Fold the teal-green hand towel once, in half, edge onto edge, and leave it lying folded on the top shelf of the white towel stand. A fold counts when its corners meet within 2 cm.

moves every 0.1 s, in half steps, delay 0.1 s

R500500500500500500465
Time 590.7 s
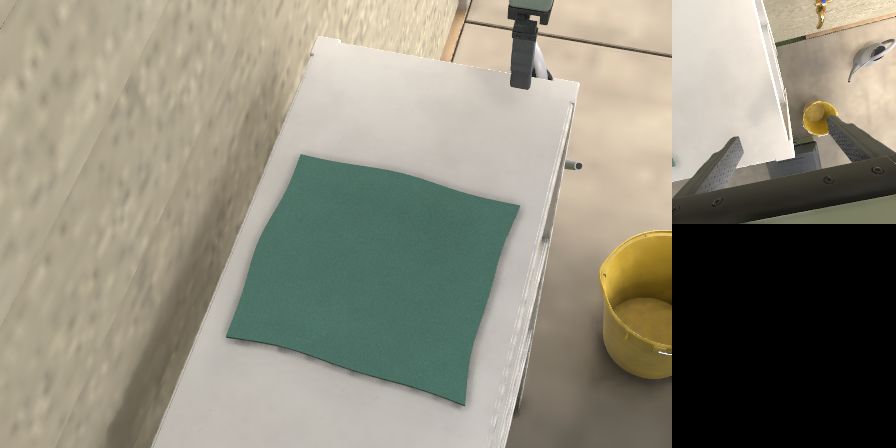C560 R540746453500600500530500595110e563679444

R493500492
R482500477501500502500
R467500458502500506500
R456500445504500507500
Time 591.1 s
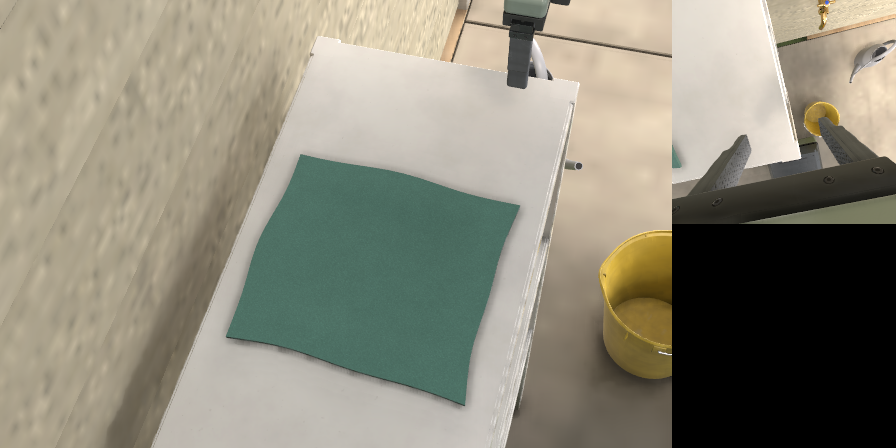C560 R536746448498600501530500595075e560679439

R448498433505500509500
R442498427503502509500
R441498423503502509500
R441498423503500509500
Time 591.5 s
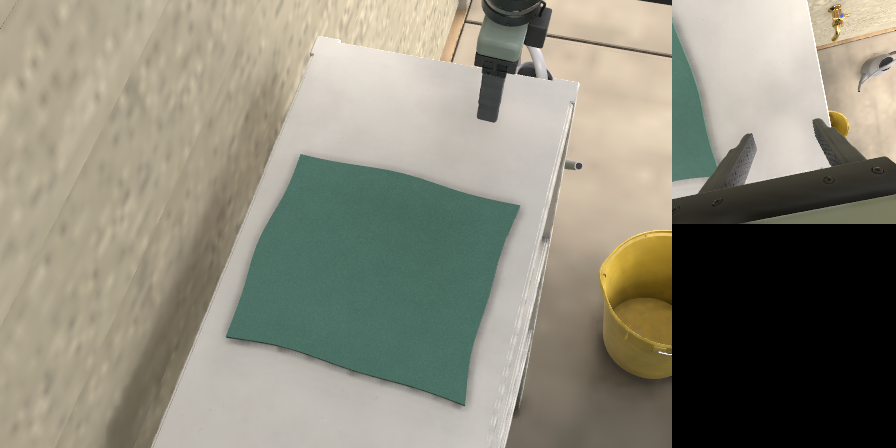C560 R524746433492600504532499595075e553679424

R443498424501500510500
R447496429501500508500
R457498441501500508500
R467498452500500506500
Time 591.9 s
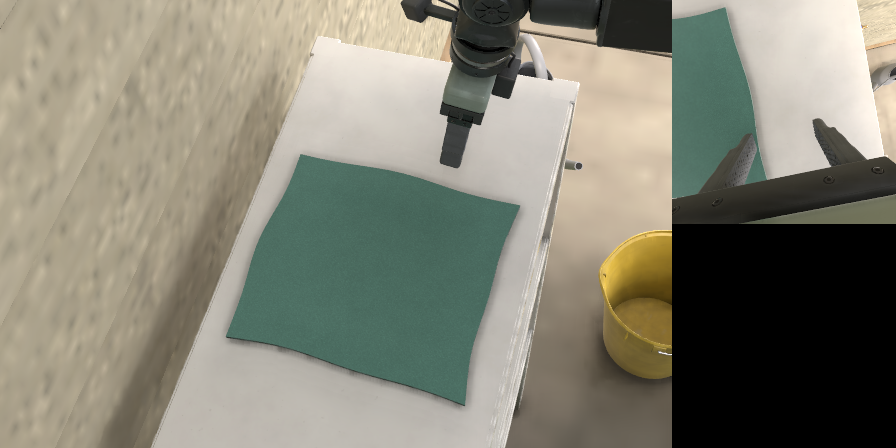C560 R513745418487599505532499595075e546679410

R480498471501500504500
R492498488501500502500
hold
hold
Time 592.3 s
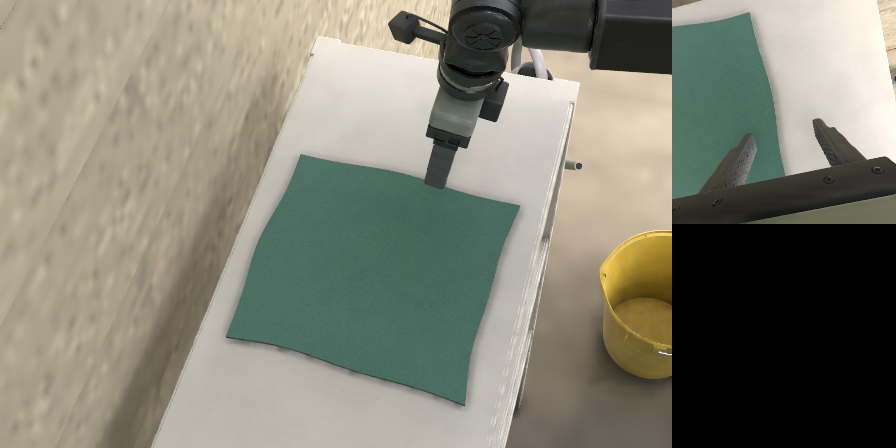C560 R510745414485599506532499595075e545679407

R499500498
R491500491501500502500
R484498482499500504500
R476496472500500506500
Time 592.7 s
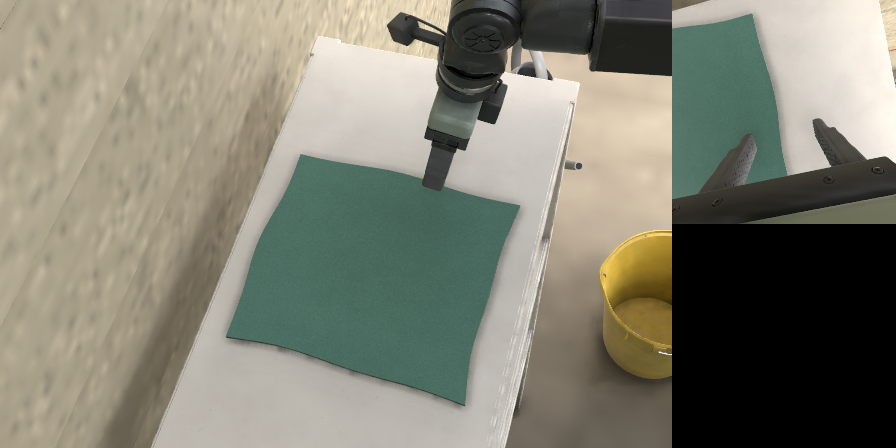C560 R509745412484598506532500595075e544679405

R472496465502500506500
R472498467502500506500
R479498475
R489498487
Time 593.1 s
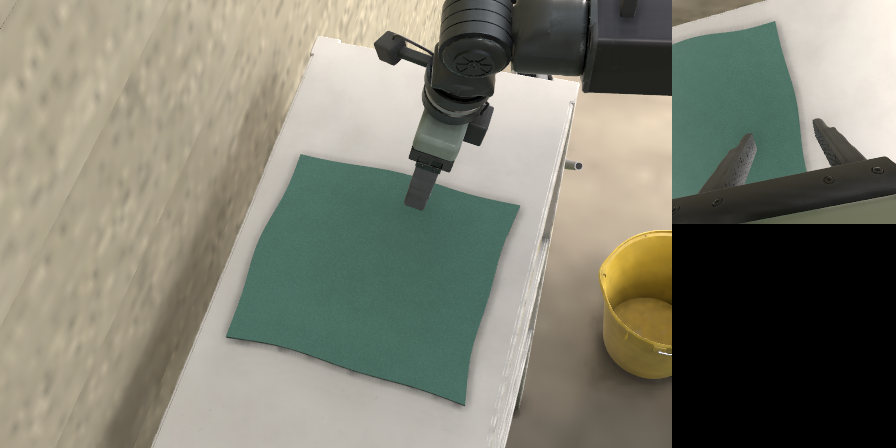C560 R503745406480598507532500595075e541679399

R496498495501500502500
hold
hold
hold
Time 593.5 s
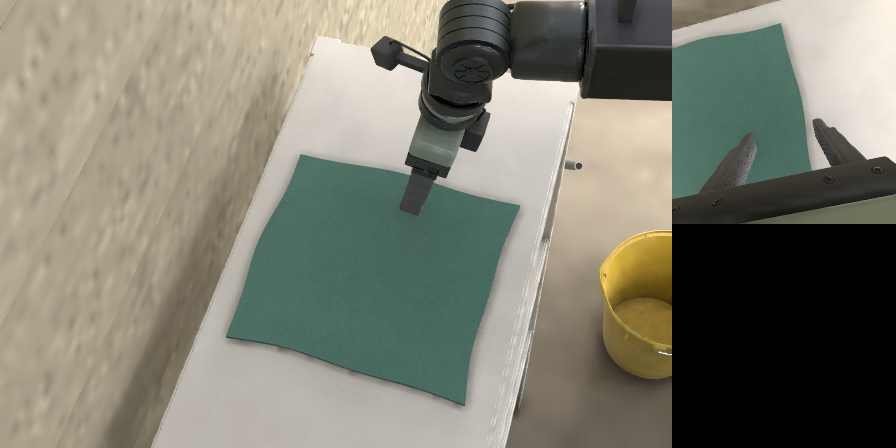C560 R503744405479598507532500595075e541679398

R500510500e501510502
R500526500e501528502
R500542500e499540503
R500546500e501546502
R500540500e501542502
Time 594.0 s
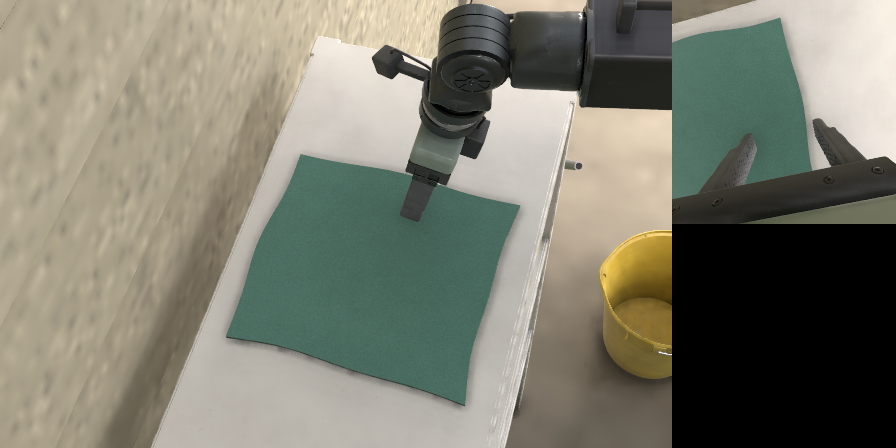C560 R503751405479598507532500595075e541686398

R500526500e501526502
hold
hold
hold
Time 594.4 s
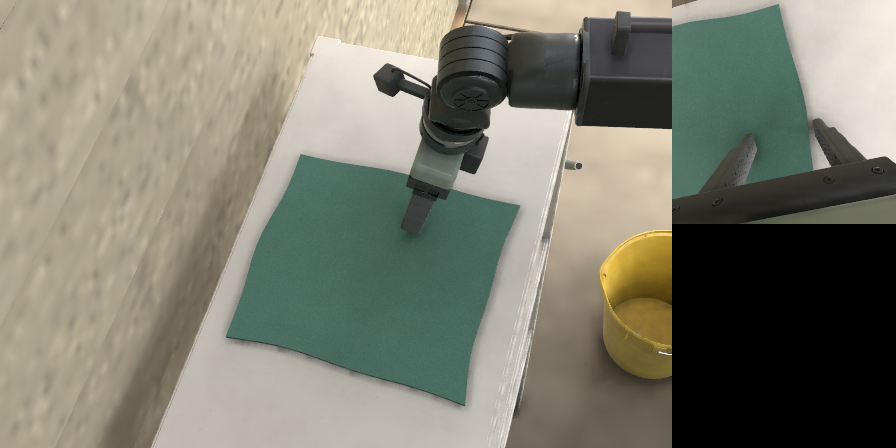C560 R503755405479598507532500595075e541690398

hold
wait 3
R500502500
R500504500
R500504500
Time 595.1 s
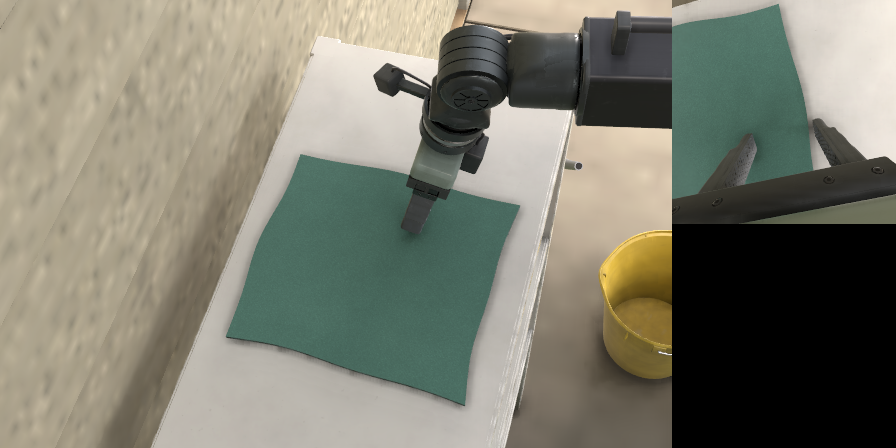C560 R503756405479598507532500595075e541690398

R500504500
R500506500
R500508500
R500508500
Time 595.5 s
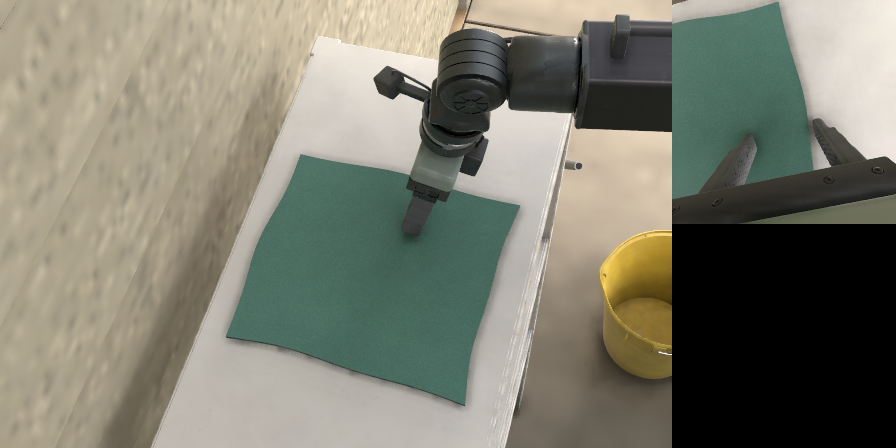C560 R503757405479598507532500595075e541691398

R500508500
R500510500
R500510500
R500498500e499496498
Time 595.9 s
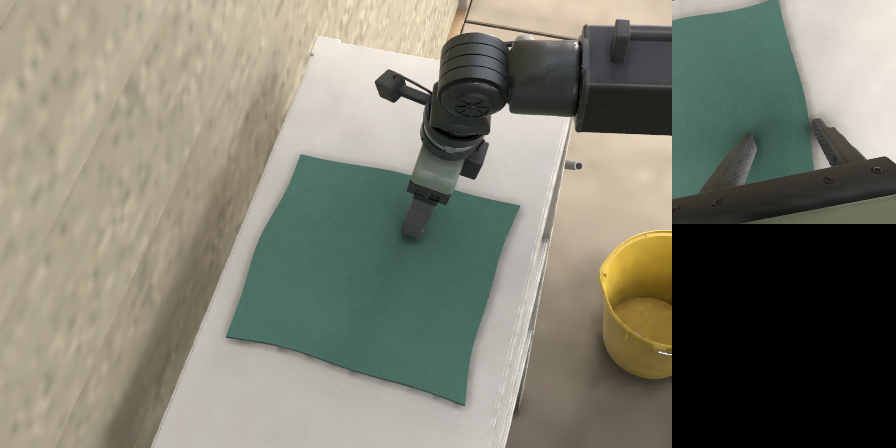C560 R503758405478597506532502595075e541693399

hold
hold
hold
hold
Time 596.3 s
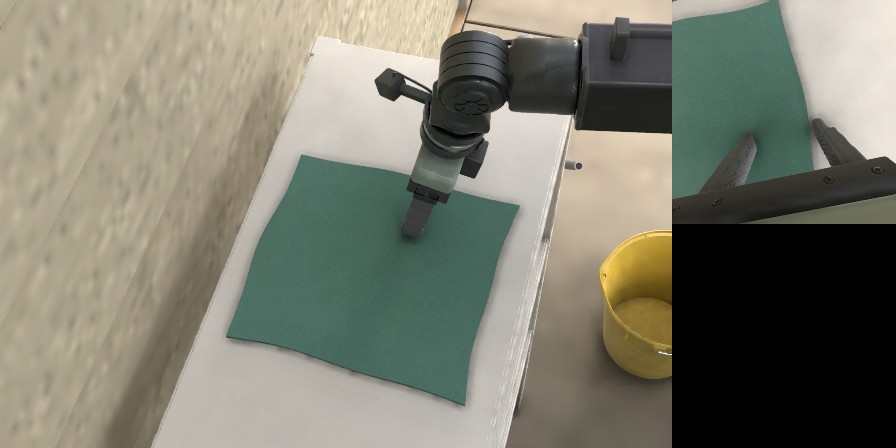C560 R503758405479598506532501595075e541692399

hold
R500500500502500499460
R498500501502500499460
R498500501500500500460
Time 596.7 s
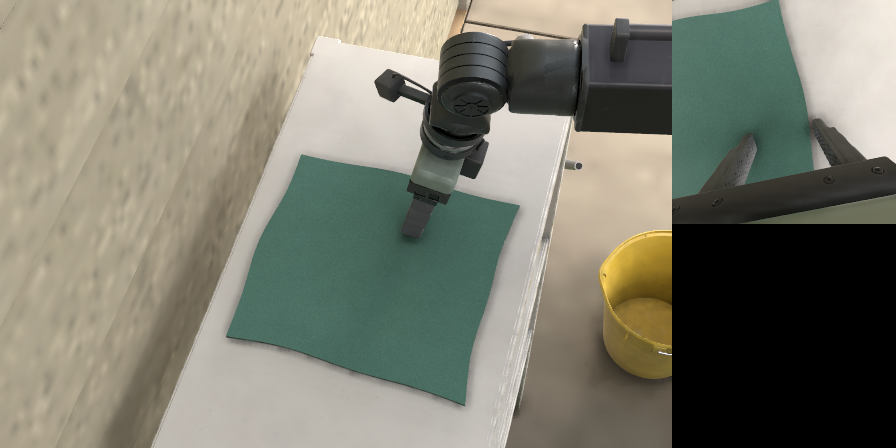C560 R503758405479598507532500595075e541692398

hold
hold
R500500500502500499490
R500500500502500499490
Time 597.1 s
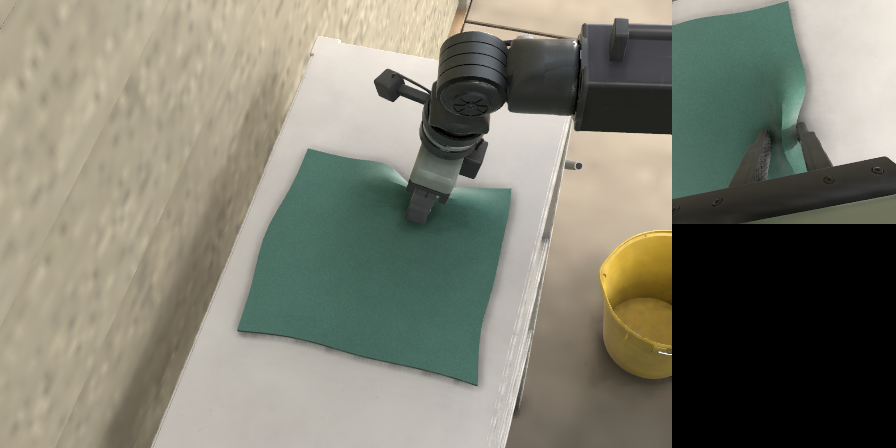C560 R503758405479598507532500595035e541692398

R500500500500500500490
R500500500500500500490
R500500500500500500490
R500500500502500499490
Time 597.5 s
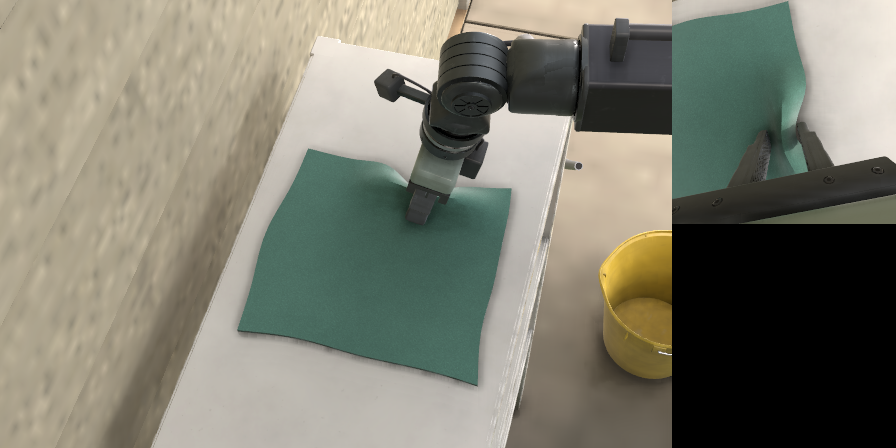C560 R503758405479598506532501595025e541692398

R501500502502500499490
R501500502500500500490
R501500502500500500490
hold
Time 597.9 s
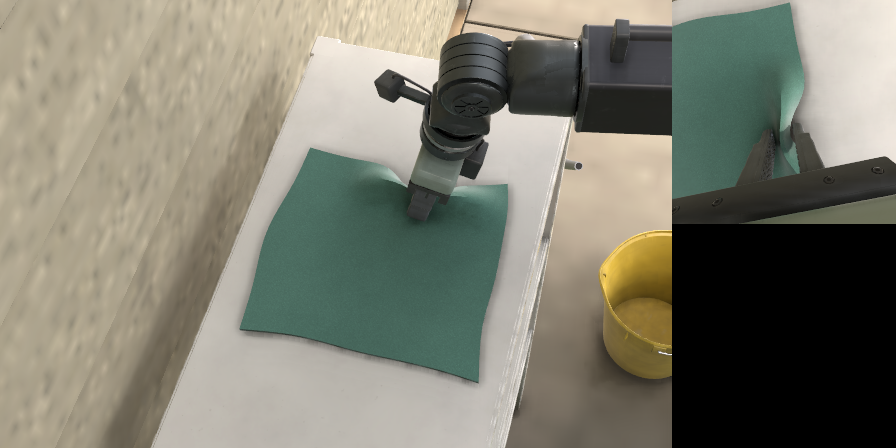C560 R503758405479598507532500595025e541692398

hold
R500500500500500500492
R500500500500500500492
R500500500500500500492
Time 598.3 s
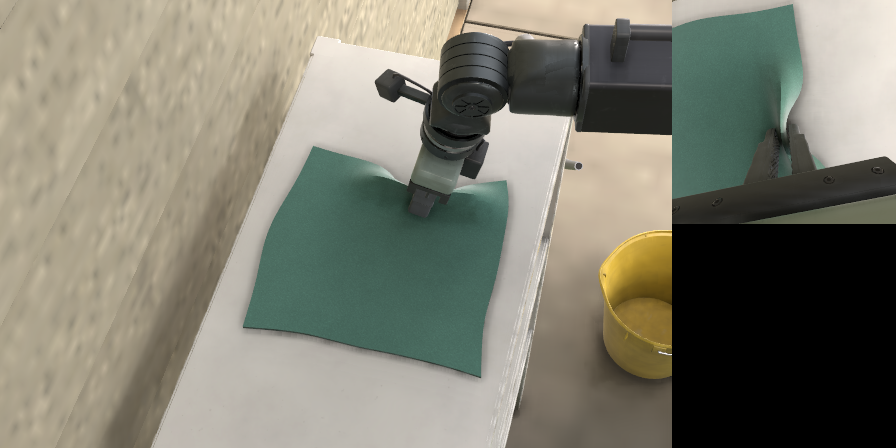C560 R503758405479598507532500595006e542692398

hold
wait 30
R498500501502500499500
R498500501508500497500
R500500500511500496500
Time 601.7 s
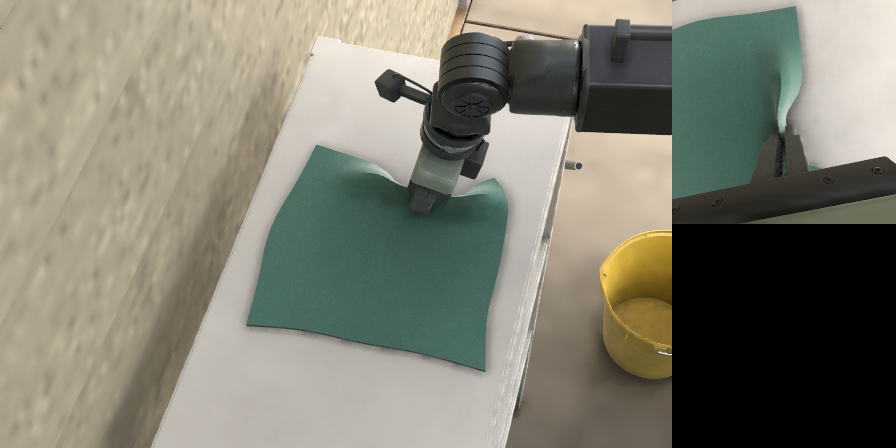C560 R503758405479598508532499595007e541692397

R499498498517500494500
R499496496523500492500
R498492494525500492500
R497488492527500491500
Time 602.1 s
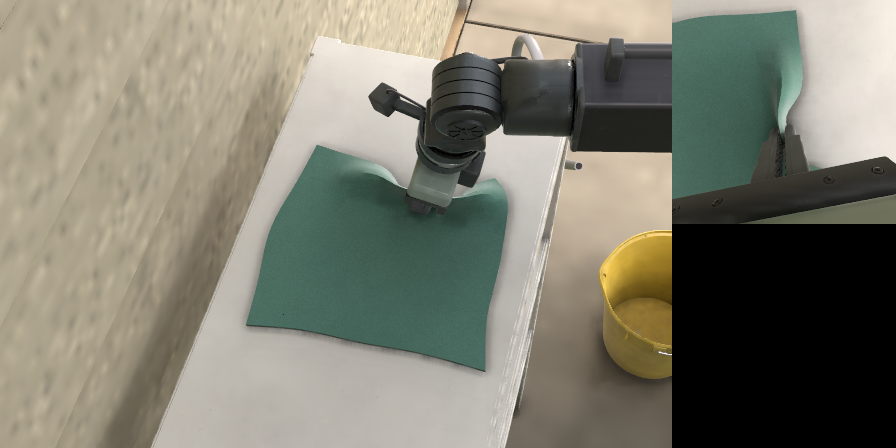C560 R503757405484596521532485594007e538693388

R497486491524500490500
R495484491522500491500
R497486492517500494500
R498490494511500496500
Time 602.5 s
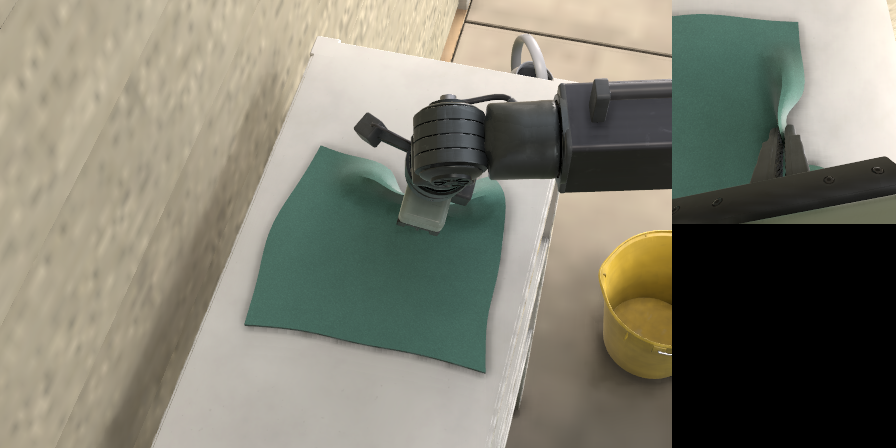C560 R502755403489593536530468590007e534692378

R499494498506500498500
hold
hold
hold
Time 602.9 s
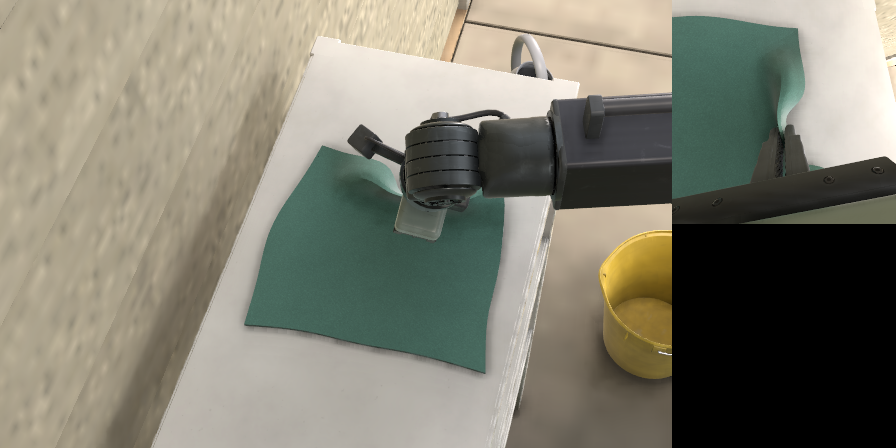C560 R502754403490591540530465589007e533692377

hold
hold
R501496496506500498500
R499490490511500496500
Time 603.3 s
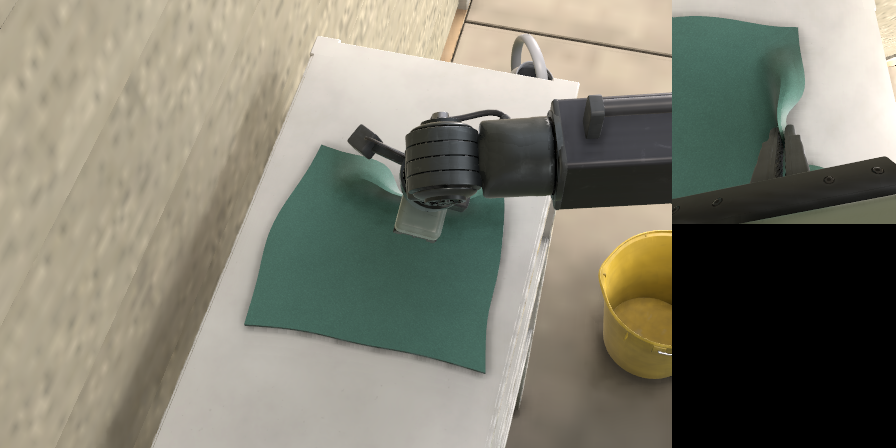C560 R502754403490591540530464589007e533692376

R493482479517500494500
R489478468521500493500
R484480451517500494500
R480486441511500496500
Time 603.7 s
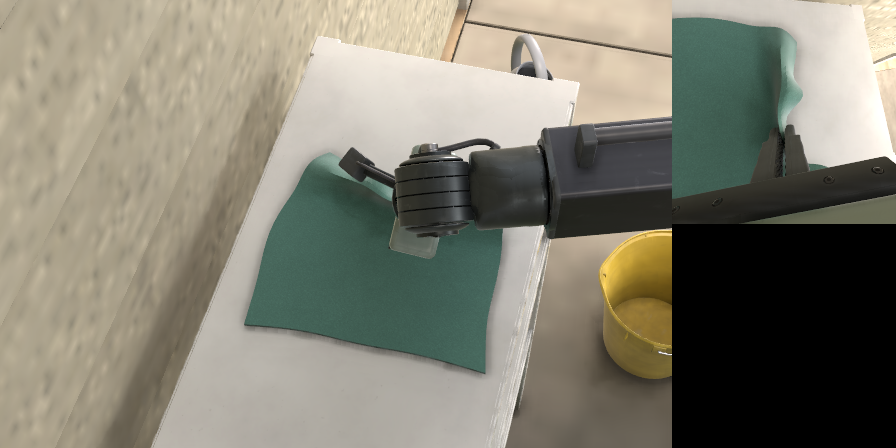C560 R500750397494586551528452583007e528693363

R479492437506494498500
R479496435502490499500
R479500435498486501500
R479504435496486501500
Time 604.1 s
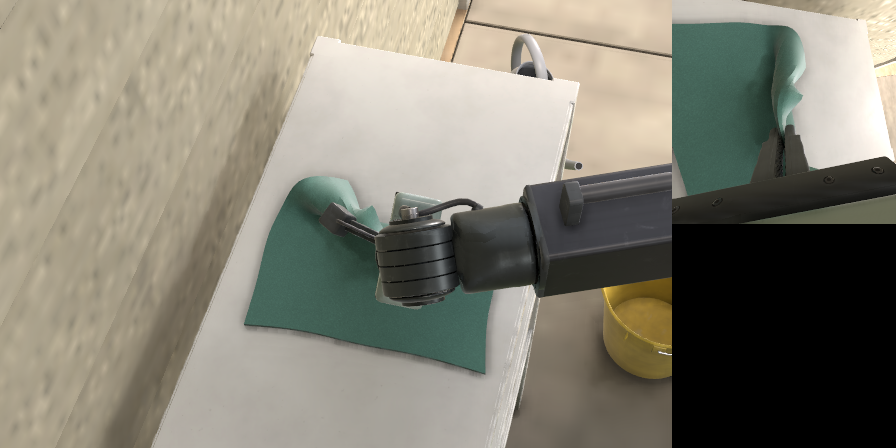C560 R496749383492584554523449583007e525693350

R482514447487490504500
R486520458478492505500
R491520473480494504500
R494514483484496503500
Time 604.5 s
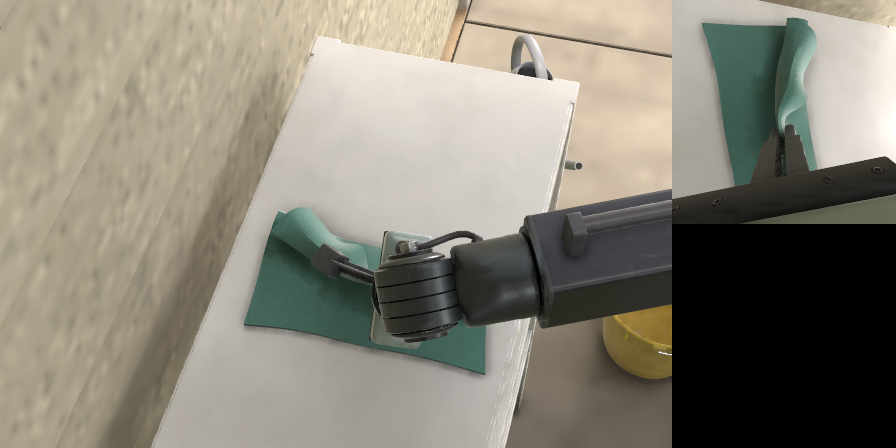C560 R492752373487589544518458589007e526692348

R499508490
hold
R500502500
R500502500498500501500
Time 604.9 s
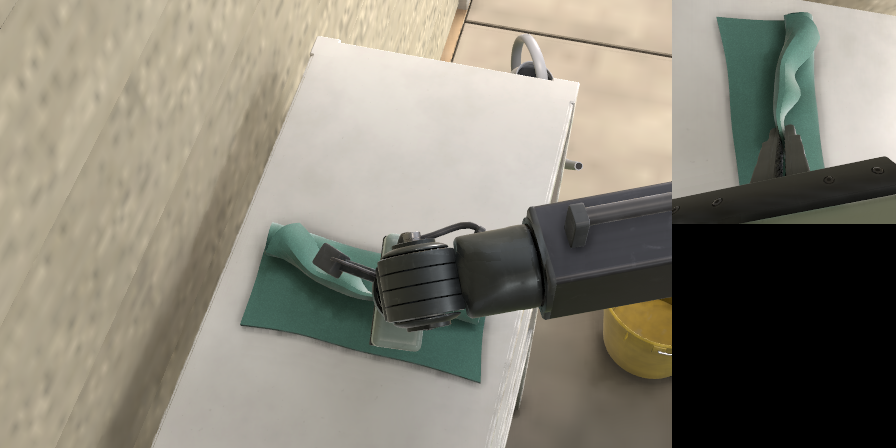C560 R492753371485591540518463591007e526692349

hold
hold
hold
hold
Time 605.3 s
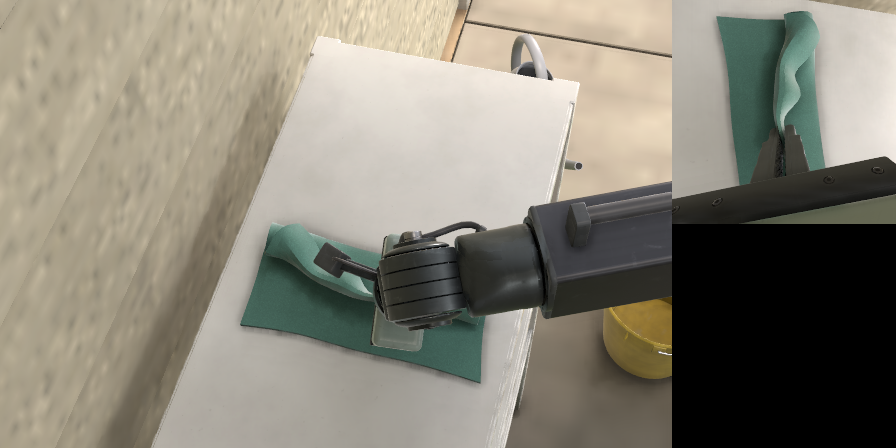C560 R492753371485591539518463591007e526693349

R500498500500500500540
R500498500500500500540
R500498500500500500540
R500500500500500500540
R500498500500500500515
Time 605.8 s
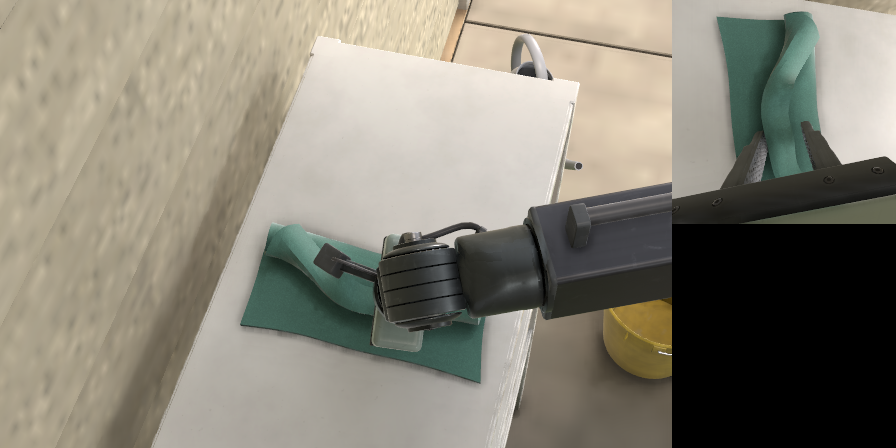C560 R492753371485591540518463591047e526693349

hold
hold
hold
R498498494
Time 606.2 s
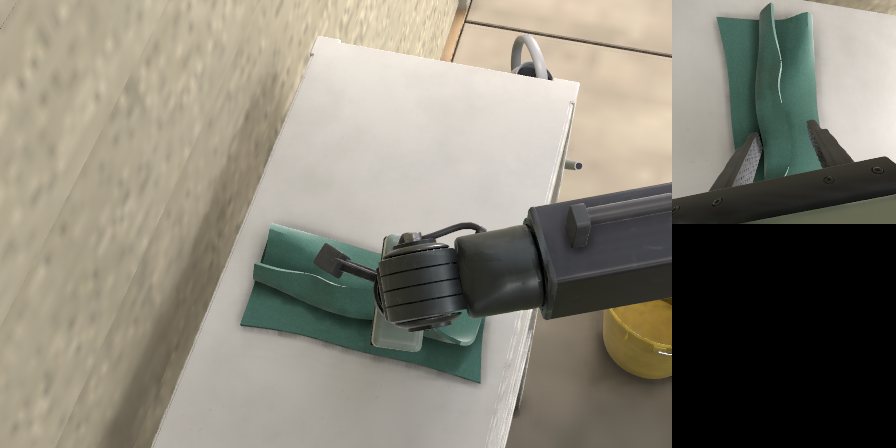C560 R492753371485590540518463591061e526693349

R492498484
R487498473502500499500
R481496462504500501500
R477494457504500505500
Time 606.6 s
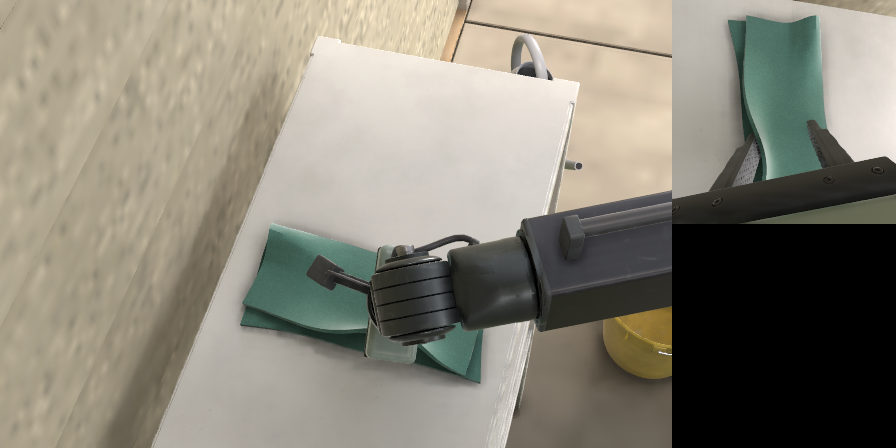C560 R489753366485590541518462591061e523692343

R479494461502500512500
R479494469501500515500
R484494476499500511500
R489496485500500506500
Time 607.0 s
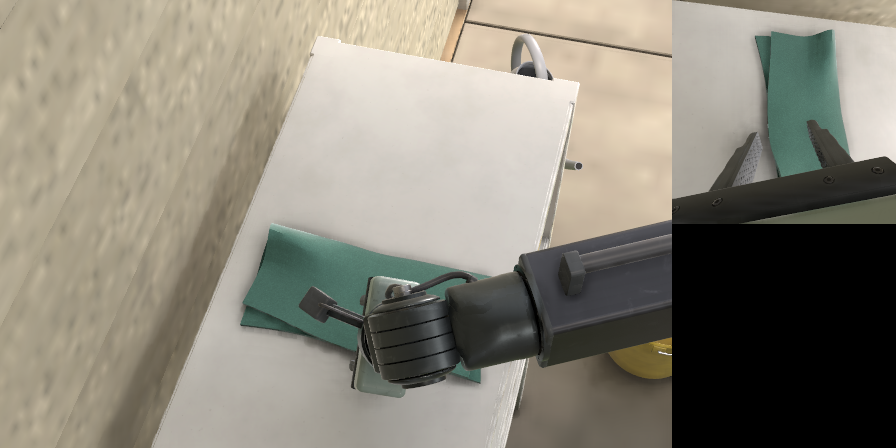C560 R485752359478588542521463590061e524693337

hold
hold
R500500500
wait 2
R496498508499498509460
R492494515497498516460
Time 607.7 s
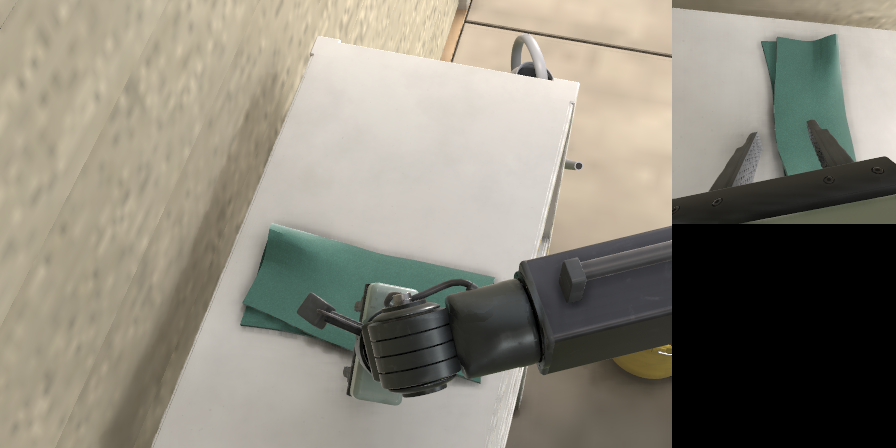C560 R484751358476588542522463590061e525692337

R489490529492500521460
R482486542490500527500
R476486554487498530500
R470484563485498530476
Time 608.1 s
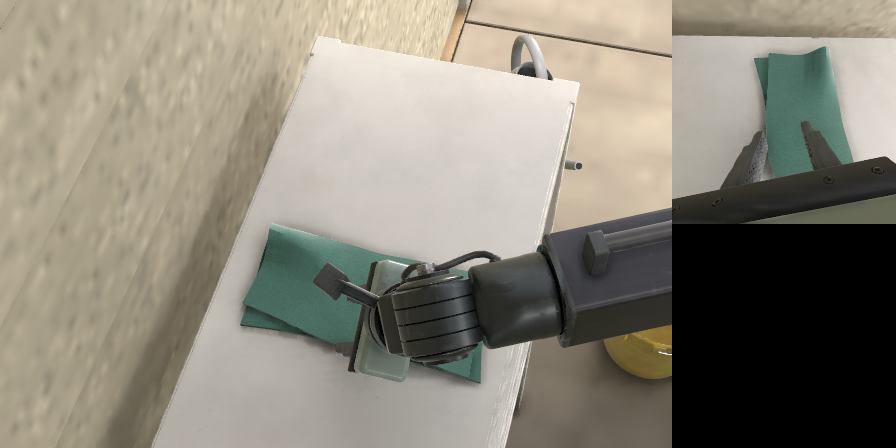C560 R481749365462585536526473592020e532692348

R468484570482498527500
R467486572480496521500
R465490573480496517500
R465494573481498513500
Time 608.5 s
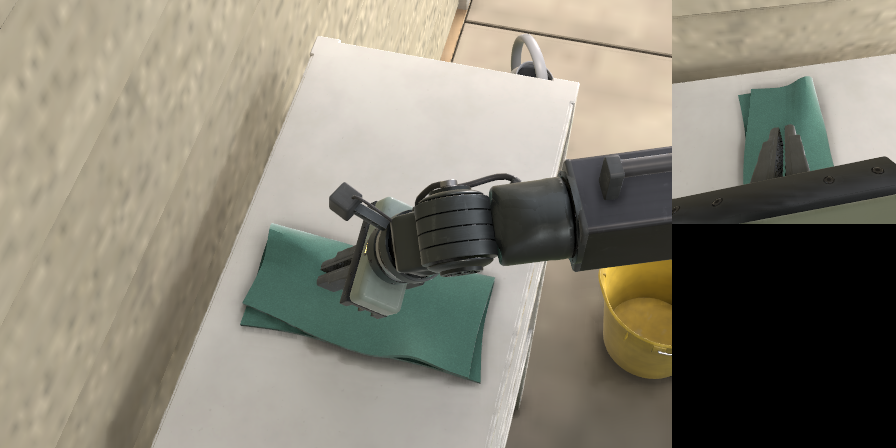C560 R474747380446581524528490595003e534692368

R465498573480498509500
R467500572481498506500
R468502570482498504500
R471504564482498502500
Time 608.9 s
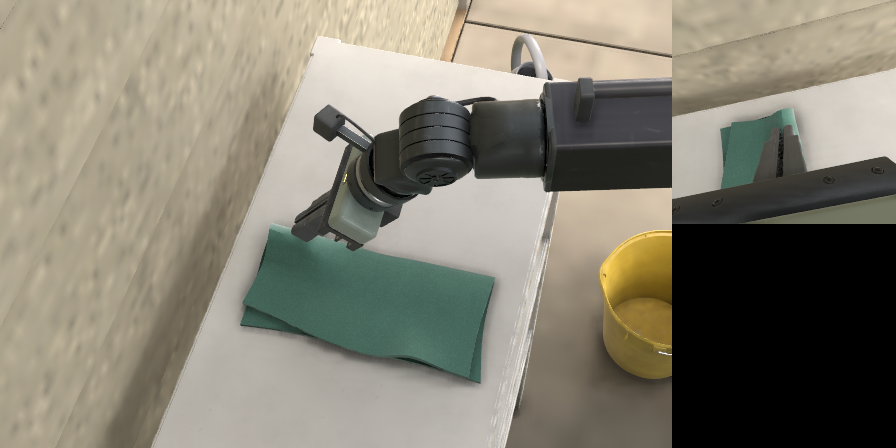C560 R466746395442581512527506596003e529692389

R477502552485500501500
R485500537489500499500
R491498518494500500500
hold
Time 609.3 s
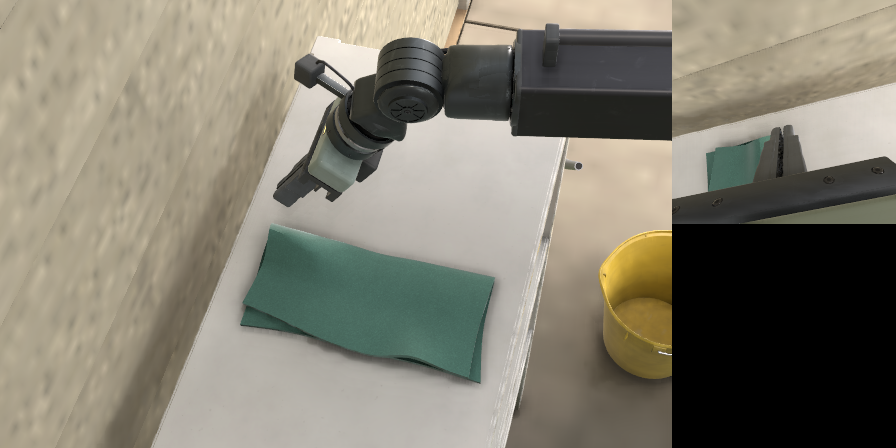C560 R462747405442581503527515595003e525693401

hold
hold
R502504499
R500516500e500516500
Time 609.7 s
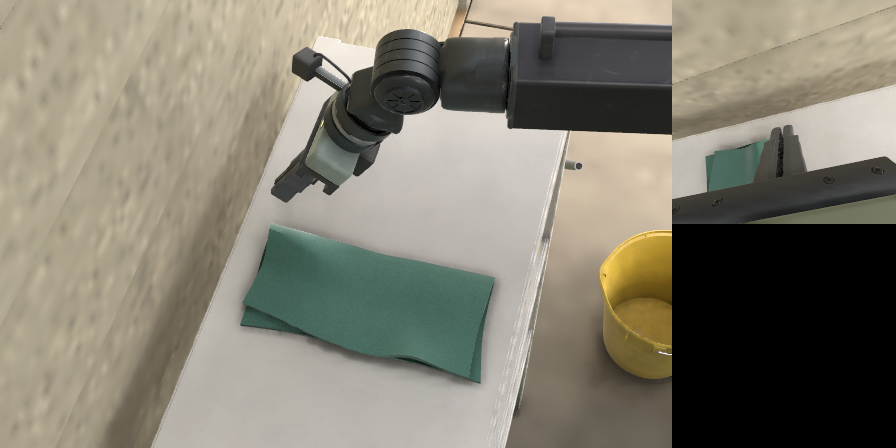C560 R462747405442581503527516595003e525693401

R500530500e500530500
R500536500e500536500
R500526500e500528500
R500510500e500512500
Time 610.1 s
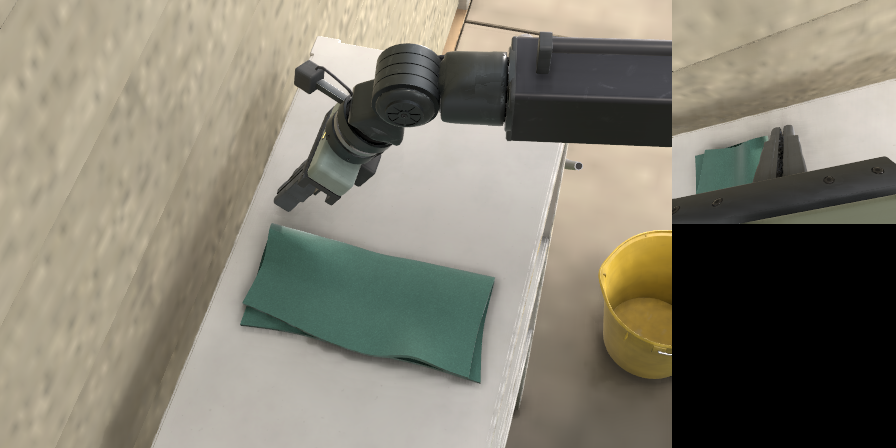C560 R462753405442581503527515595003e525699401

hold
hold
hold
R500500494
R498500488
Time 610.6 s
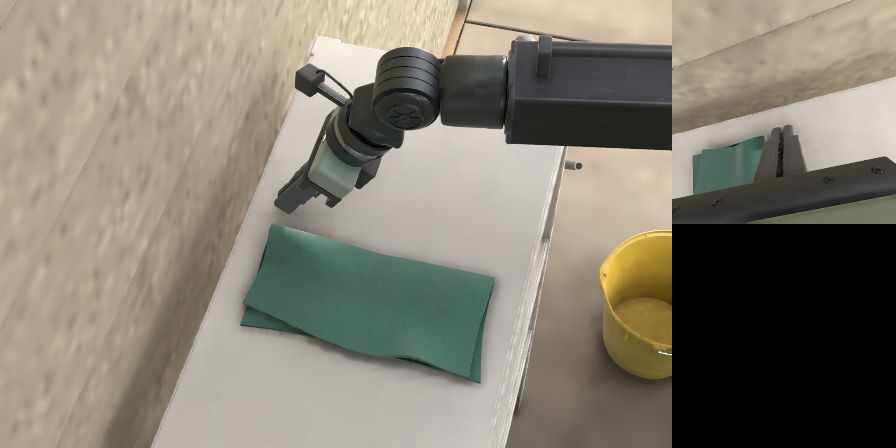C560 R462754405442581503527515595003e525699400

R497500480
R496500474
R494500470
R494500468
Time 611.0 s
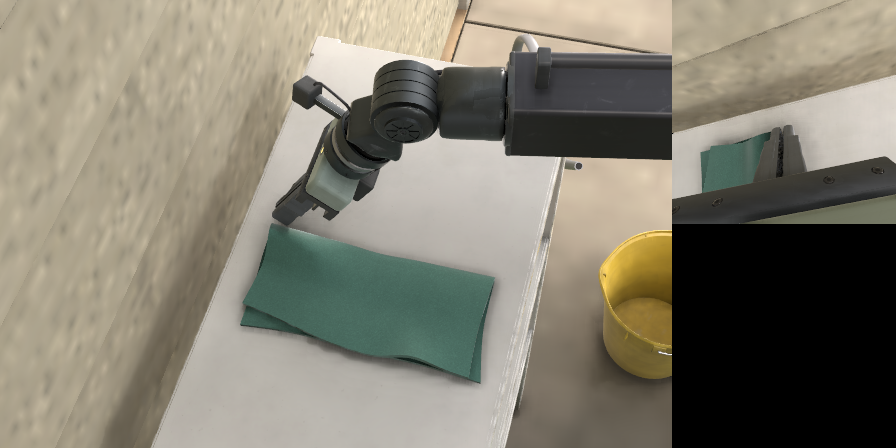C560 R461754400442581503527515595003e524699396

R494500468
R494500470
R494500477
R497500484
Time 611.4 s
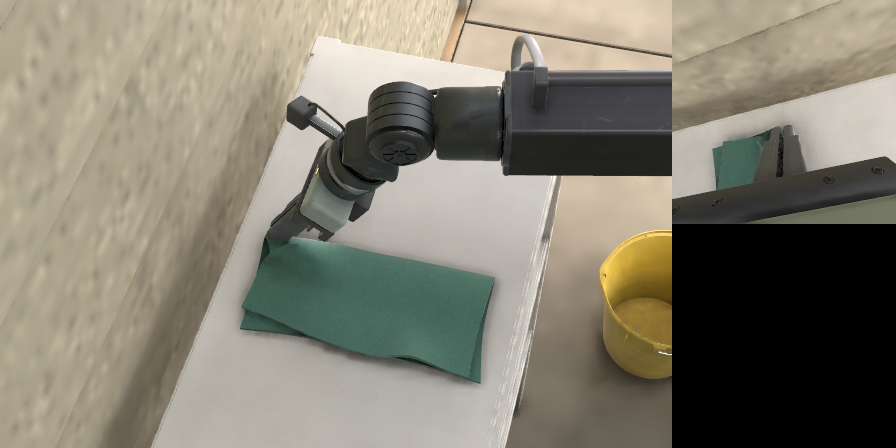C560 R459754394442581503527515595003e523699390

R499500492
hold
hold
R503494508506500504500
R506486517509498509500
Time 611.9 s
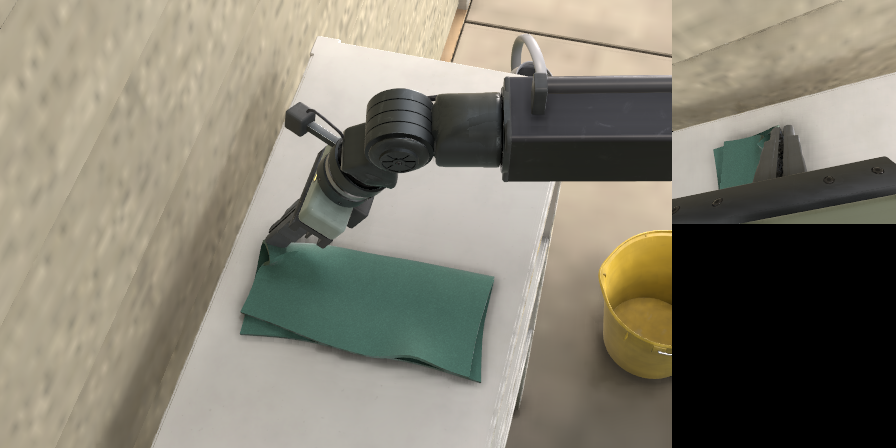C560 R459754393442581504527515595003e524699389

R507474515516498516500
R505466509519498519500
R500460494522500522500
R495456478522500522500
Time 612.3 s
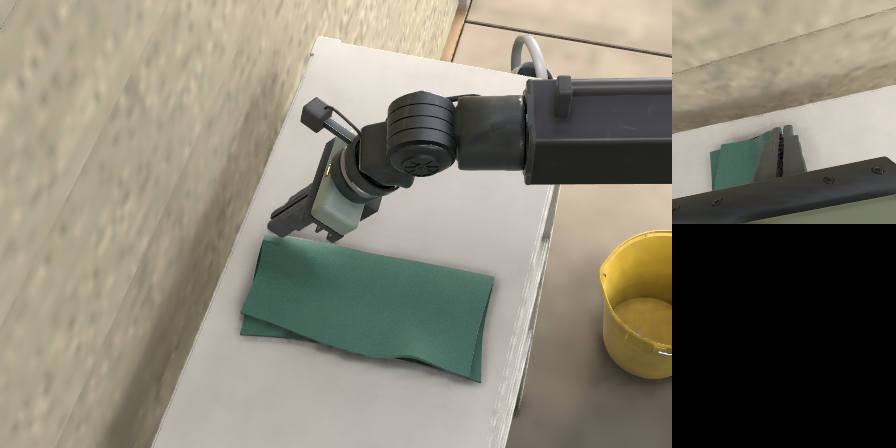C560 R460748395433573512524507597003e531699385

R488468458514500516500
R483484442507500508500
R480498439503500501500
R482506441499500498500
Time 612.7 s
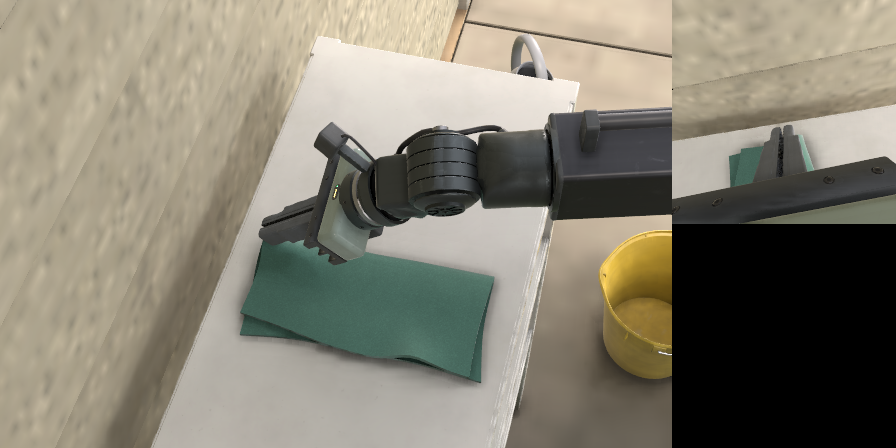C560 R458743386426565518524500597003e531699373

R486508452499500496500
R488508464499500496500
R494506481
hold
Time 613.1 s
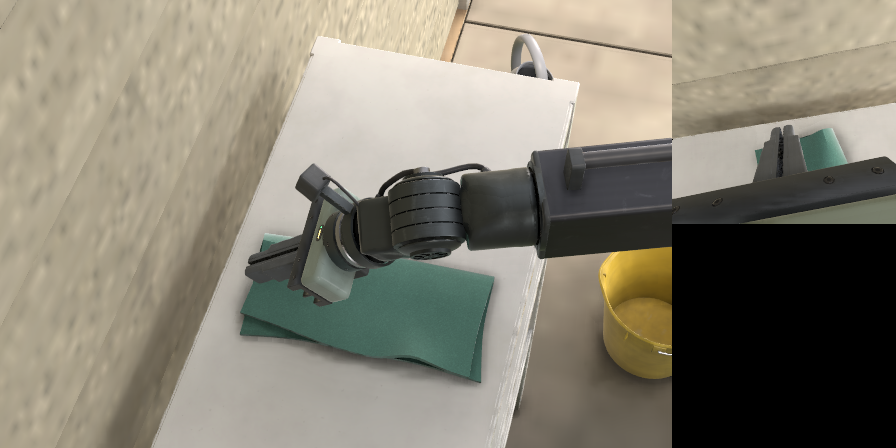C560 R455744376428567518524500597003e527699366

hold
hold
R500504500499500498540
R500510500498500494540
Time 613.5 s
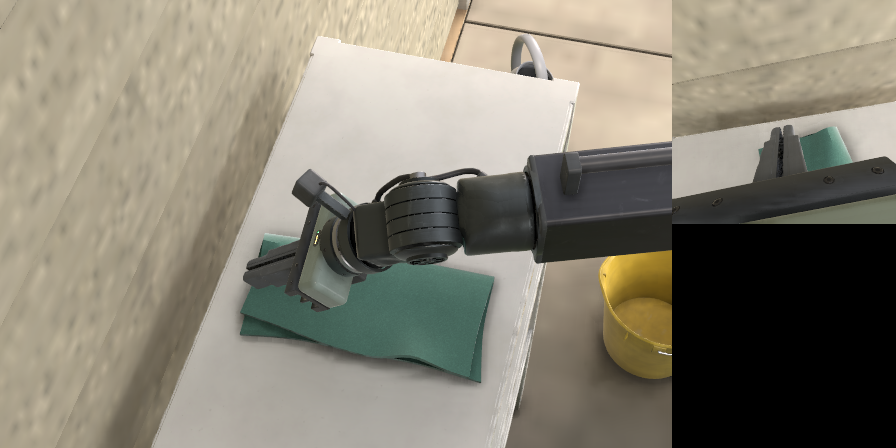C560 R455745376429568517524500597003e527699366

R501518502499500490540
R501522502498498488540
R500522500496498487540
R501522502496500487536
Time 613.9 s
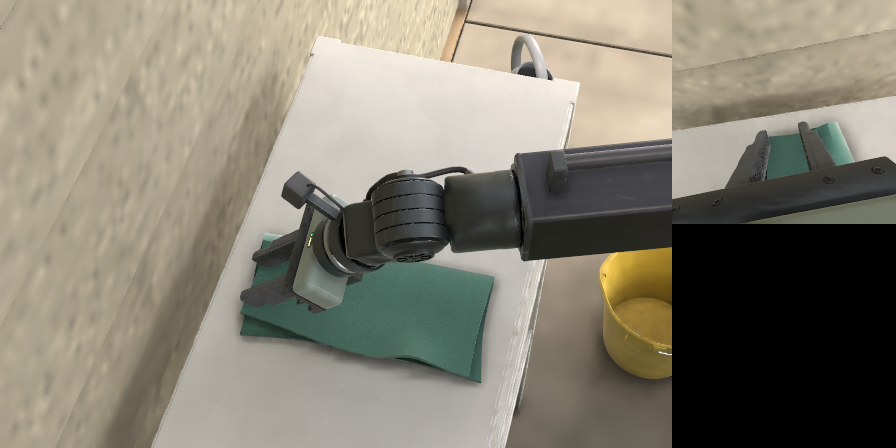C560 R455749376434574515523500597048e523699368

R501518502498500488500
R501514502499500492500
hold
R500502500499500498500
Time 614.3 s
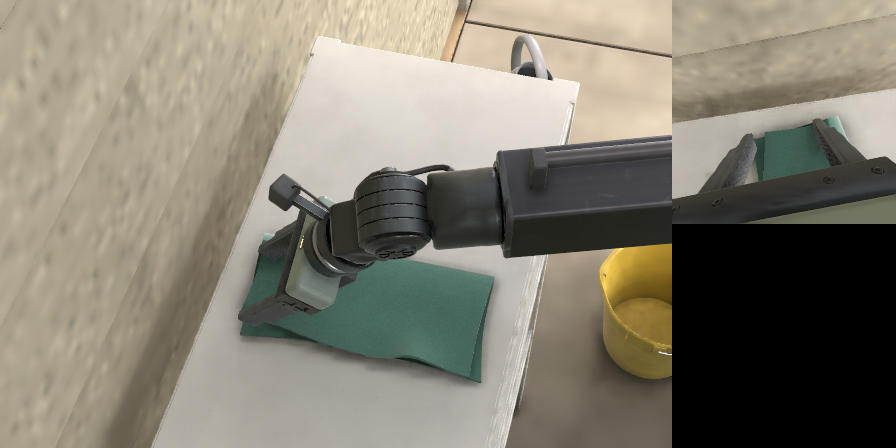C560 R455752376439578515523500597075e520699368

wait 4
R502500499
R502502499
R500506500
R500508500
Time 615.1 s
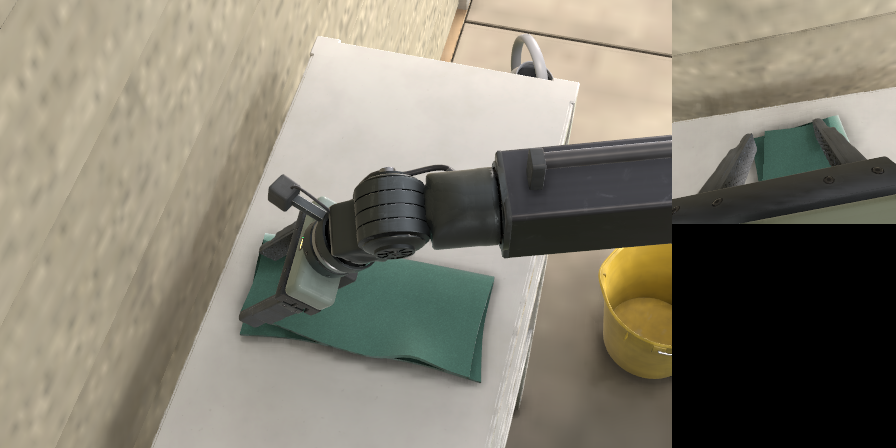C560 R455752376440578515523500597075e520700368

R500508500
R500508500
R500508500
R500510500
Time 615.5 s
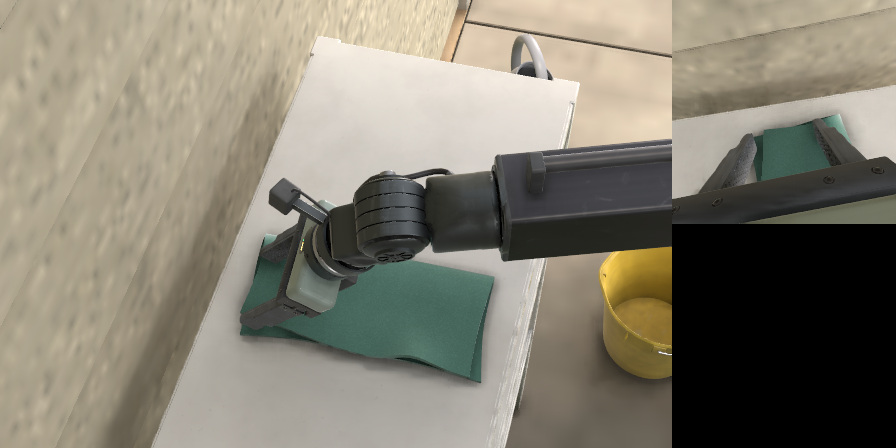C560 R455754376439578515523500597075e520702368

R500510500
R500508500
R500508500e500508500
R500510500e501510502
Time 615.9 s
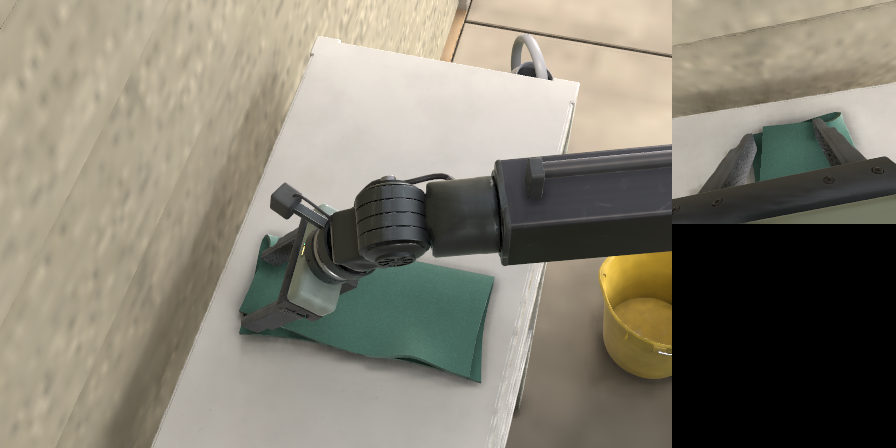C560 R455756376439578515523500597075e520704368

R500510500e501510502
R498498501e498496501
hold
hold
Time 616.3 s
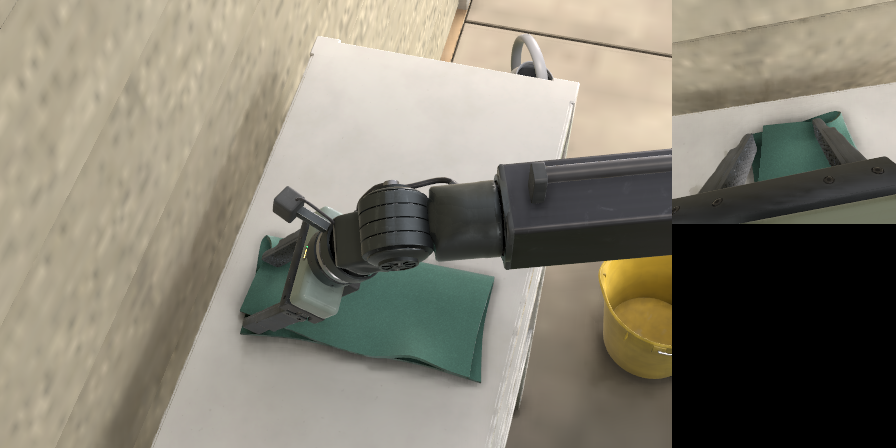C560 R455756376439578516523499597075e520703368

hold
hold
R503502516500500500460
R508502531500500500460
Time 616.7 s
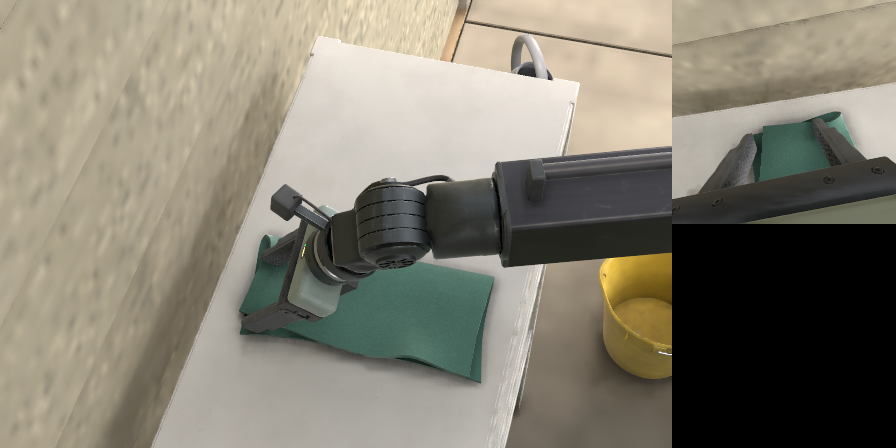C560 R455756376439578515523499597075e520703369

R509502541498500501460
R508502537
R504502520498500501490
R501502508500500500490
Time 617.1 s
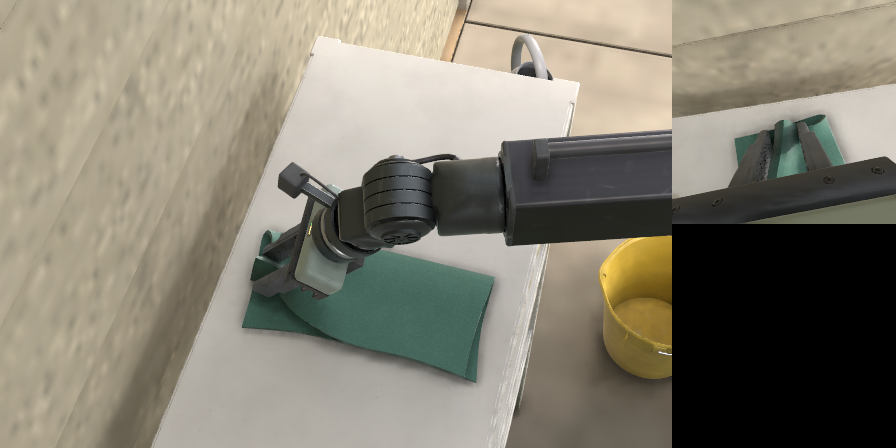C560 R457756384439578515523499597035e522704375

R499502504499500498490
R499502503499500498490
hold
R499500503498502501490
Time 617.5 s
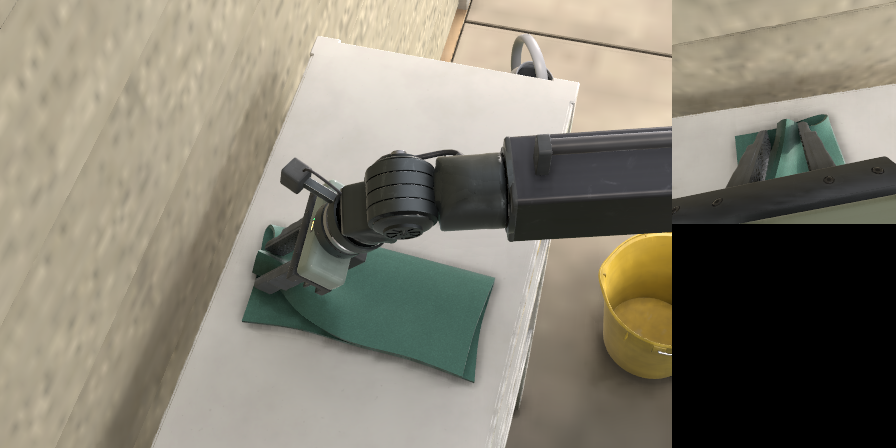C560 R457756384439578515523499597025e522704375

R498500501498502501490
R498502501499500498490
R498502501499500498490
hold
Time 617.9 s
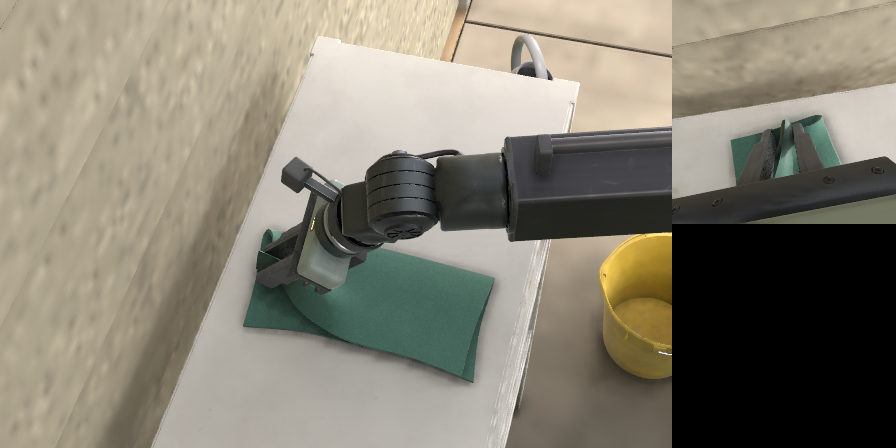C560 R457756384439578515523499597026e522704375

R497500499499500498492
R497502499499500498493
hold
hold
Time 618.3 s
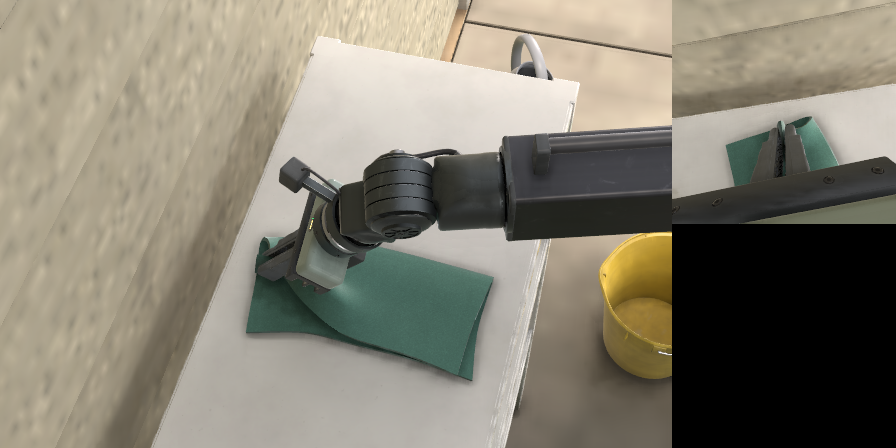C560 R457756384440578515524499597007e522703375

hold
hold
R498498501501498504500
R497494499504496505500
R499488498509496508500
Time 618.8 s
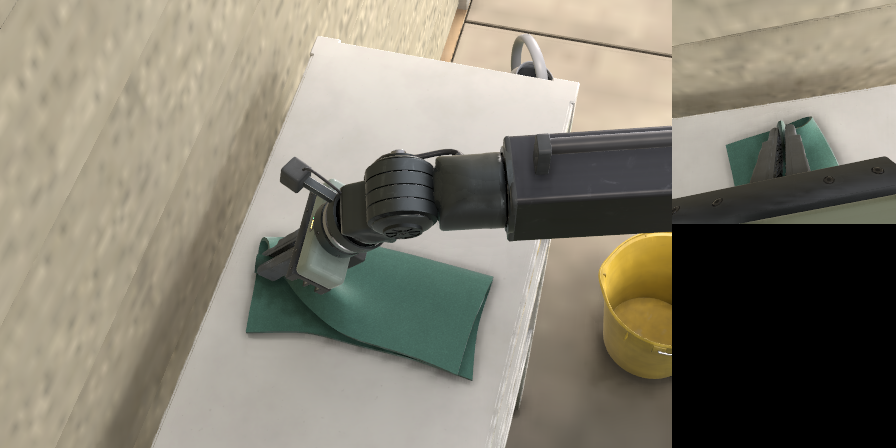C560 R457755384438577516522498597007e523704375

R499482496511494509500
R500476494514494510500
R501476489514494510500
R499478484511494509500
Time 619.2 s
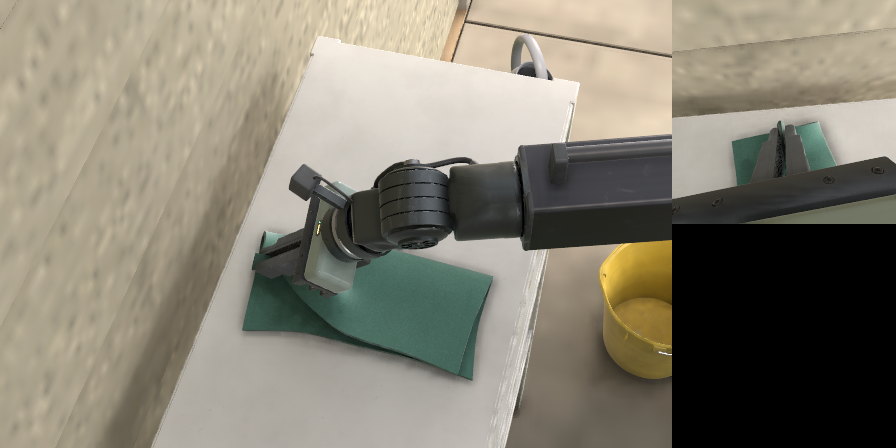C560 R457751383432571520519491598007e527704371

R500482481509494508500
R501488483506496504500
R501494489
R498496494501500502500
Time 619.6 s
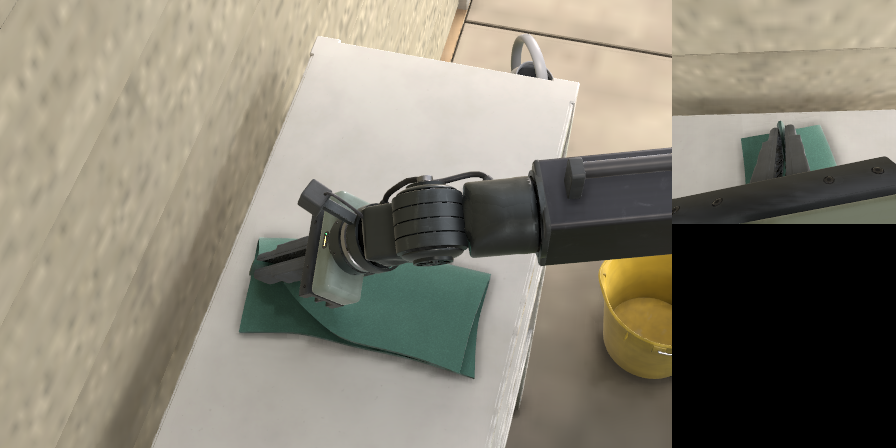C560 R457749380429567521516487598007e529704368

R499498498
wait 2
R500500500500500500540
R500500500500500500540
R500500500500500500540
R500500500502500499540
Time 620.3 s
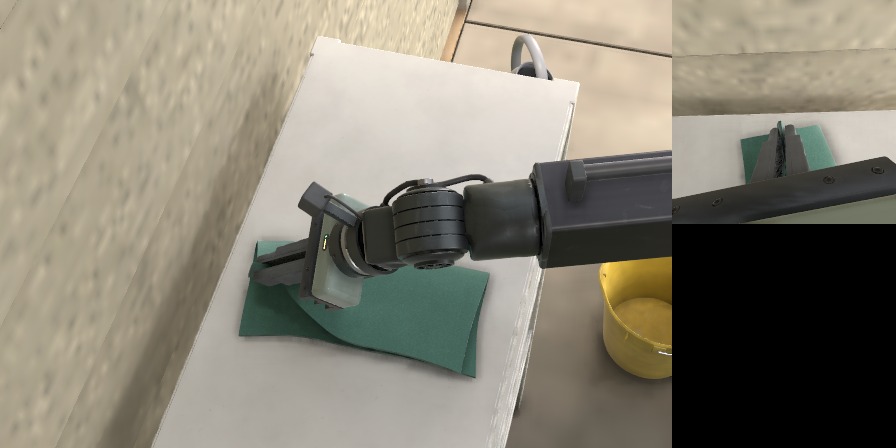C560 R457749379429567521516487598007e529704367

R500500500502500499540
R500498500500500500540
R501498502500500500540
R501500502500500500540
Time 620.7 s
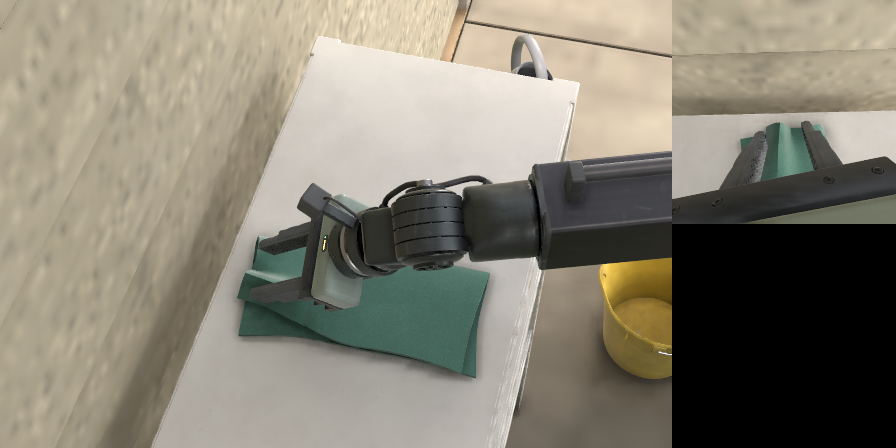C560 R457749379429567521516486598064e529704367

R500500500500500500531
hold
hold
hold
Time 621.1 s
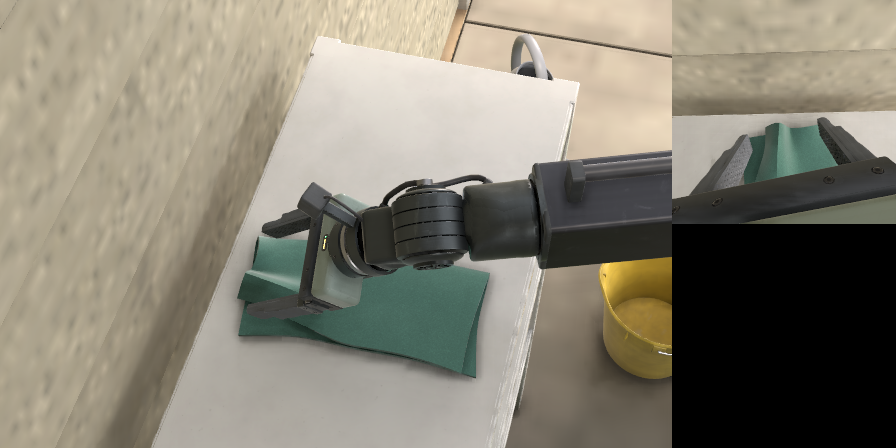C560 R457749379429567521516486598095e529704367

hold
hold
R500502500496502499460
R497504499491506499500
R493508498489508497500
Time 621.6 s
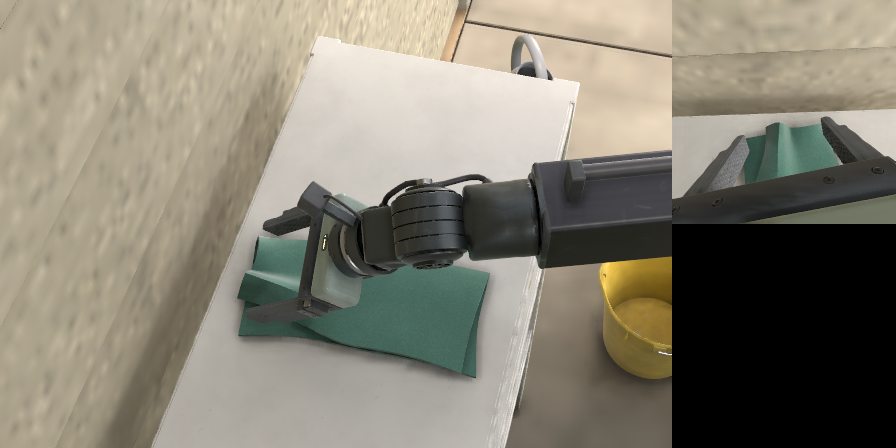C560 R456749379429568521518489598095e528704367

R491510497486508496500
R489512497484510497500
R491510497484510497500
R492508496487508498500
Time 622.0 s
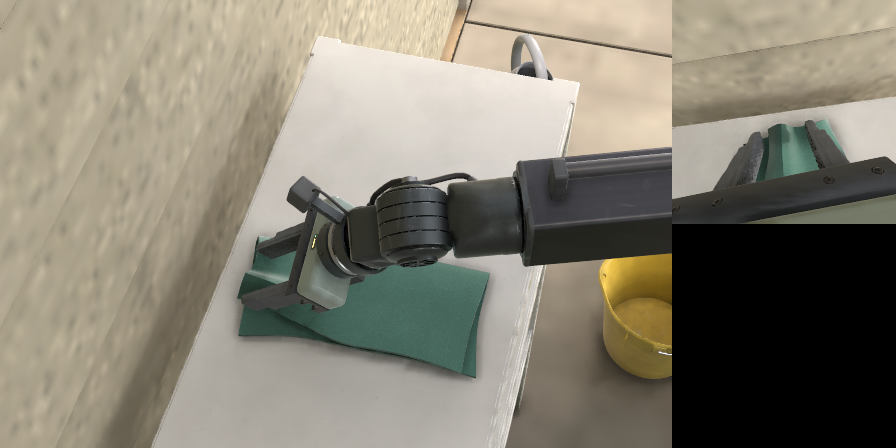C560 R454752378432572518526500597055e524704368

R495506497489506497500
hold
hold
hold
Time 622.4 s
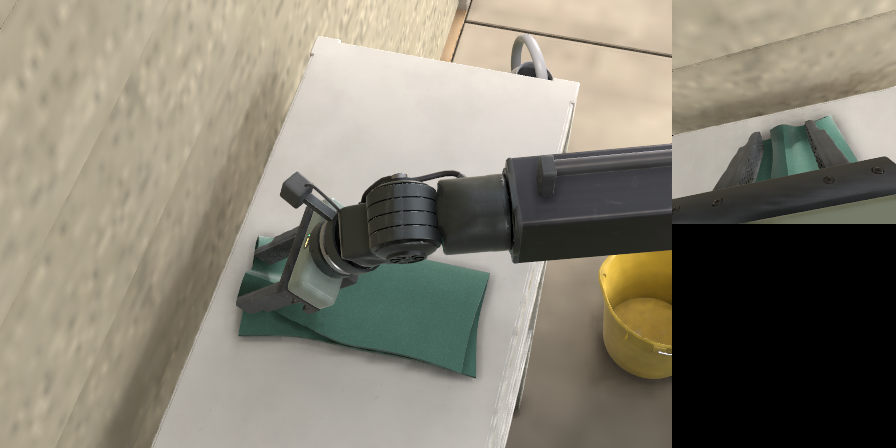C560 R454752378433573516528504596055e523704369

R500498500500500500460
R500498500500500500460
R500500500500500500460
hold
R500500500500500500462
hold
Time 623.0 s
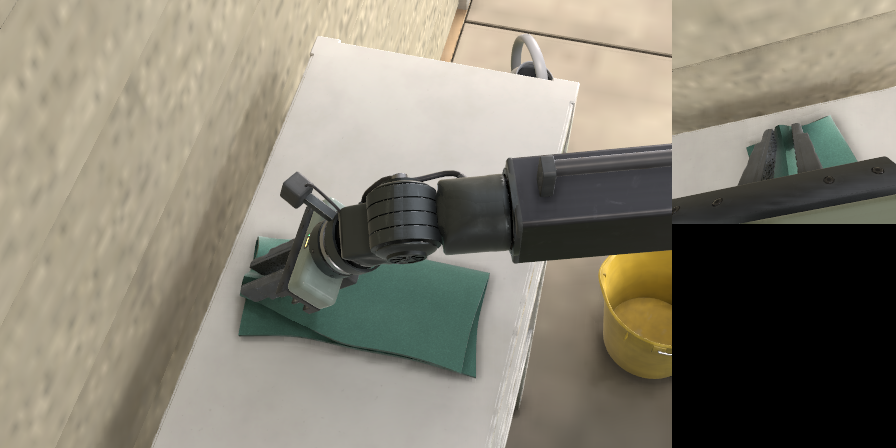C560 R453752378433573516528504596015e523704369

hold
hold
hold
hold
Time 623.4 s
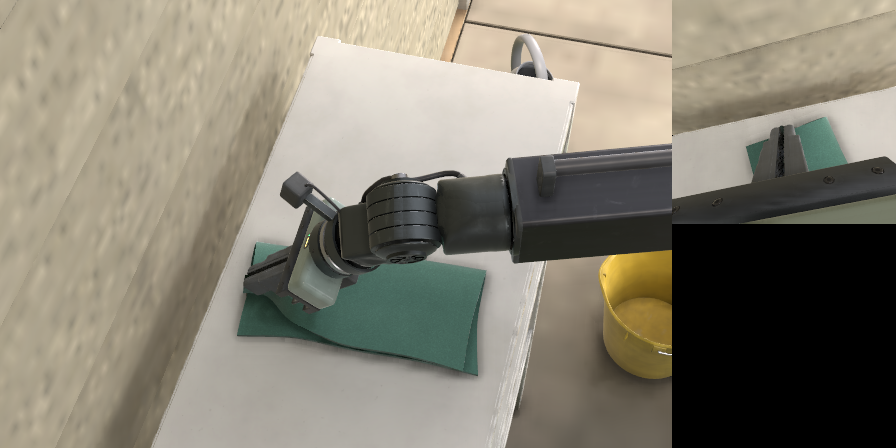C560 R453752378433573516528504596005e523704369

R500498500
R500494500495498504500
R500490500490498508500
R503488501482496510500
R502484499477496512500
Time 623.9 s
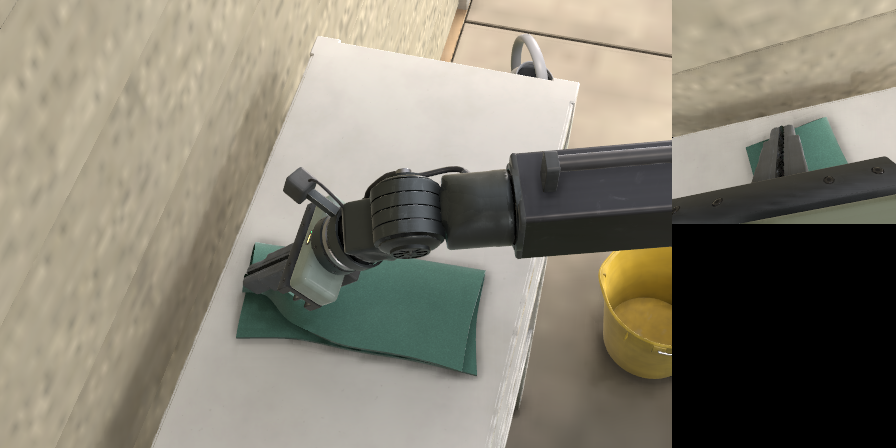C560 R453751378431571512526509596005e525704373

R502482499472496511500
R500482500470494510500
R500484500466492507500
R500486500468492504500
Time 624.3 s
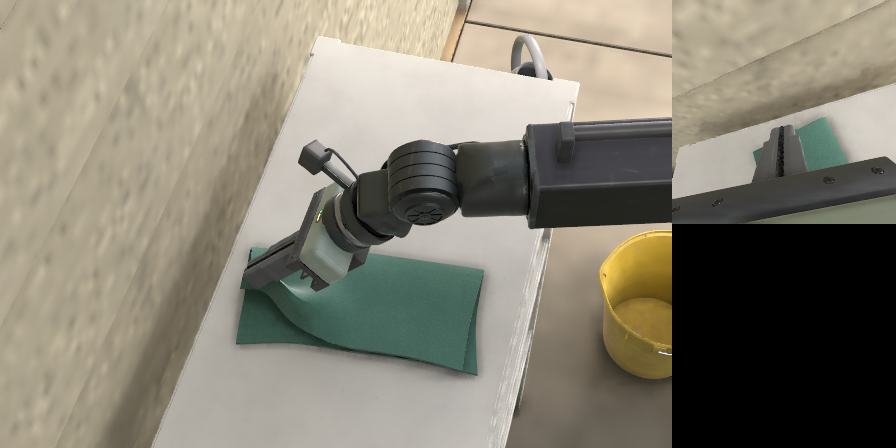C560 R454748378425566496522530593005e529704383

R501488497467492503500
R501490497468490498500
R501492497471488495500
R499494496472488492500
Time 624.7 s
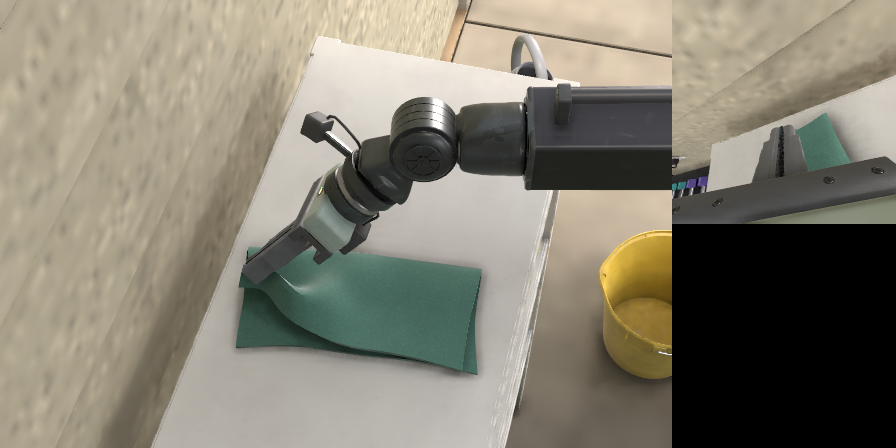C560 R454746378426563476516551584004e528704394

R499496496479488492500
R501498497485490494500
R502498499492494496500
hold
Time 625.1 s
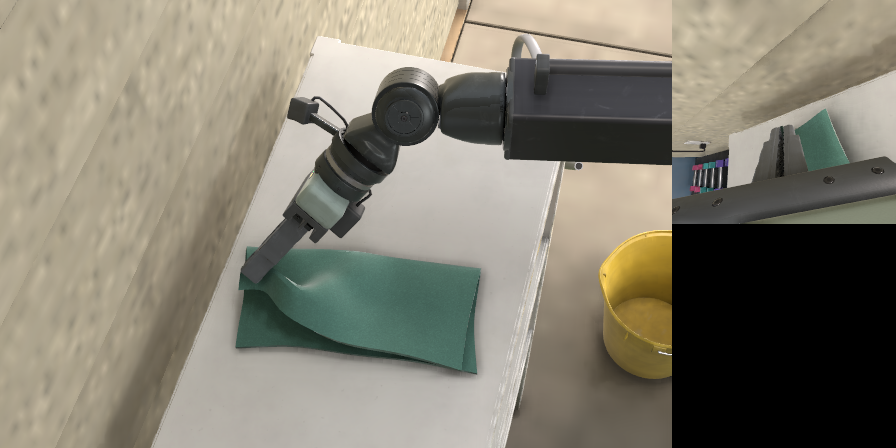C560 R454746377431562463513561578004e524704400

hold
hold
R500498500497500499500
R500498500496498499500
R502498499495494497500
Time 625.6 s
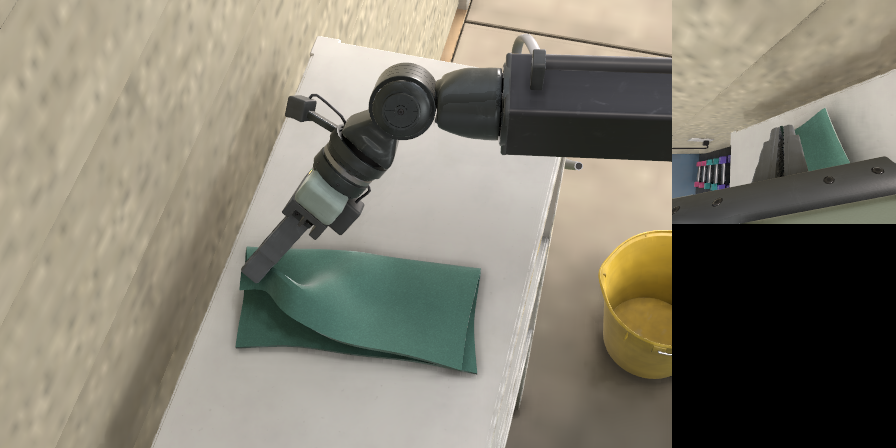C560 R454745377432562461513562577004e524704401

R506496498493492498500
R508496497492490496500
R510496499492490496500
R510498499495492497500
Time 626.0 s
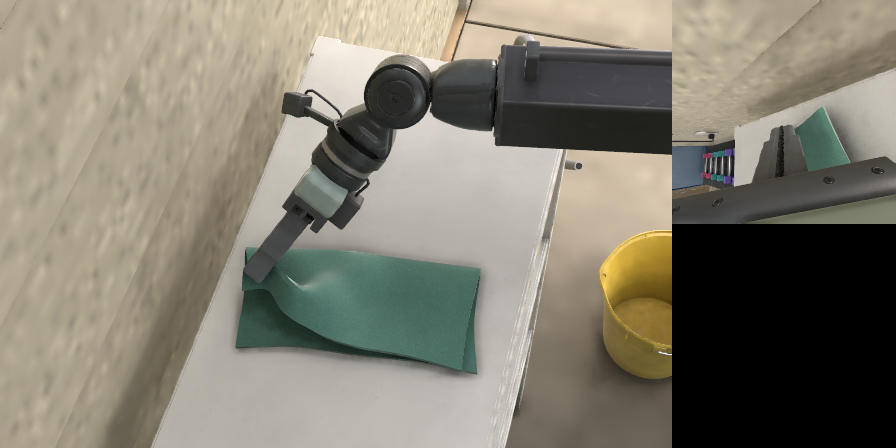C560 R455745377436562455510565575004e523704405

R508498497495494497500
hold
hold
hold
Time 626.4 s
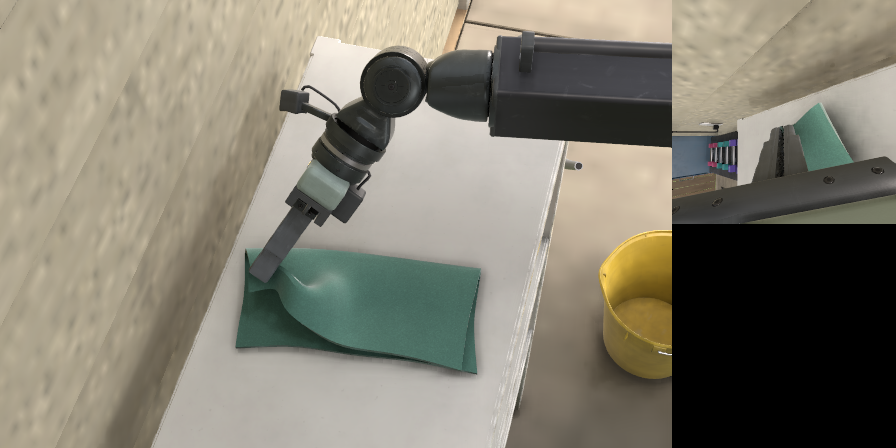C560 R456745377438562451508567574004e522704407

hold
R502498499500500500536
hold
R500498500
hold
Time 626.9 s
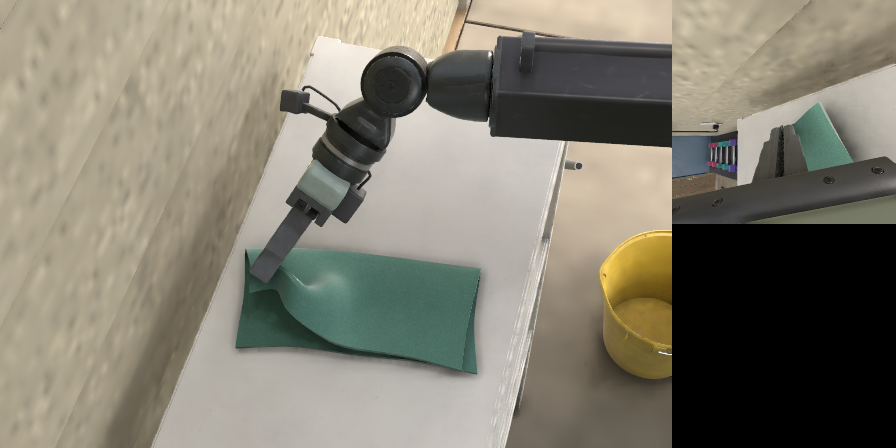C560 R456745377438562451508567574013e522704406

hold
hold
hold
hold
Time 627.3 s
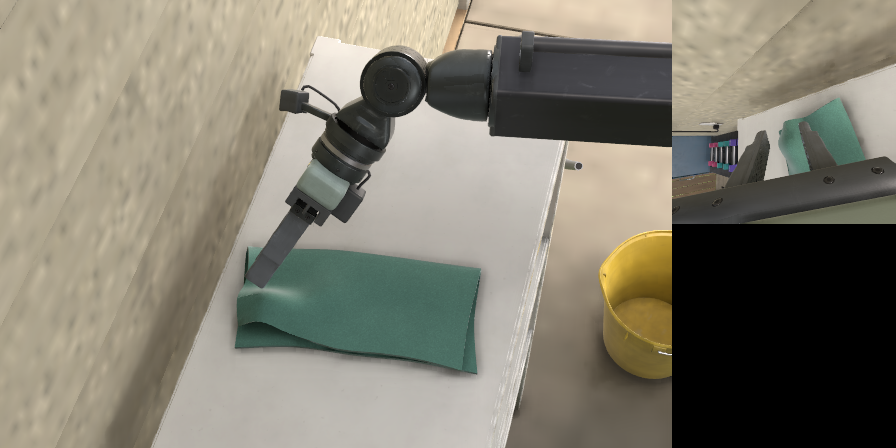C560 R456745377438561451508567574040e522704407

hold
hold
R500498500506502504524
R498498501511504509500
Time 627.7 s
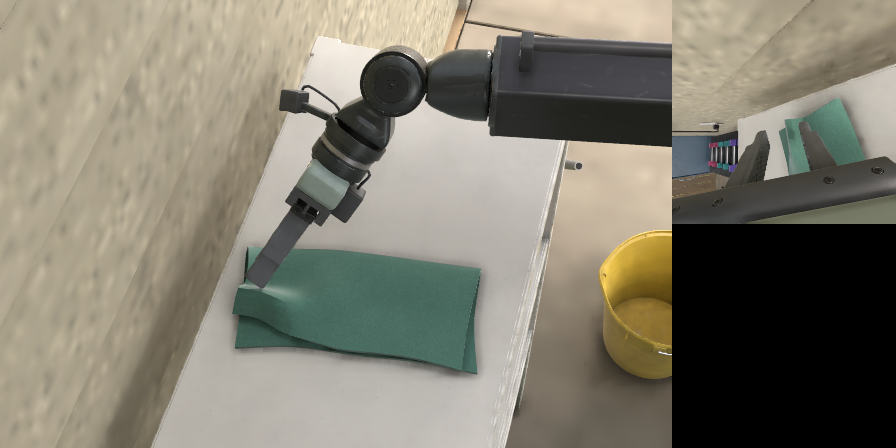C560 R456745377437561452508566575040e523704406

R497496503516508511500
R496496506520510515500
R495496504524510515500
R492496503528508516500
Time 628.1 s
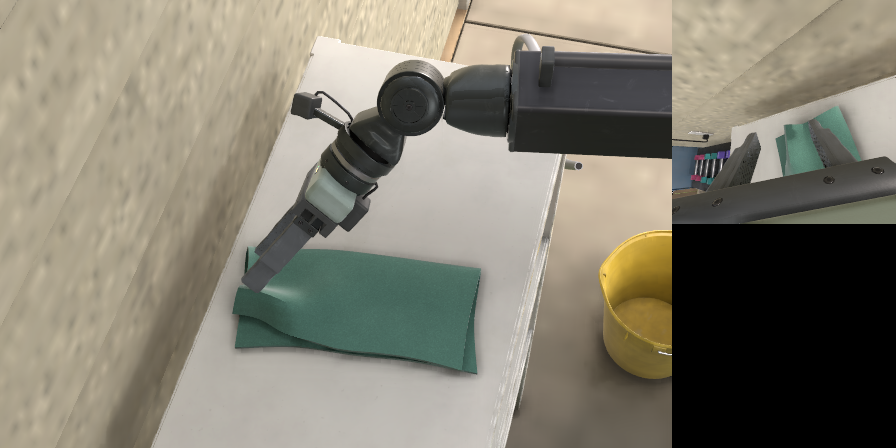C560 R455744378429560465506556583064e528704399

R491496505530506515500
R492496507532504513500
R491496505533502510500
R489498504532500508500
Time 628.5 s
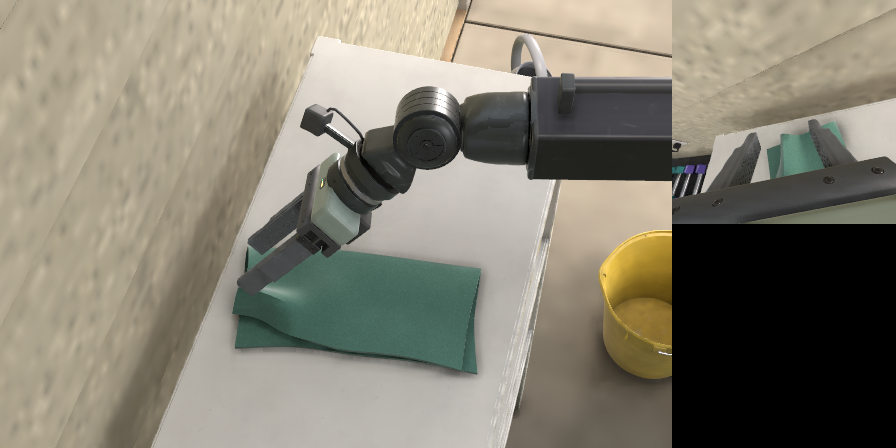C560 R453744379422560480504536593064e530704391

R489500504533498504500
R489504504532498502500
R489508506534496499500
R489512506532496496500
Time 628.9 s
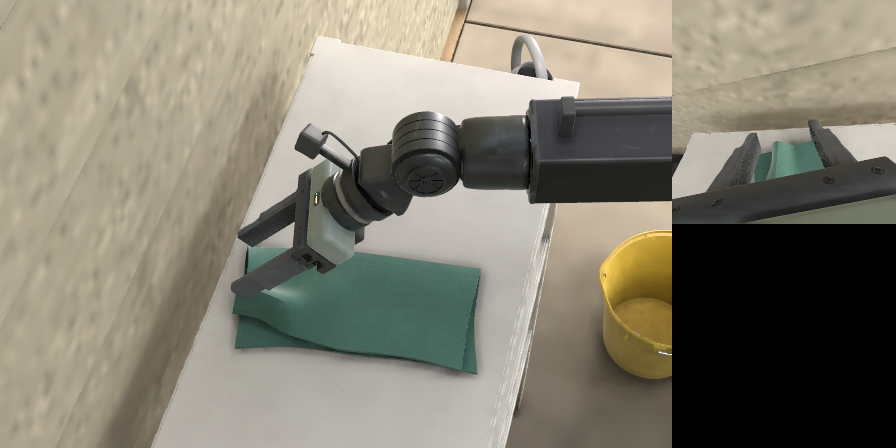C560 R451745380421562495501509600064e528704384

R491522503523496488500
R494532502515498482500
R496532501508500480500
R500528500503500484500
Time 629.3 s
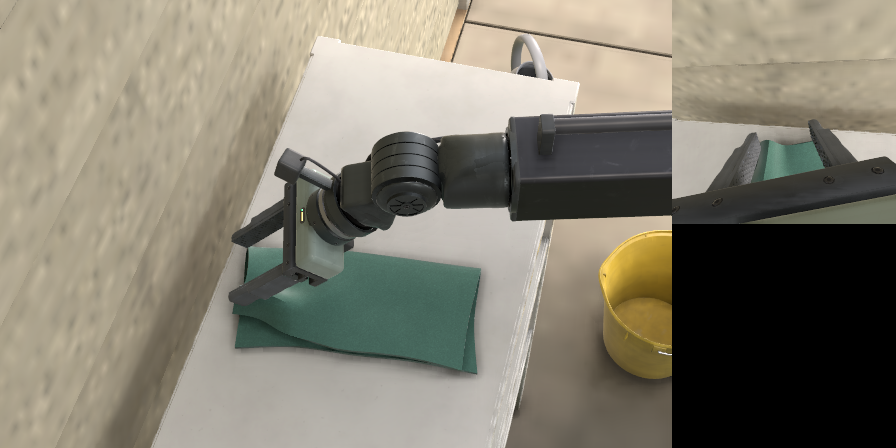C560 R449750380428569500500500600064e522704380

R500516500499500490500
R501506502499500496500
hold
hold
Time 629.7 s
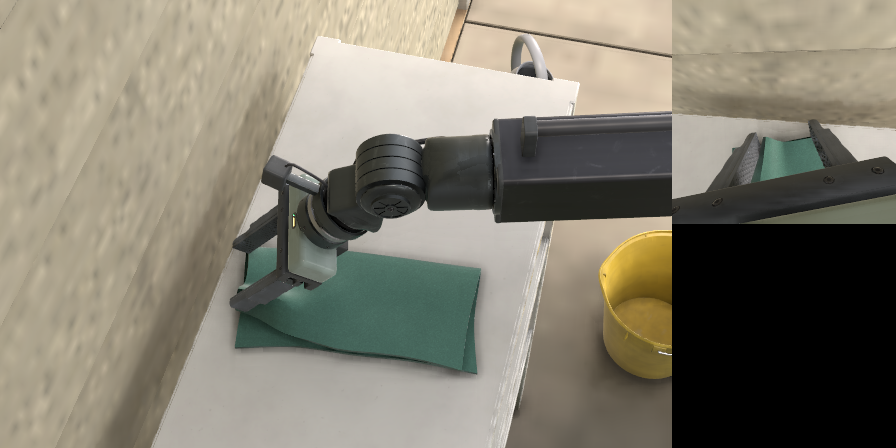C560 R449752380431573500500500600064e520704380

R502492499499500504507
R502484499499500509500
R509478497500502513500
R517476494500504513500
R530484490501504508500
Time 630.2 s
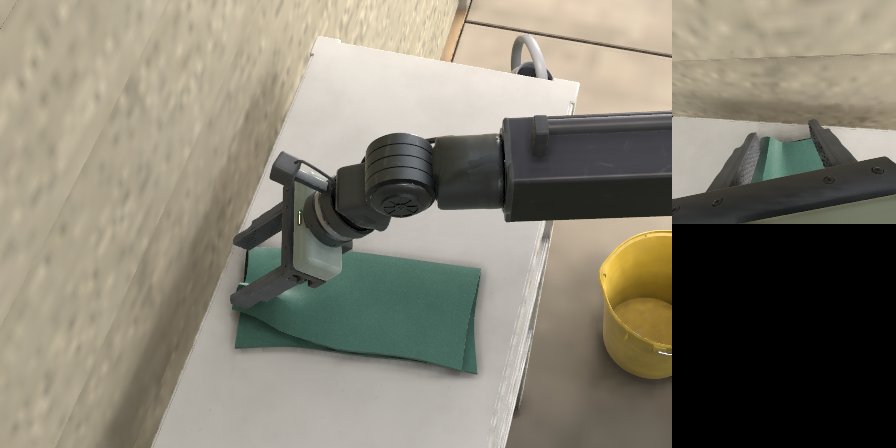C560 R451749380426568500500500600071e526704379

R538496487501506502500
R534508487500506494500
R524518490499504490500
R513520496500502487500
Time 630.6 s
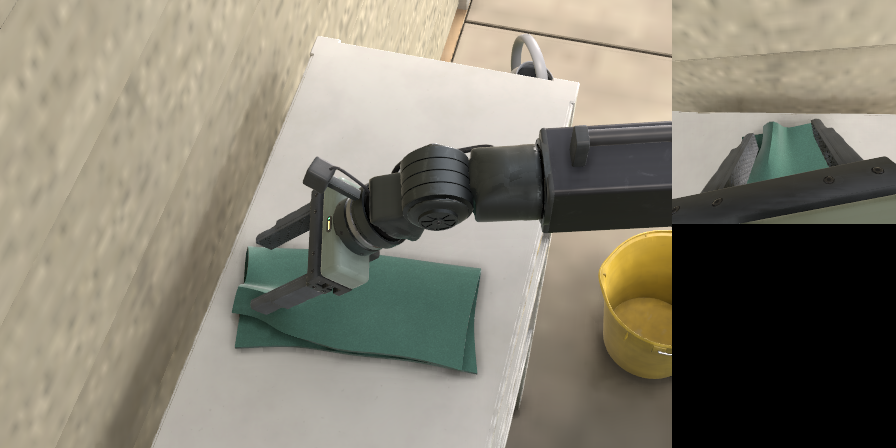C560 R458749377427568503504500600071e531704376

R504518499501500489500
R499512498499500492500
hold
hold
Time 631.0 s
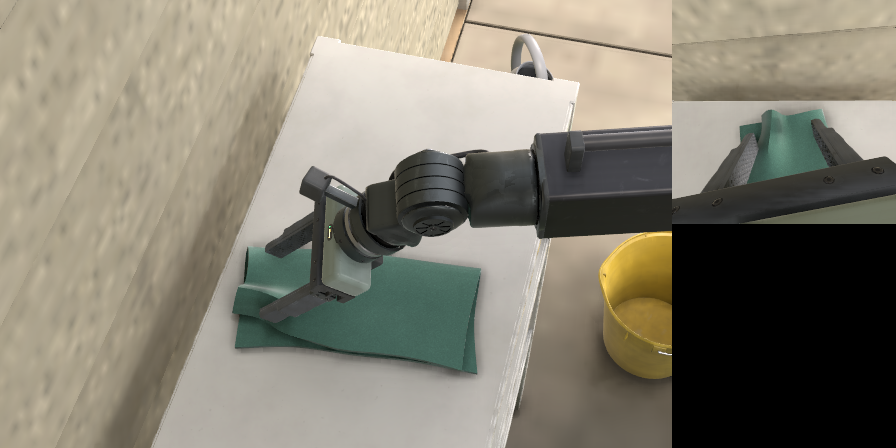C560 R458752377431572503505500600071e529704376

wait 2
R500500500
R500502500
R500506500e502506499
R500508500e503510501
R500508500e503510501
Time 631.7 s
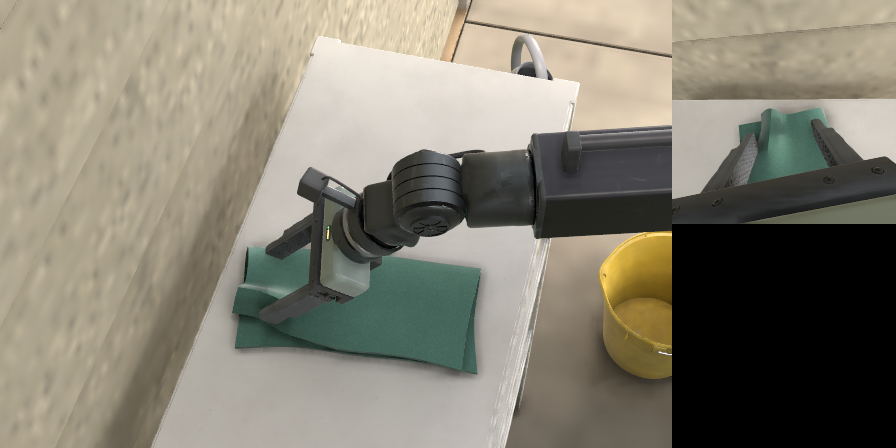C560 R458753377431573503505500600071e529705376

R500508500e502508499
R502508499e502510499
R502508499e502510499
R500508500e502510499
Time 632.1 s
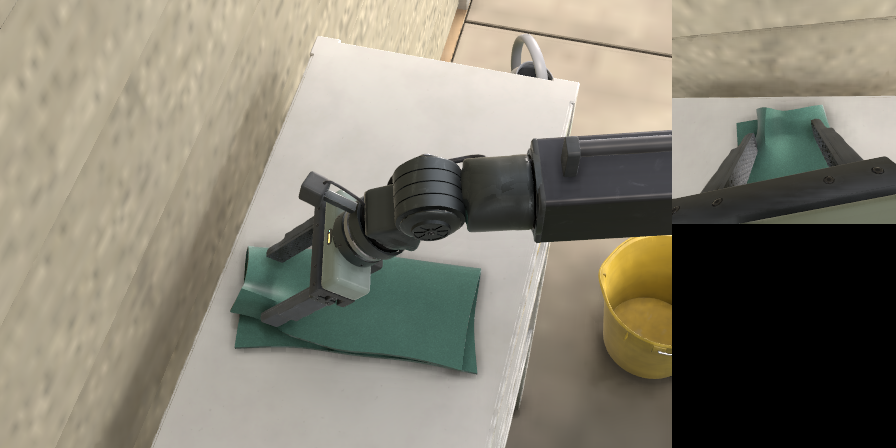C560 R459755377431573503505500600071e529706376

R500508500e500508500
R500508500e500508500
R498500501e500498500
hold
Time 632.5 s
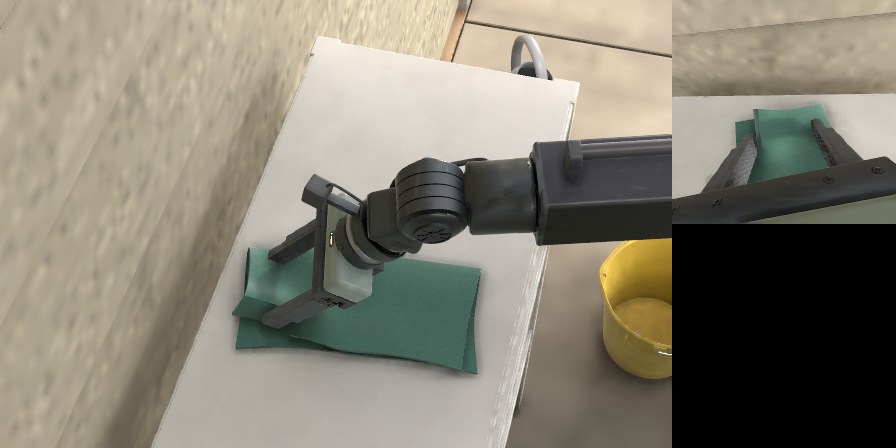C560 R459756377431572503505500600071e530707376

hold
R500502500
hold
hold
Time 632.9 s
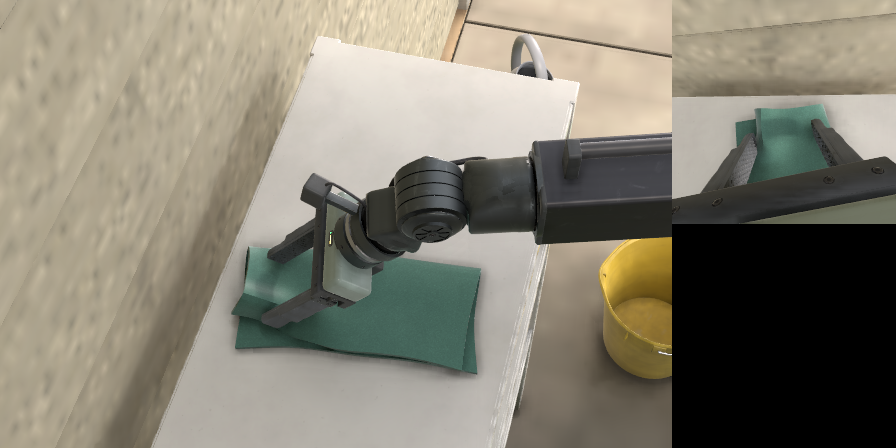C560 R459755377431572503505500600071e529707376

hold
R500500500500500500500
hold
hold
hold
R500500500500500500500
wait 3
R500500500500500500524
hold
hold
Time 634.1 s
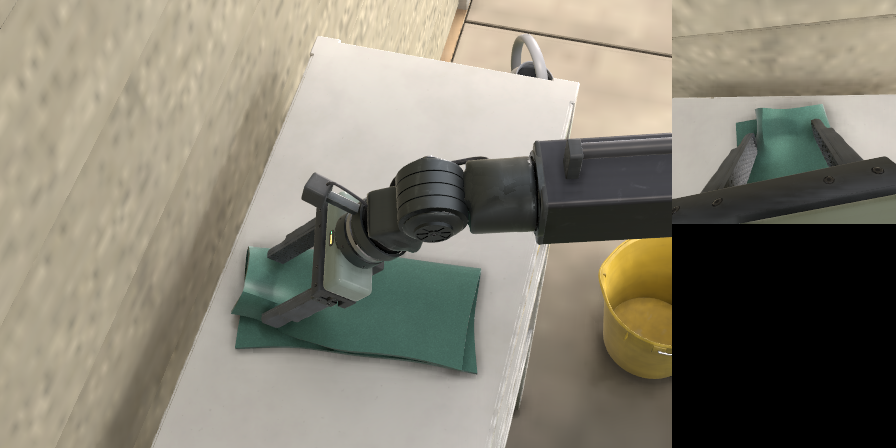C560 R459755377430572503505500600071e530707376

hold
hold
hold
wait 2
R500496500501500502500
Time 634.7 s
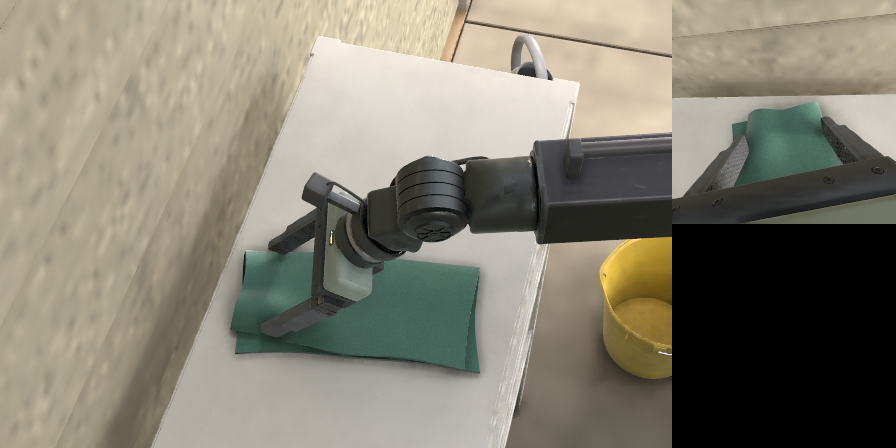C560 R459755377431572503505501600095e530707376

R500490500502500506500
R500482500503500509500
R497476499503498514500
R487476498500494513500
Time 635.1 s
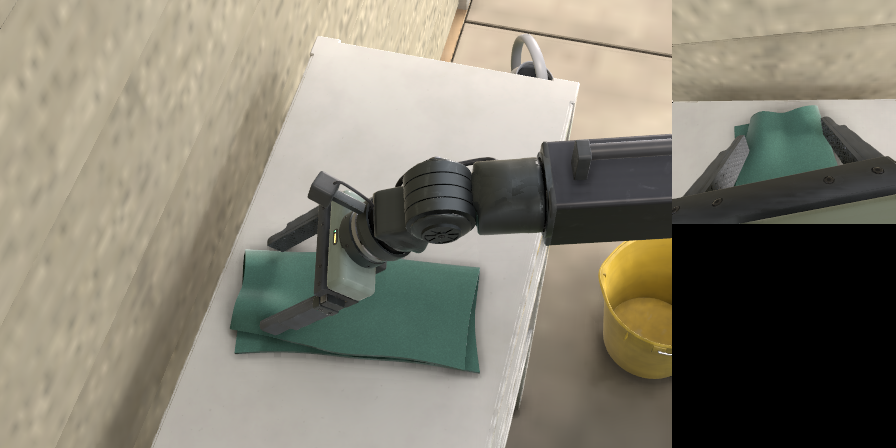C560 R458752377426567504504499600095e533707375

R477482499499488511500
R468488500498486507500
R468494500499486503500
R474496498499488503500
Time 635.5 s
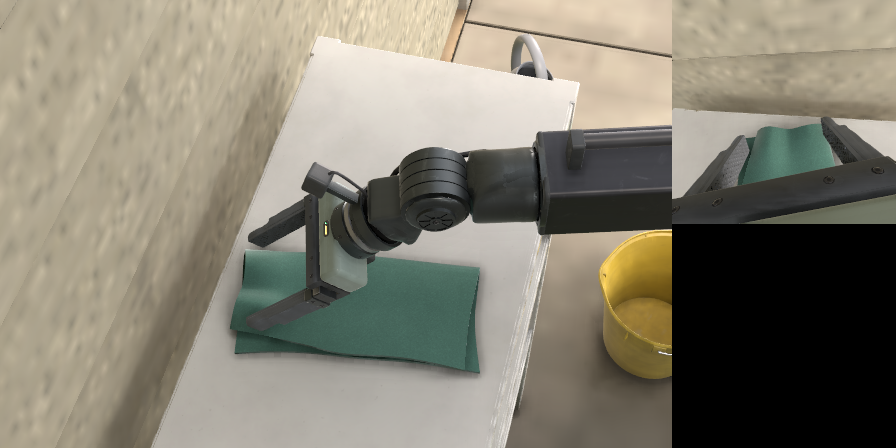C560 R453749377423563496495500600095e529707379

R483498499498490501500
R492498501
hold
hold
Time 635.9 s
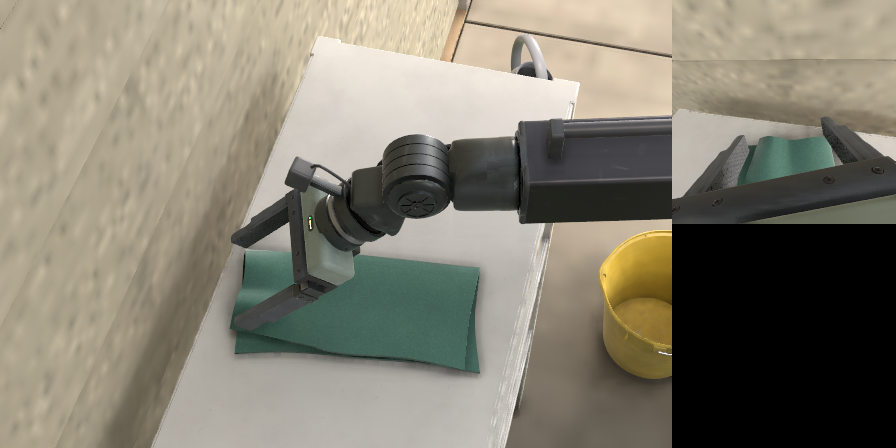C560 R450749376423563492491501600095e527707382

hold
R500500500500500500473
hold
hold
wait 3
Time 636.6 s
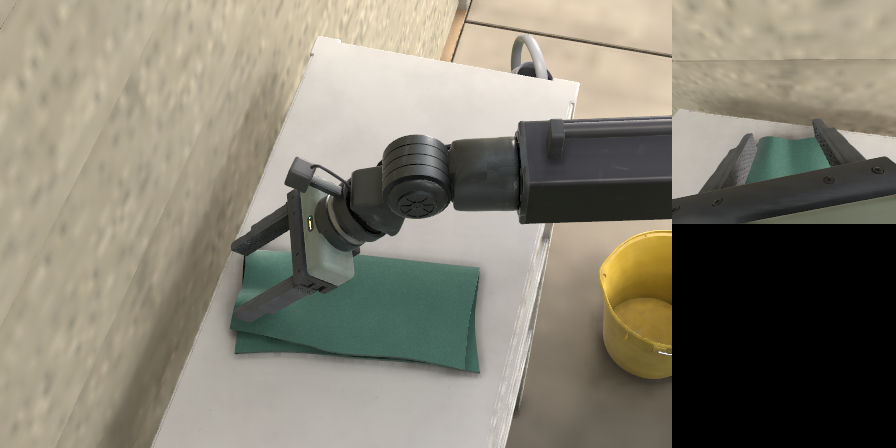C560 R450749376423563492491501600068e527707382

R500502500
R500506500501500496500
R500510500502500493500
R500512500502500493500
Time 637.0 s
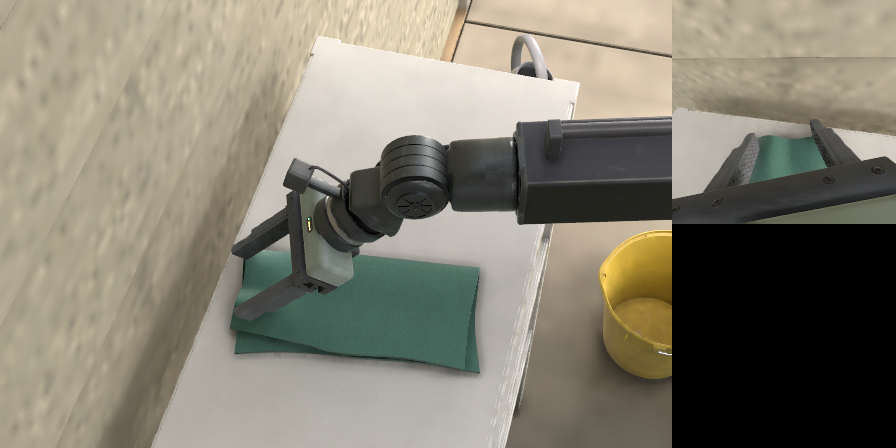C560 R450750376424565493491501600068e525707381

R502514499500500494500
R500514500500500494500
R500514500499500492500
R500512500499500492500
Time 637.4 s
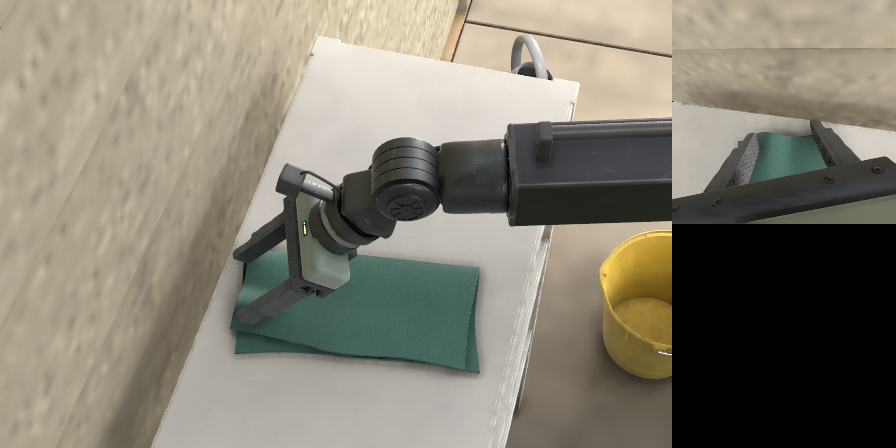C560 R450753376428569493491501600068e523707381

R500512500501500491500
R500512500501500491500
R499510498500500494500
R500506500501500496500
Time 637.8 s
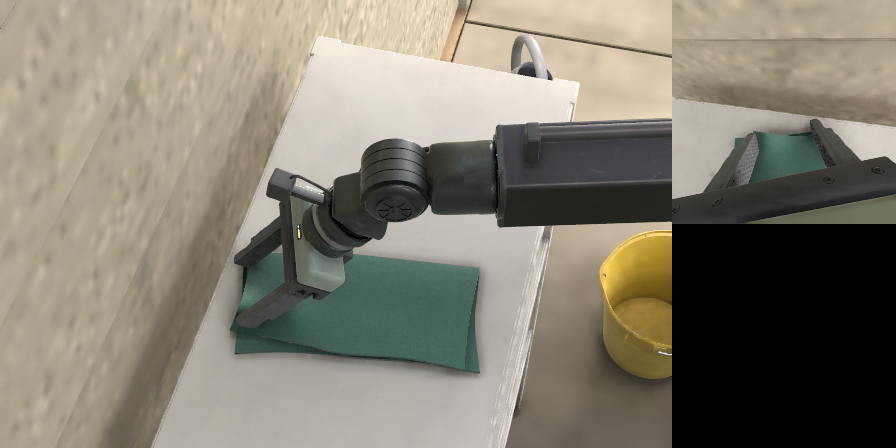C560 R450756376431572493491501600068e521707381

hold
hold
R500502500497500499500
R500502500495500497500
hold
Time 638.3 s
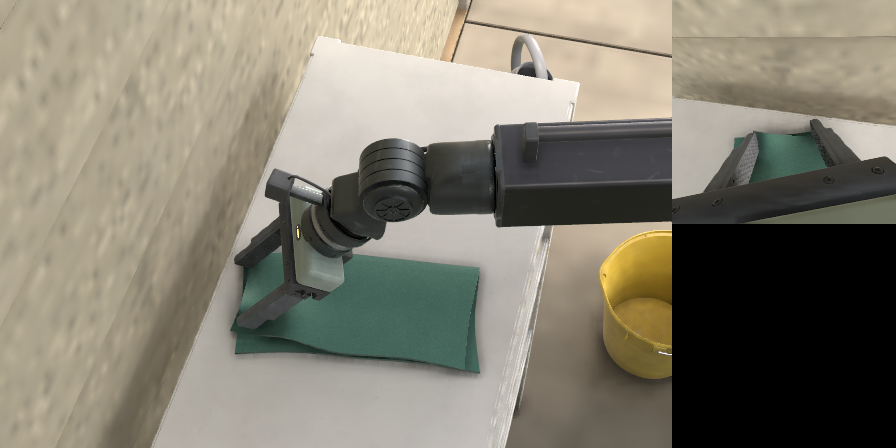C560 R450756376431572492491502600068e521707382

hold
R498502501500500500500
hold
hold
hold
R498502501500500500524
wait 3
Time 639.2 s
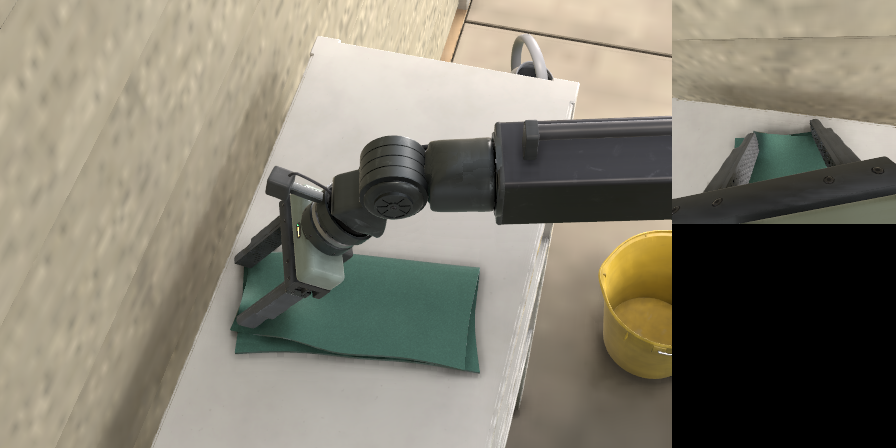C560 R450755376431572492491503600068e521707382

hold
hold
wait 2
R500500500
R500488500e498486501
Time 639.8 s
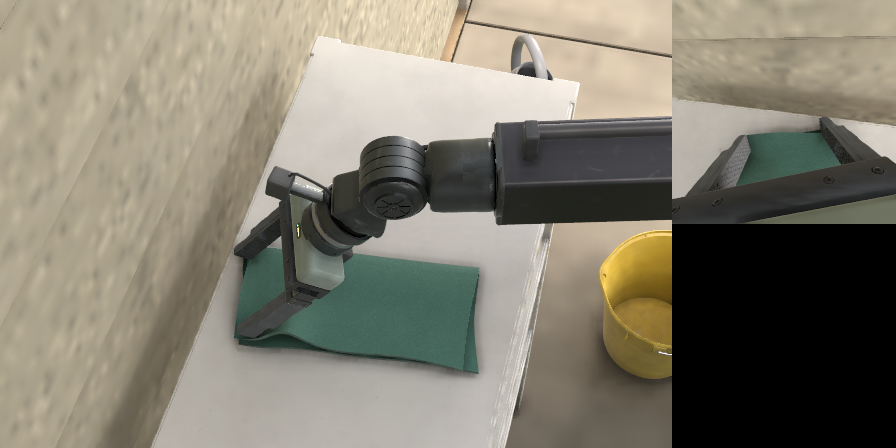C560 R450755376431572492491502600092e521707382

R498472501e498470501
R498454501e501458502
R500444500e505454503
R502442499e507454502
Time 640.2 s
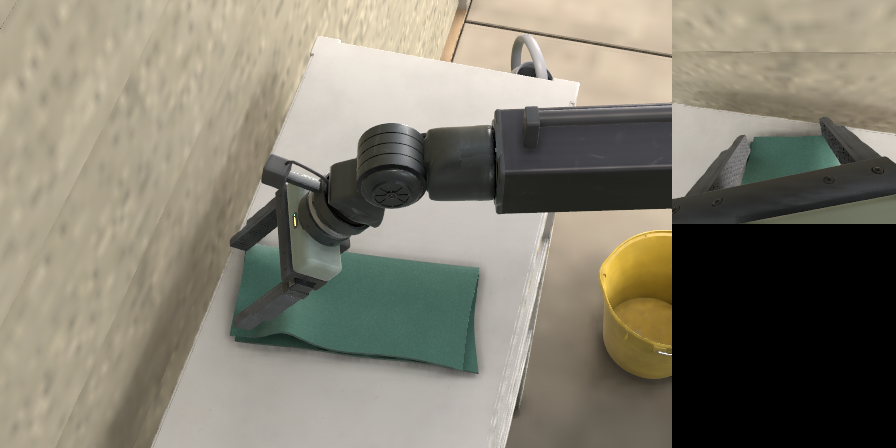C560 R450747376431572492491503600092e521699382

R502446499e504454501
R500448500e502456499
R500456500e496456499
R500470500e492462501
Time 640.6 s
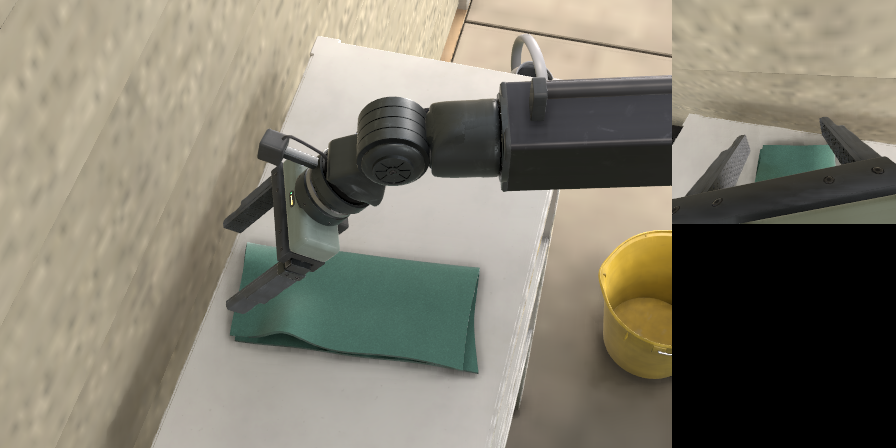C560 R450737376431572492491503600092e521689382

Re496482499
hold
hold
hold
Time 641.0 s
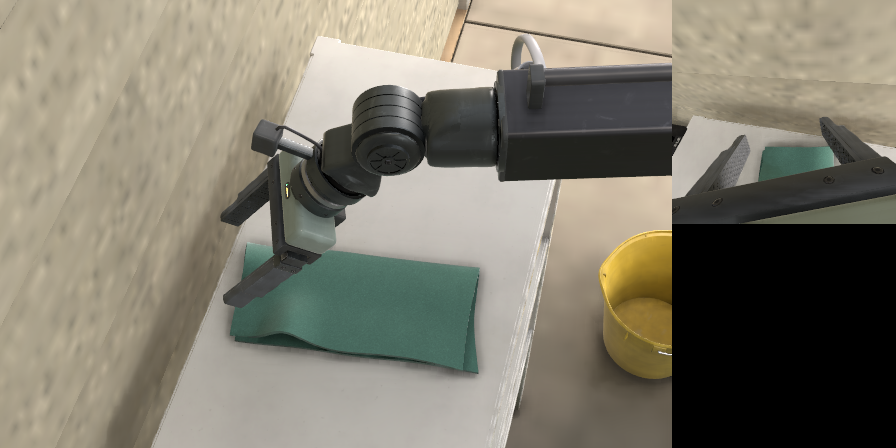C560 R450736376432572492491503600092e521687382

hold
R506498519500502500500
R516498541500504500500
R526498565500508500500
R533500582500510500500
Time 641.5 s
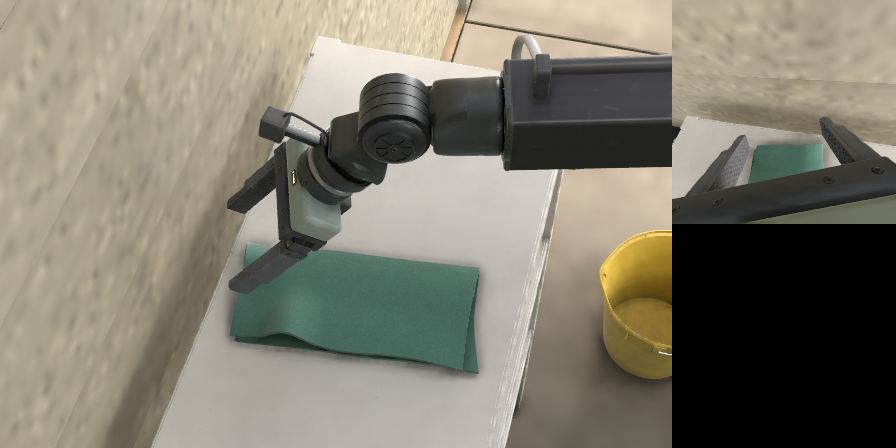C560 R453736384431572494494503600092e524687388

R540500594499510498500
R545500597499510498500
R547498598500512500500
R549498596502512499500
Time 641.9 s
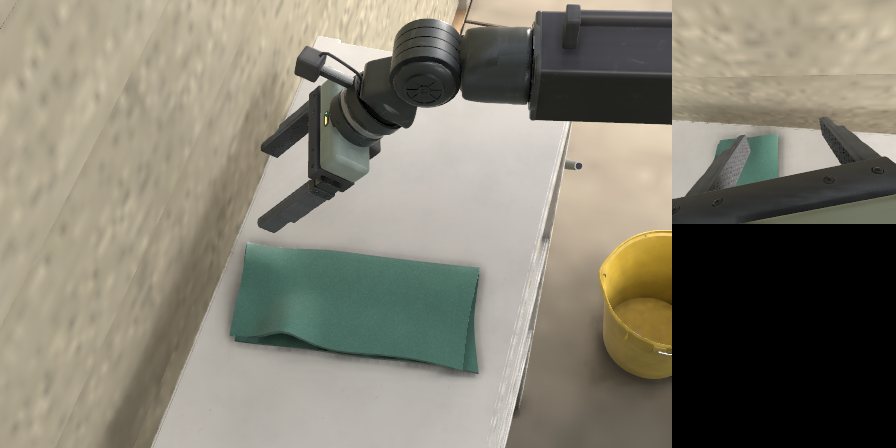C560 R462736405431572499502503600092e533687403

R551500595502512499500
R552500594499512498500
R553500590499512498500
R550500580502512499500
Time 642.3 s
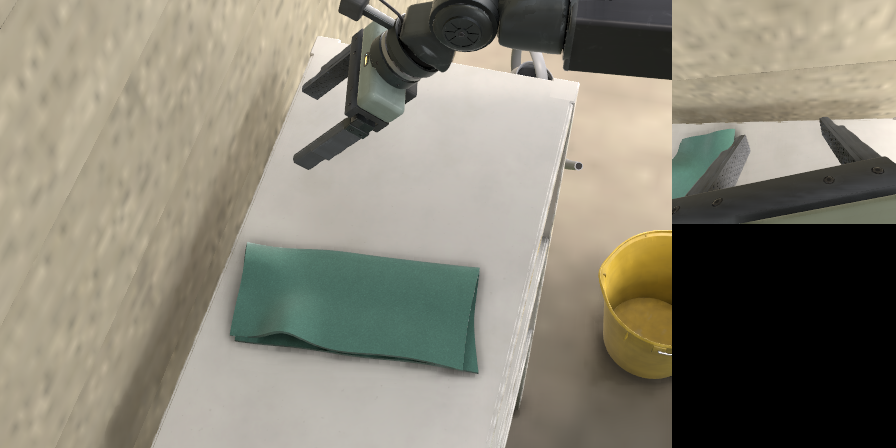C560 R473736425431573505510503599092e543687417

R542500564502510499500
R532500546500506500500
R516500524
hold
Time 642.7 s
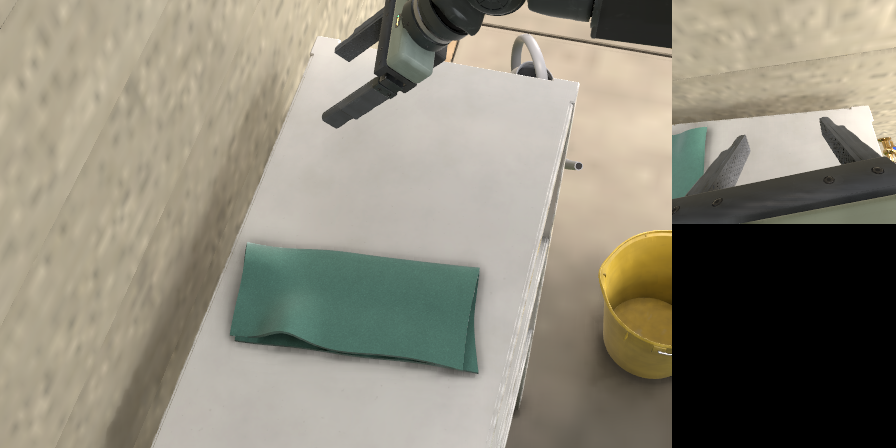C560 R480736435431572508515503599092e550687423

hold
hold
hold
hold
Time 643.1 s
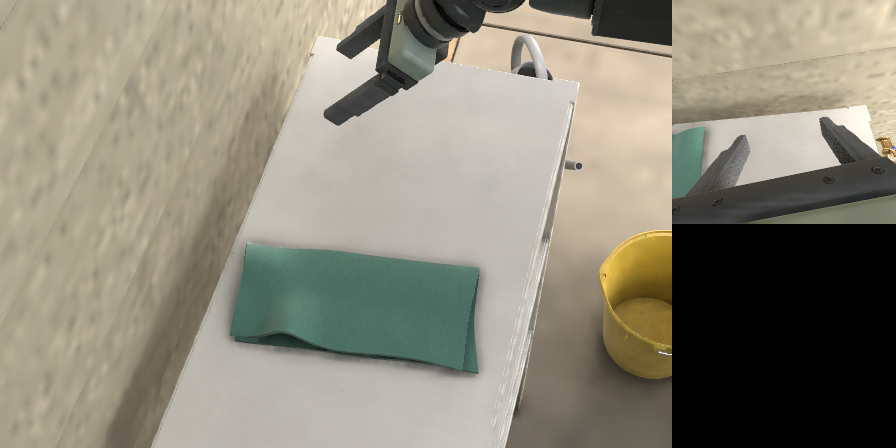C560 R480736435432573508515503599092e549687423

R500500500
hold
hold
hold
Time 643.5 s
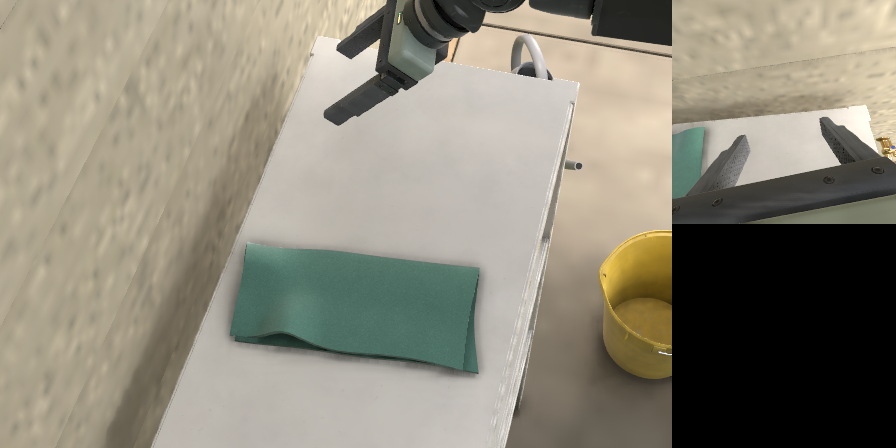C560 R480736435432573508515503599092e549687423

hold
hold
hold
hold
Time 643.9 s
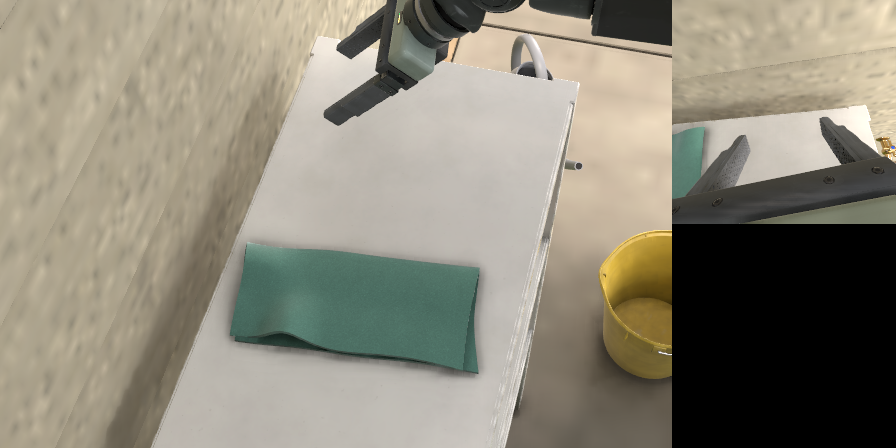C560 R480736435432573508515503599092e549687423

done
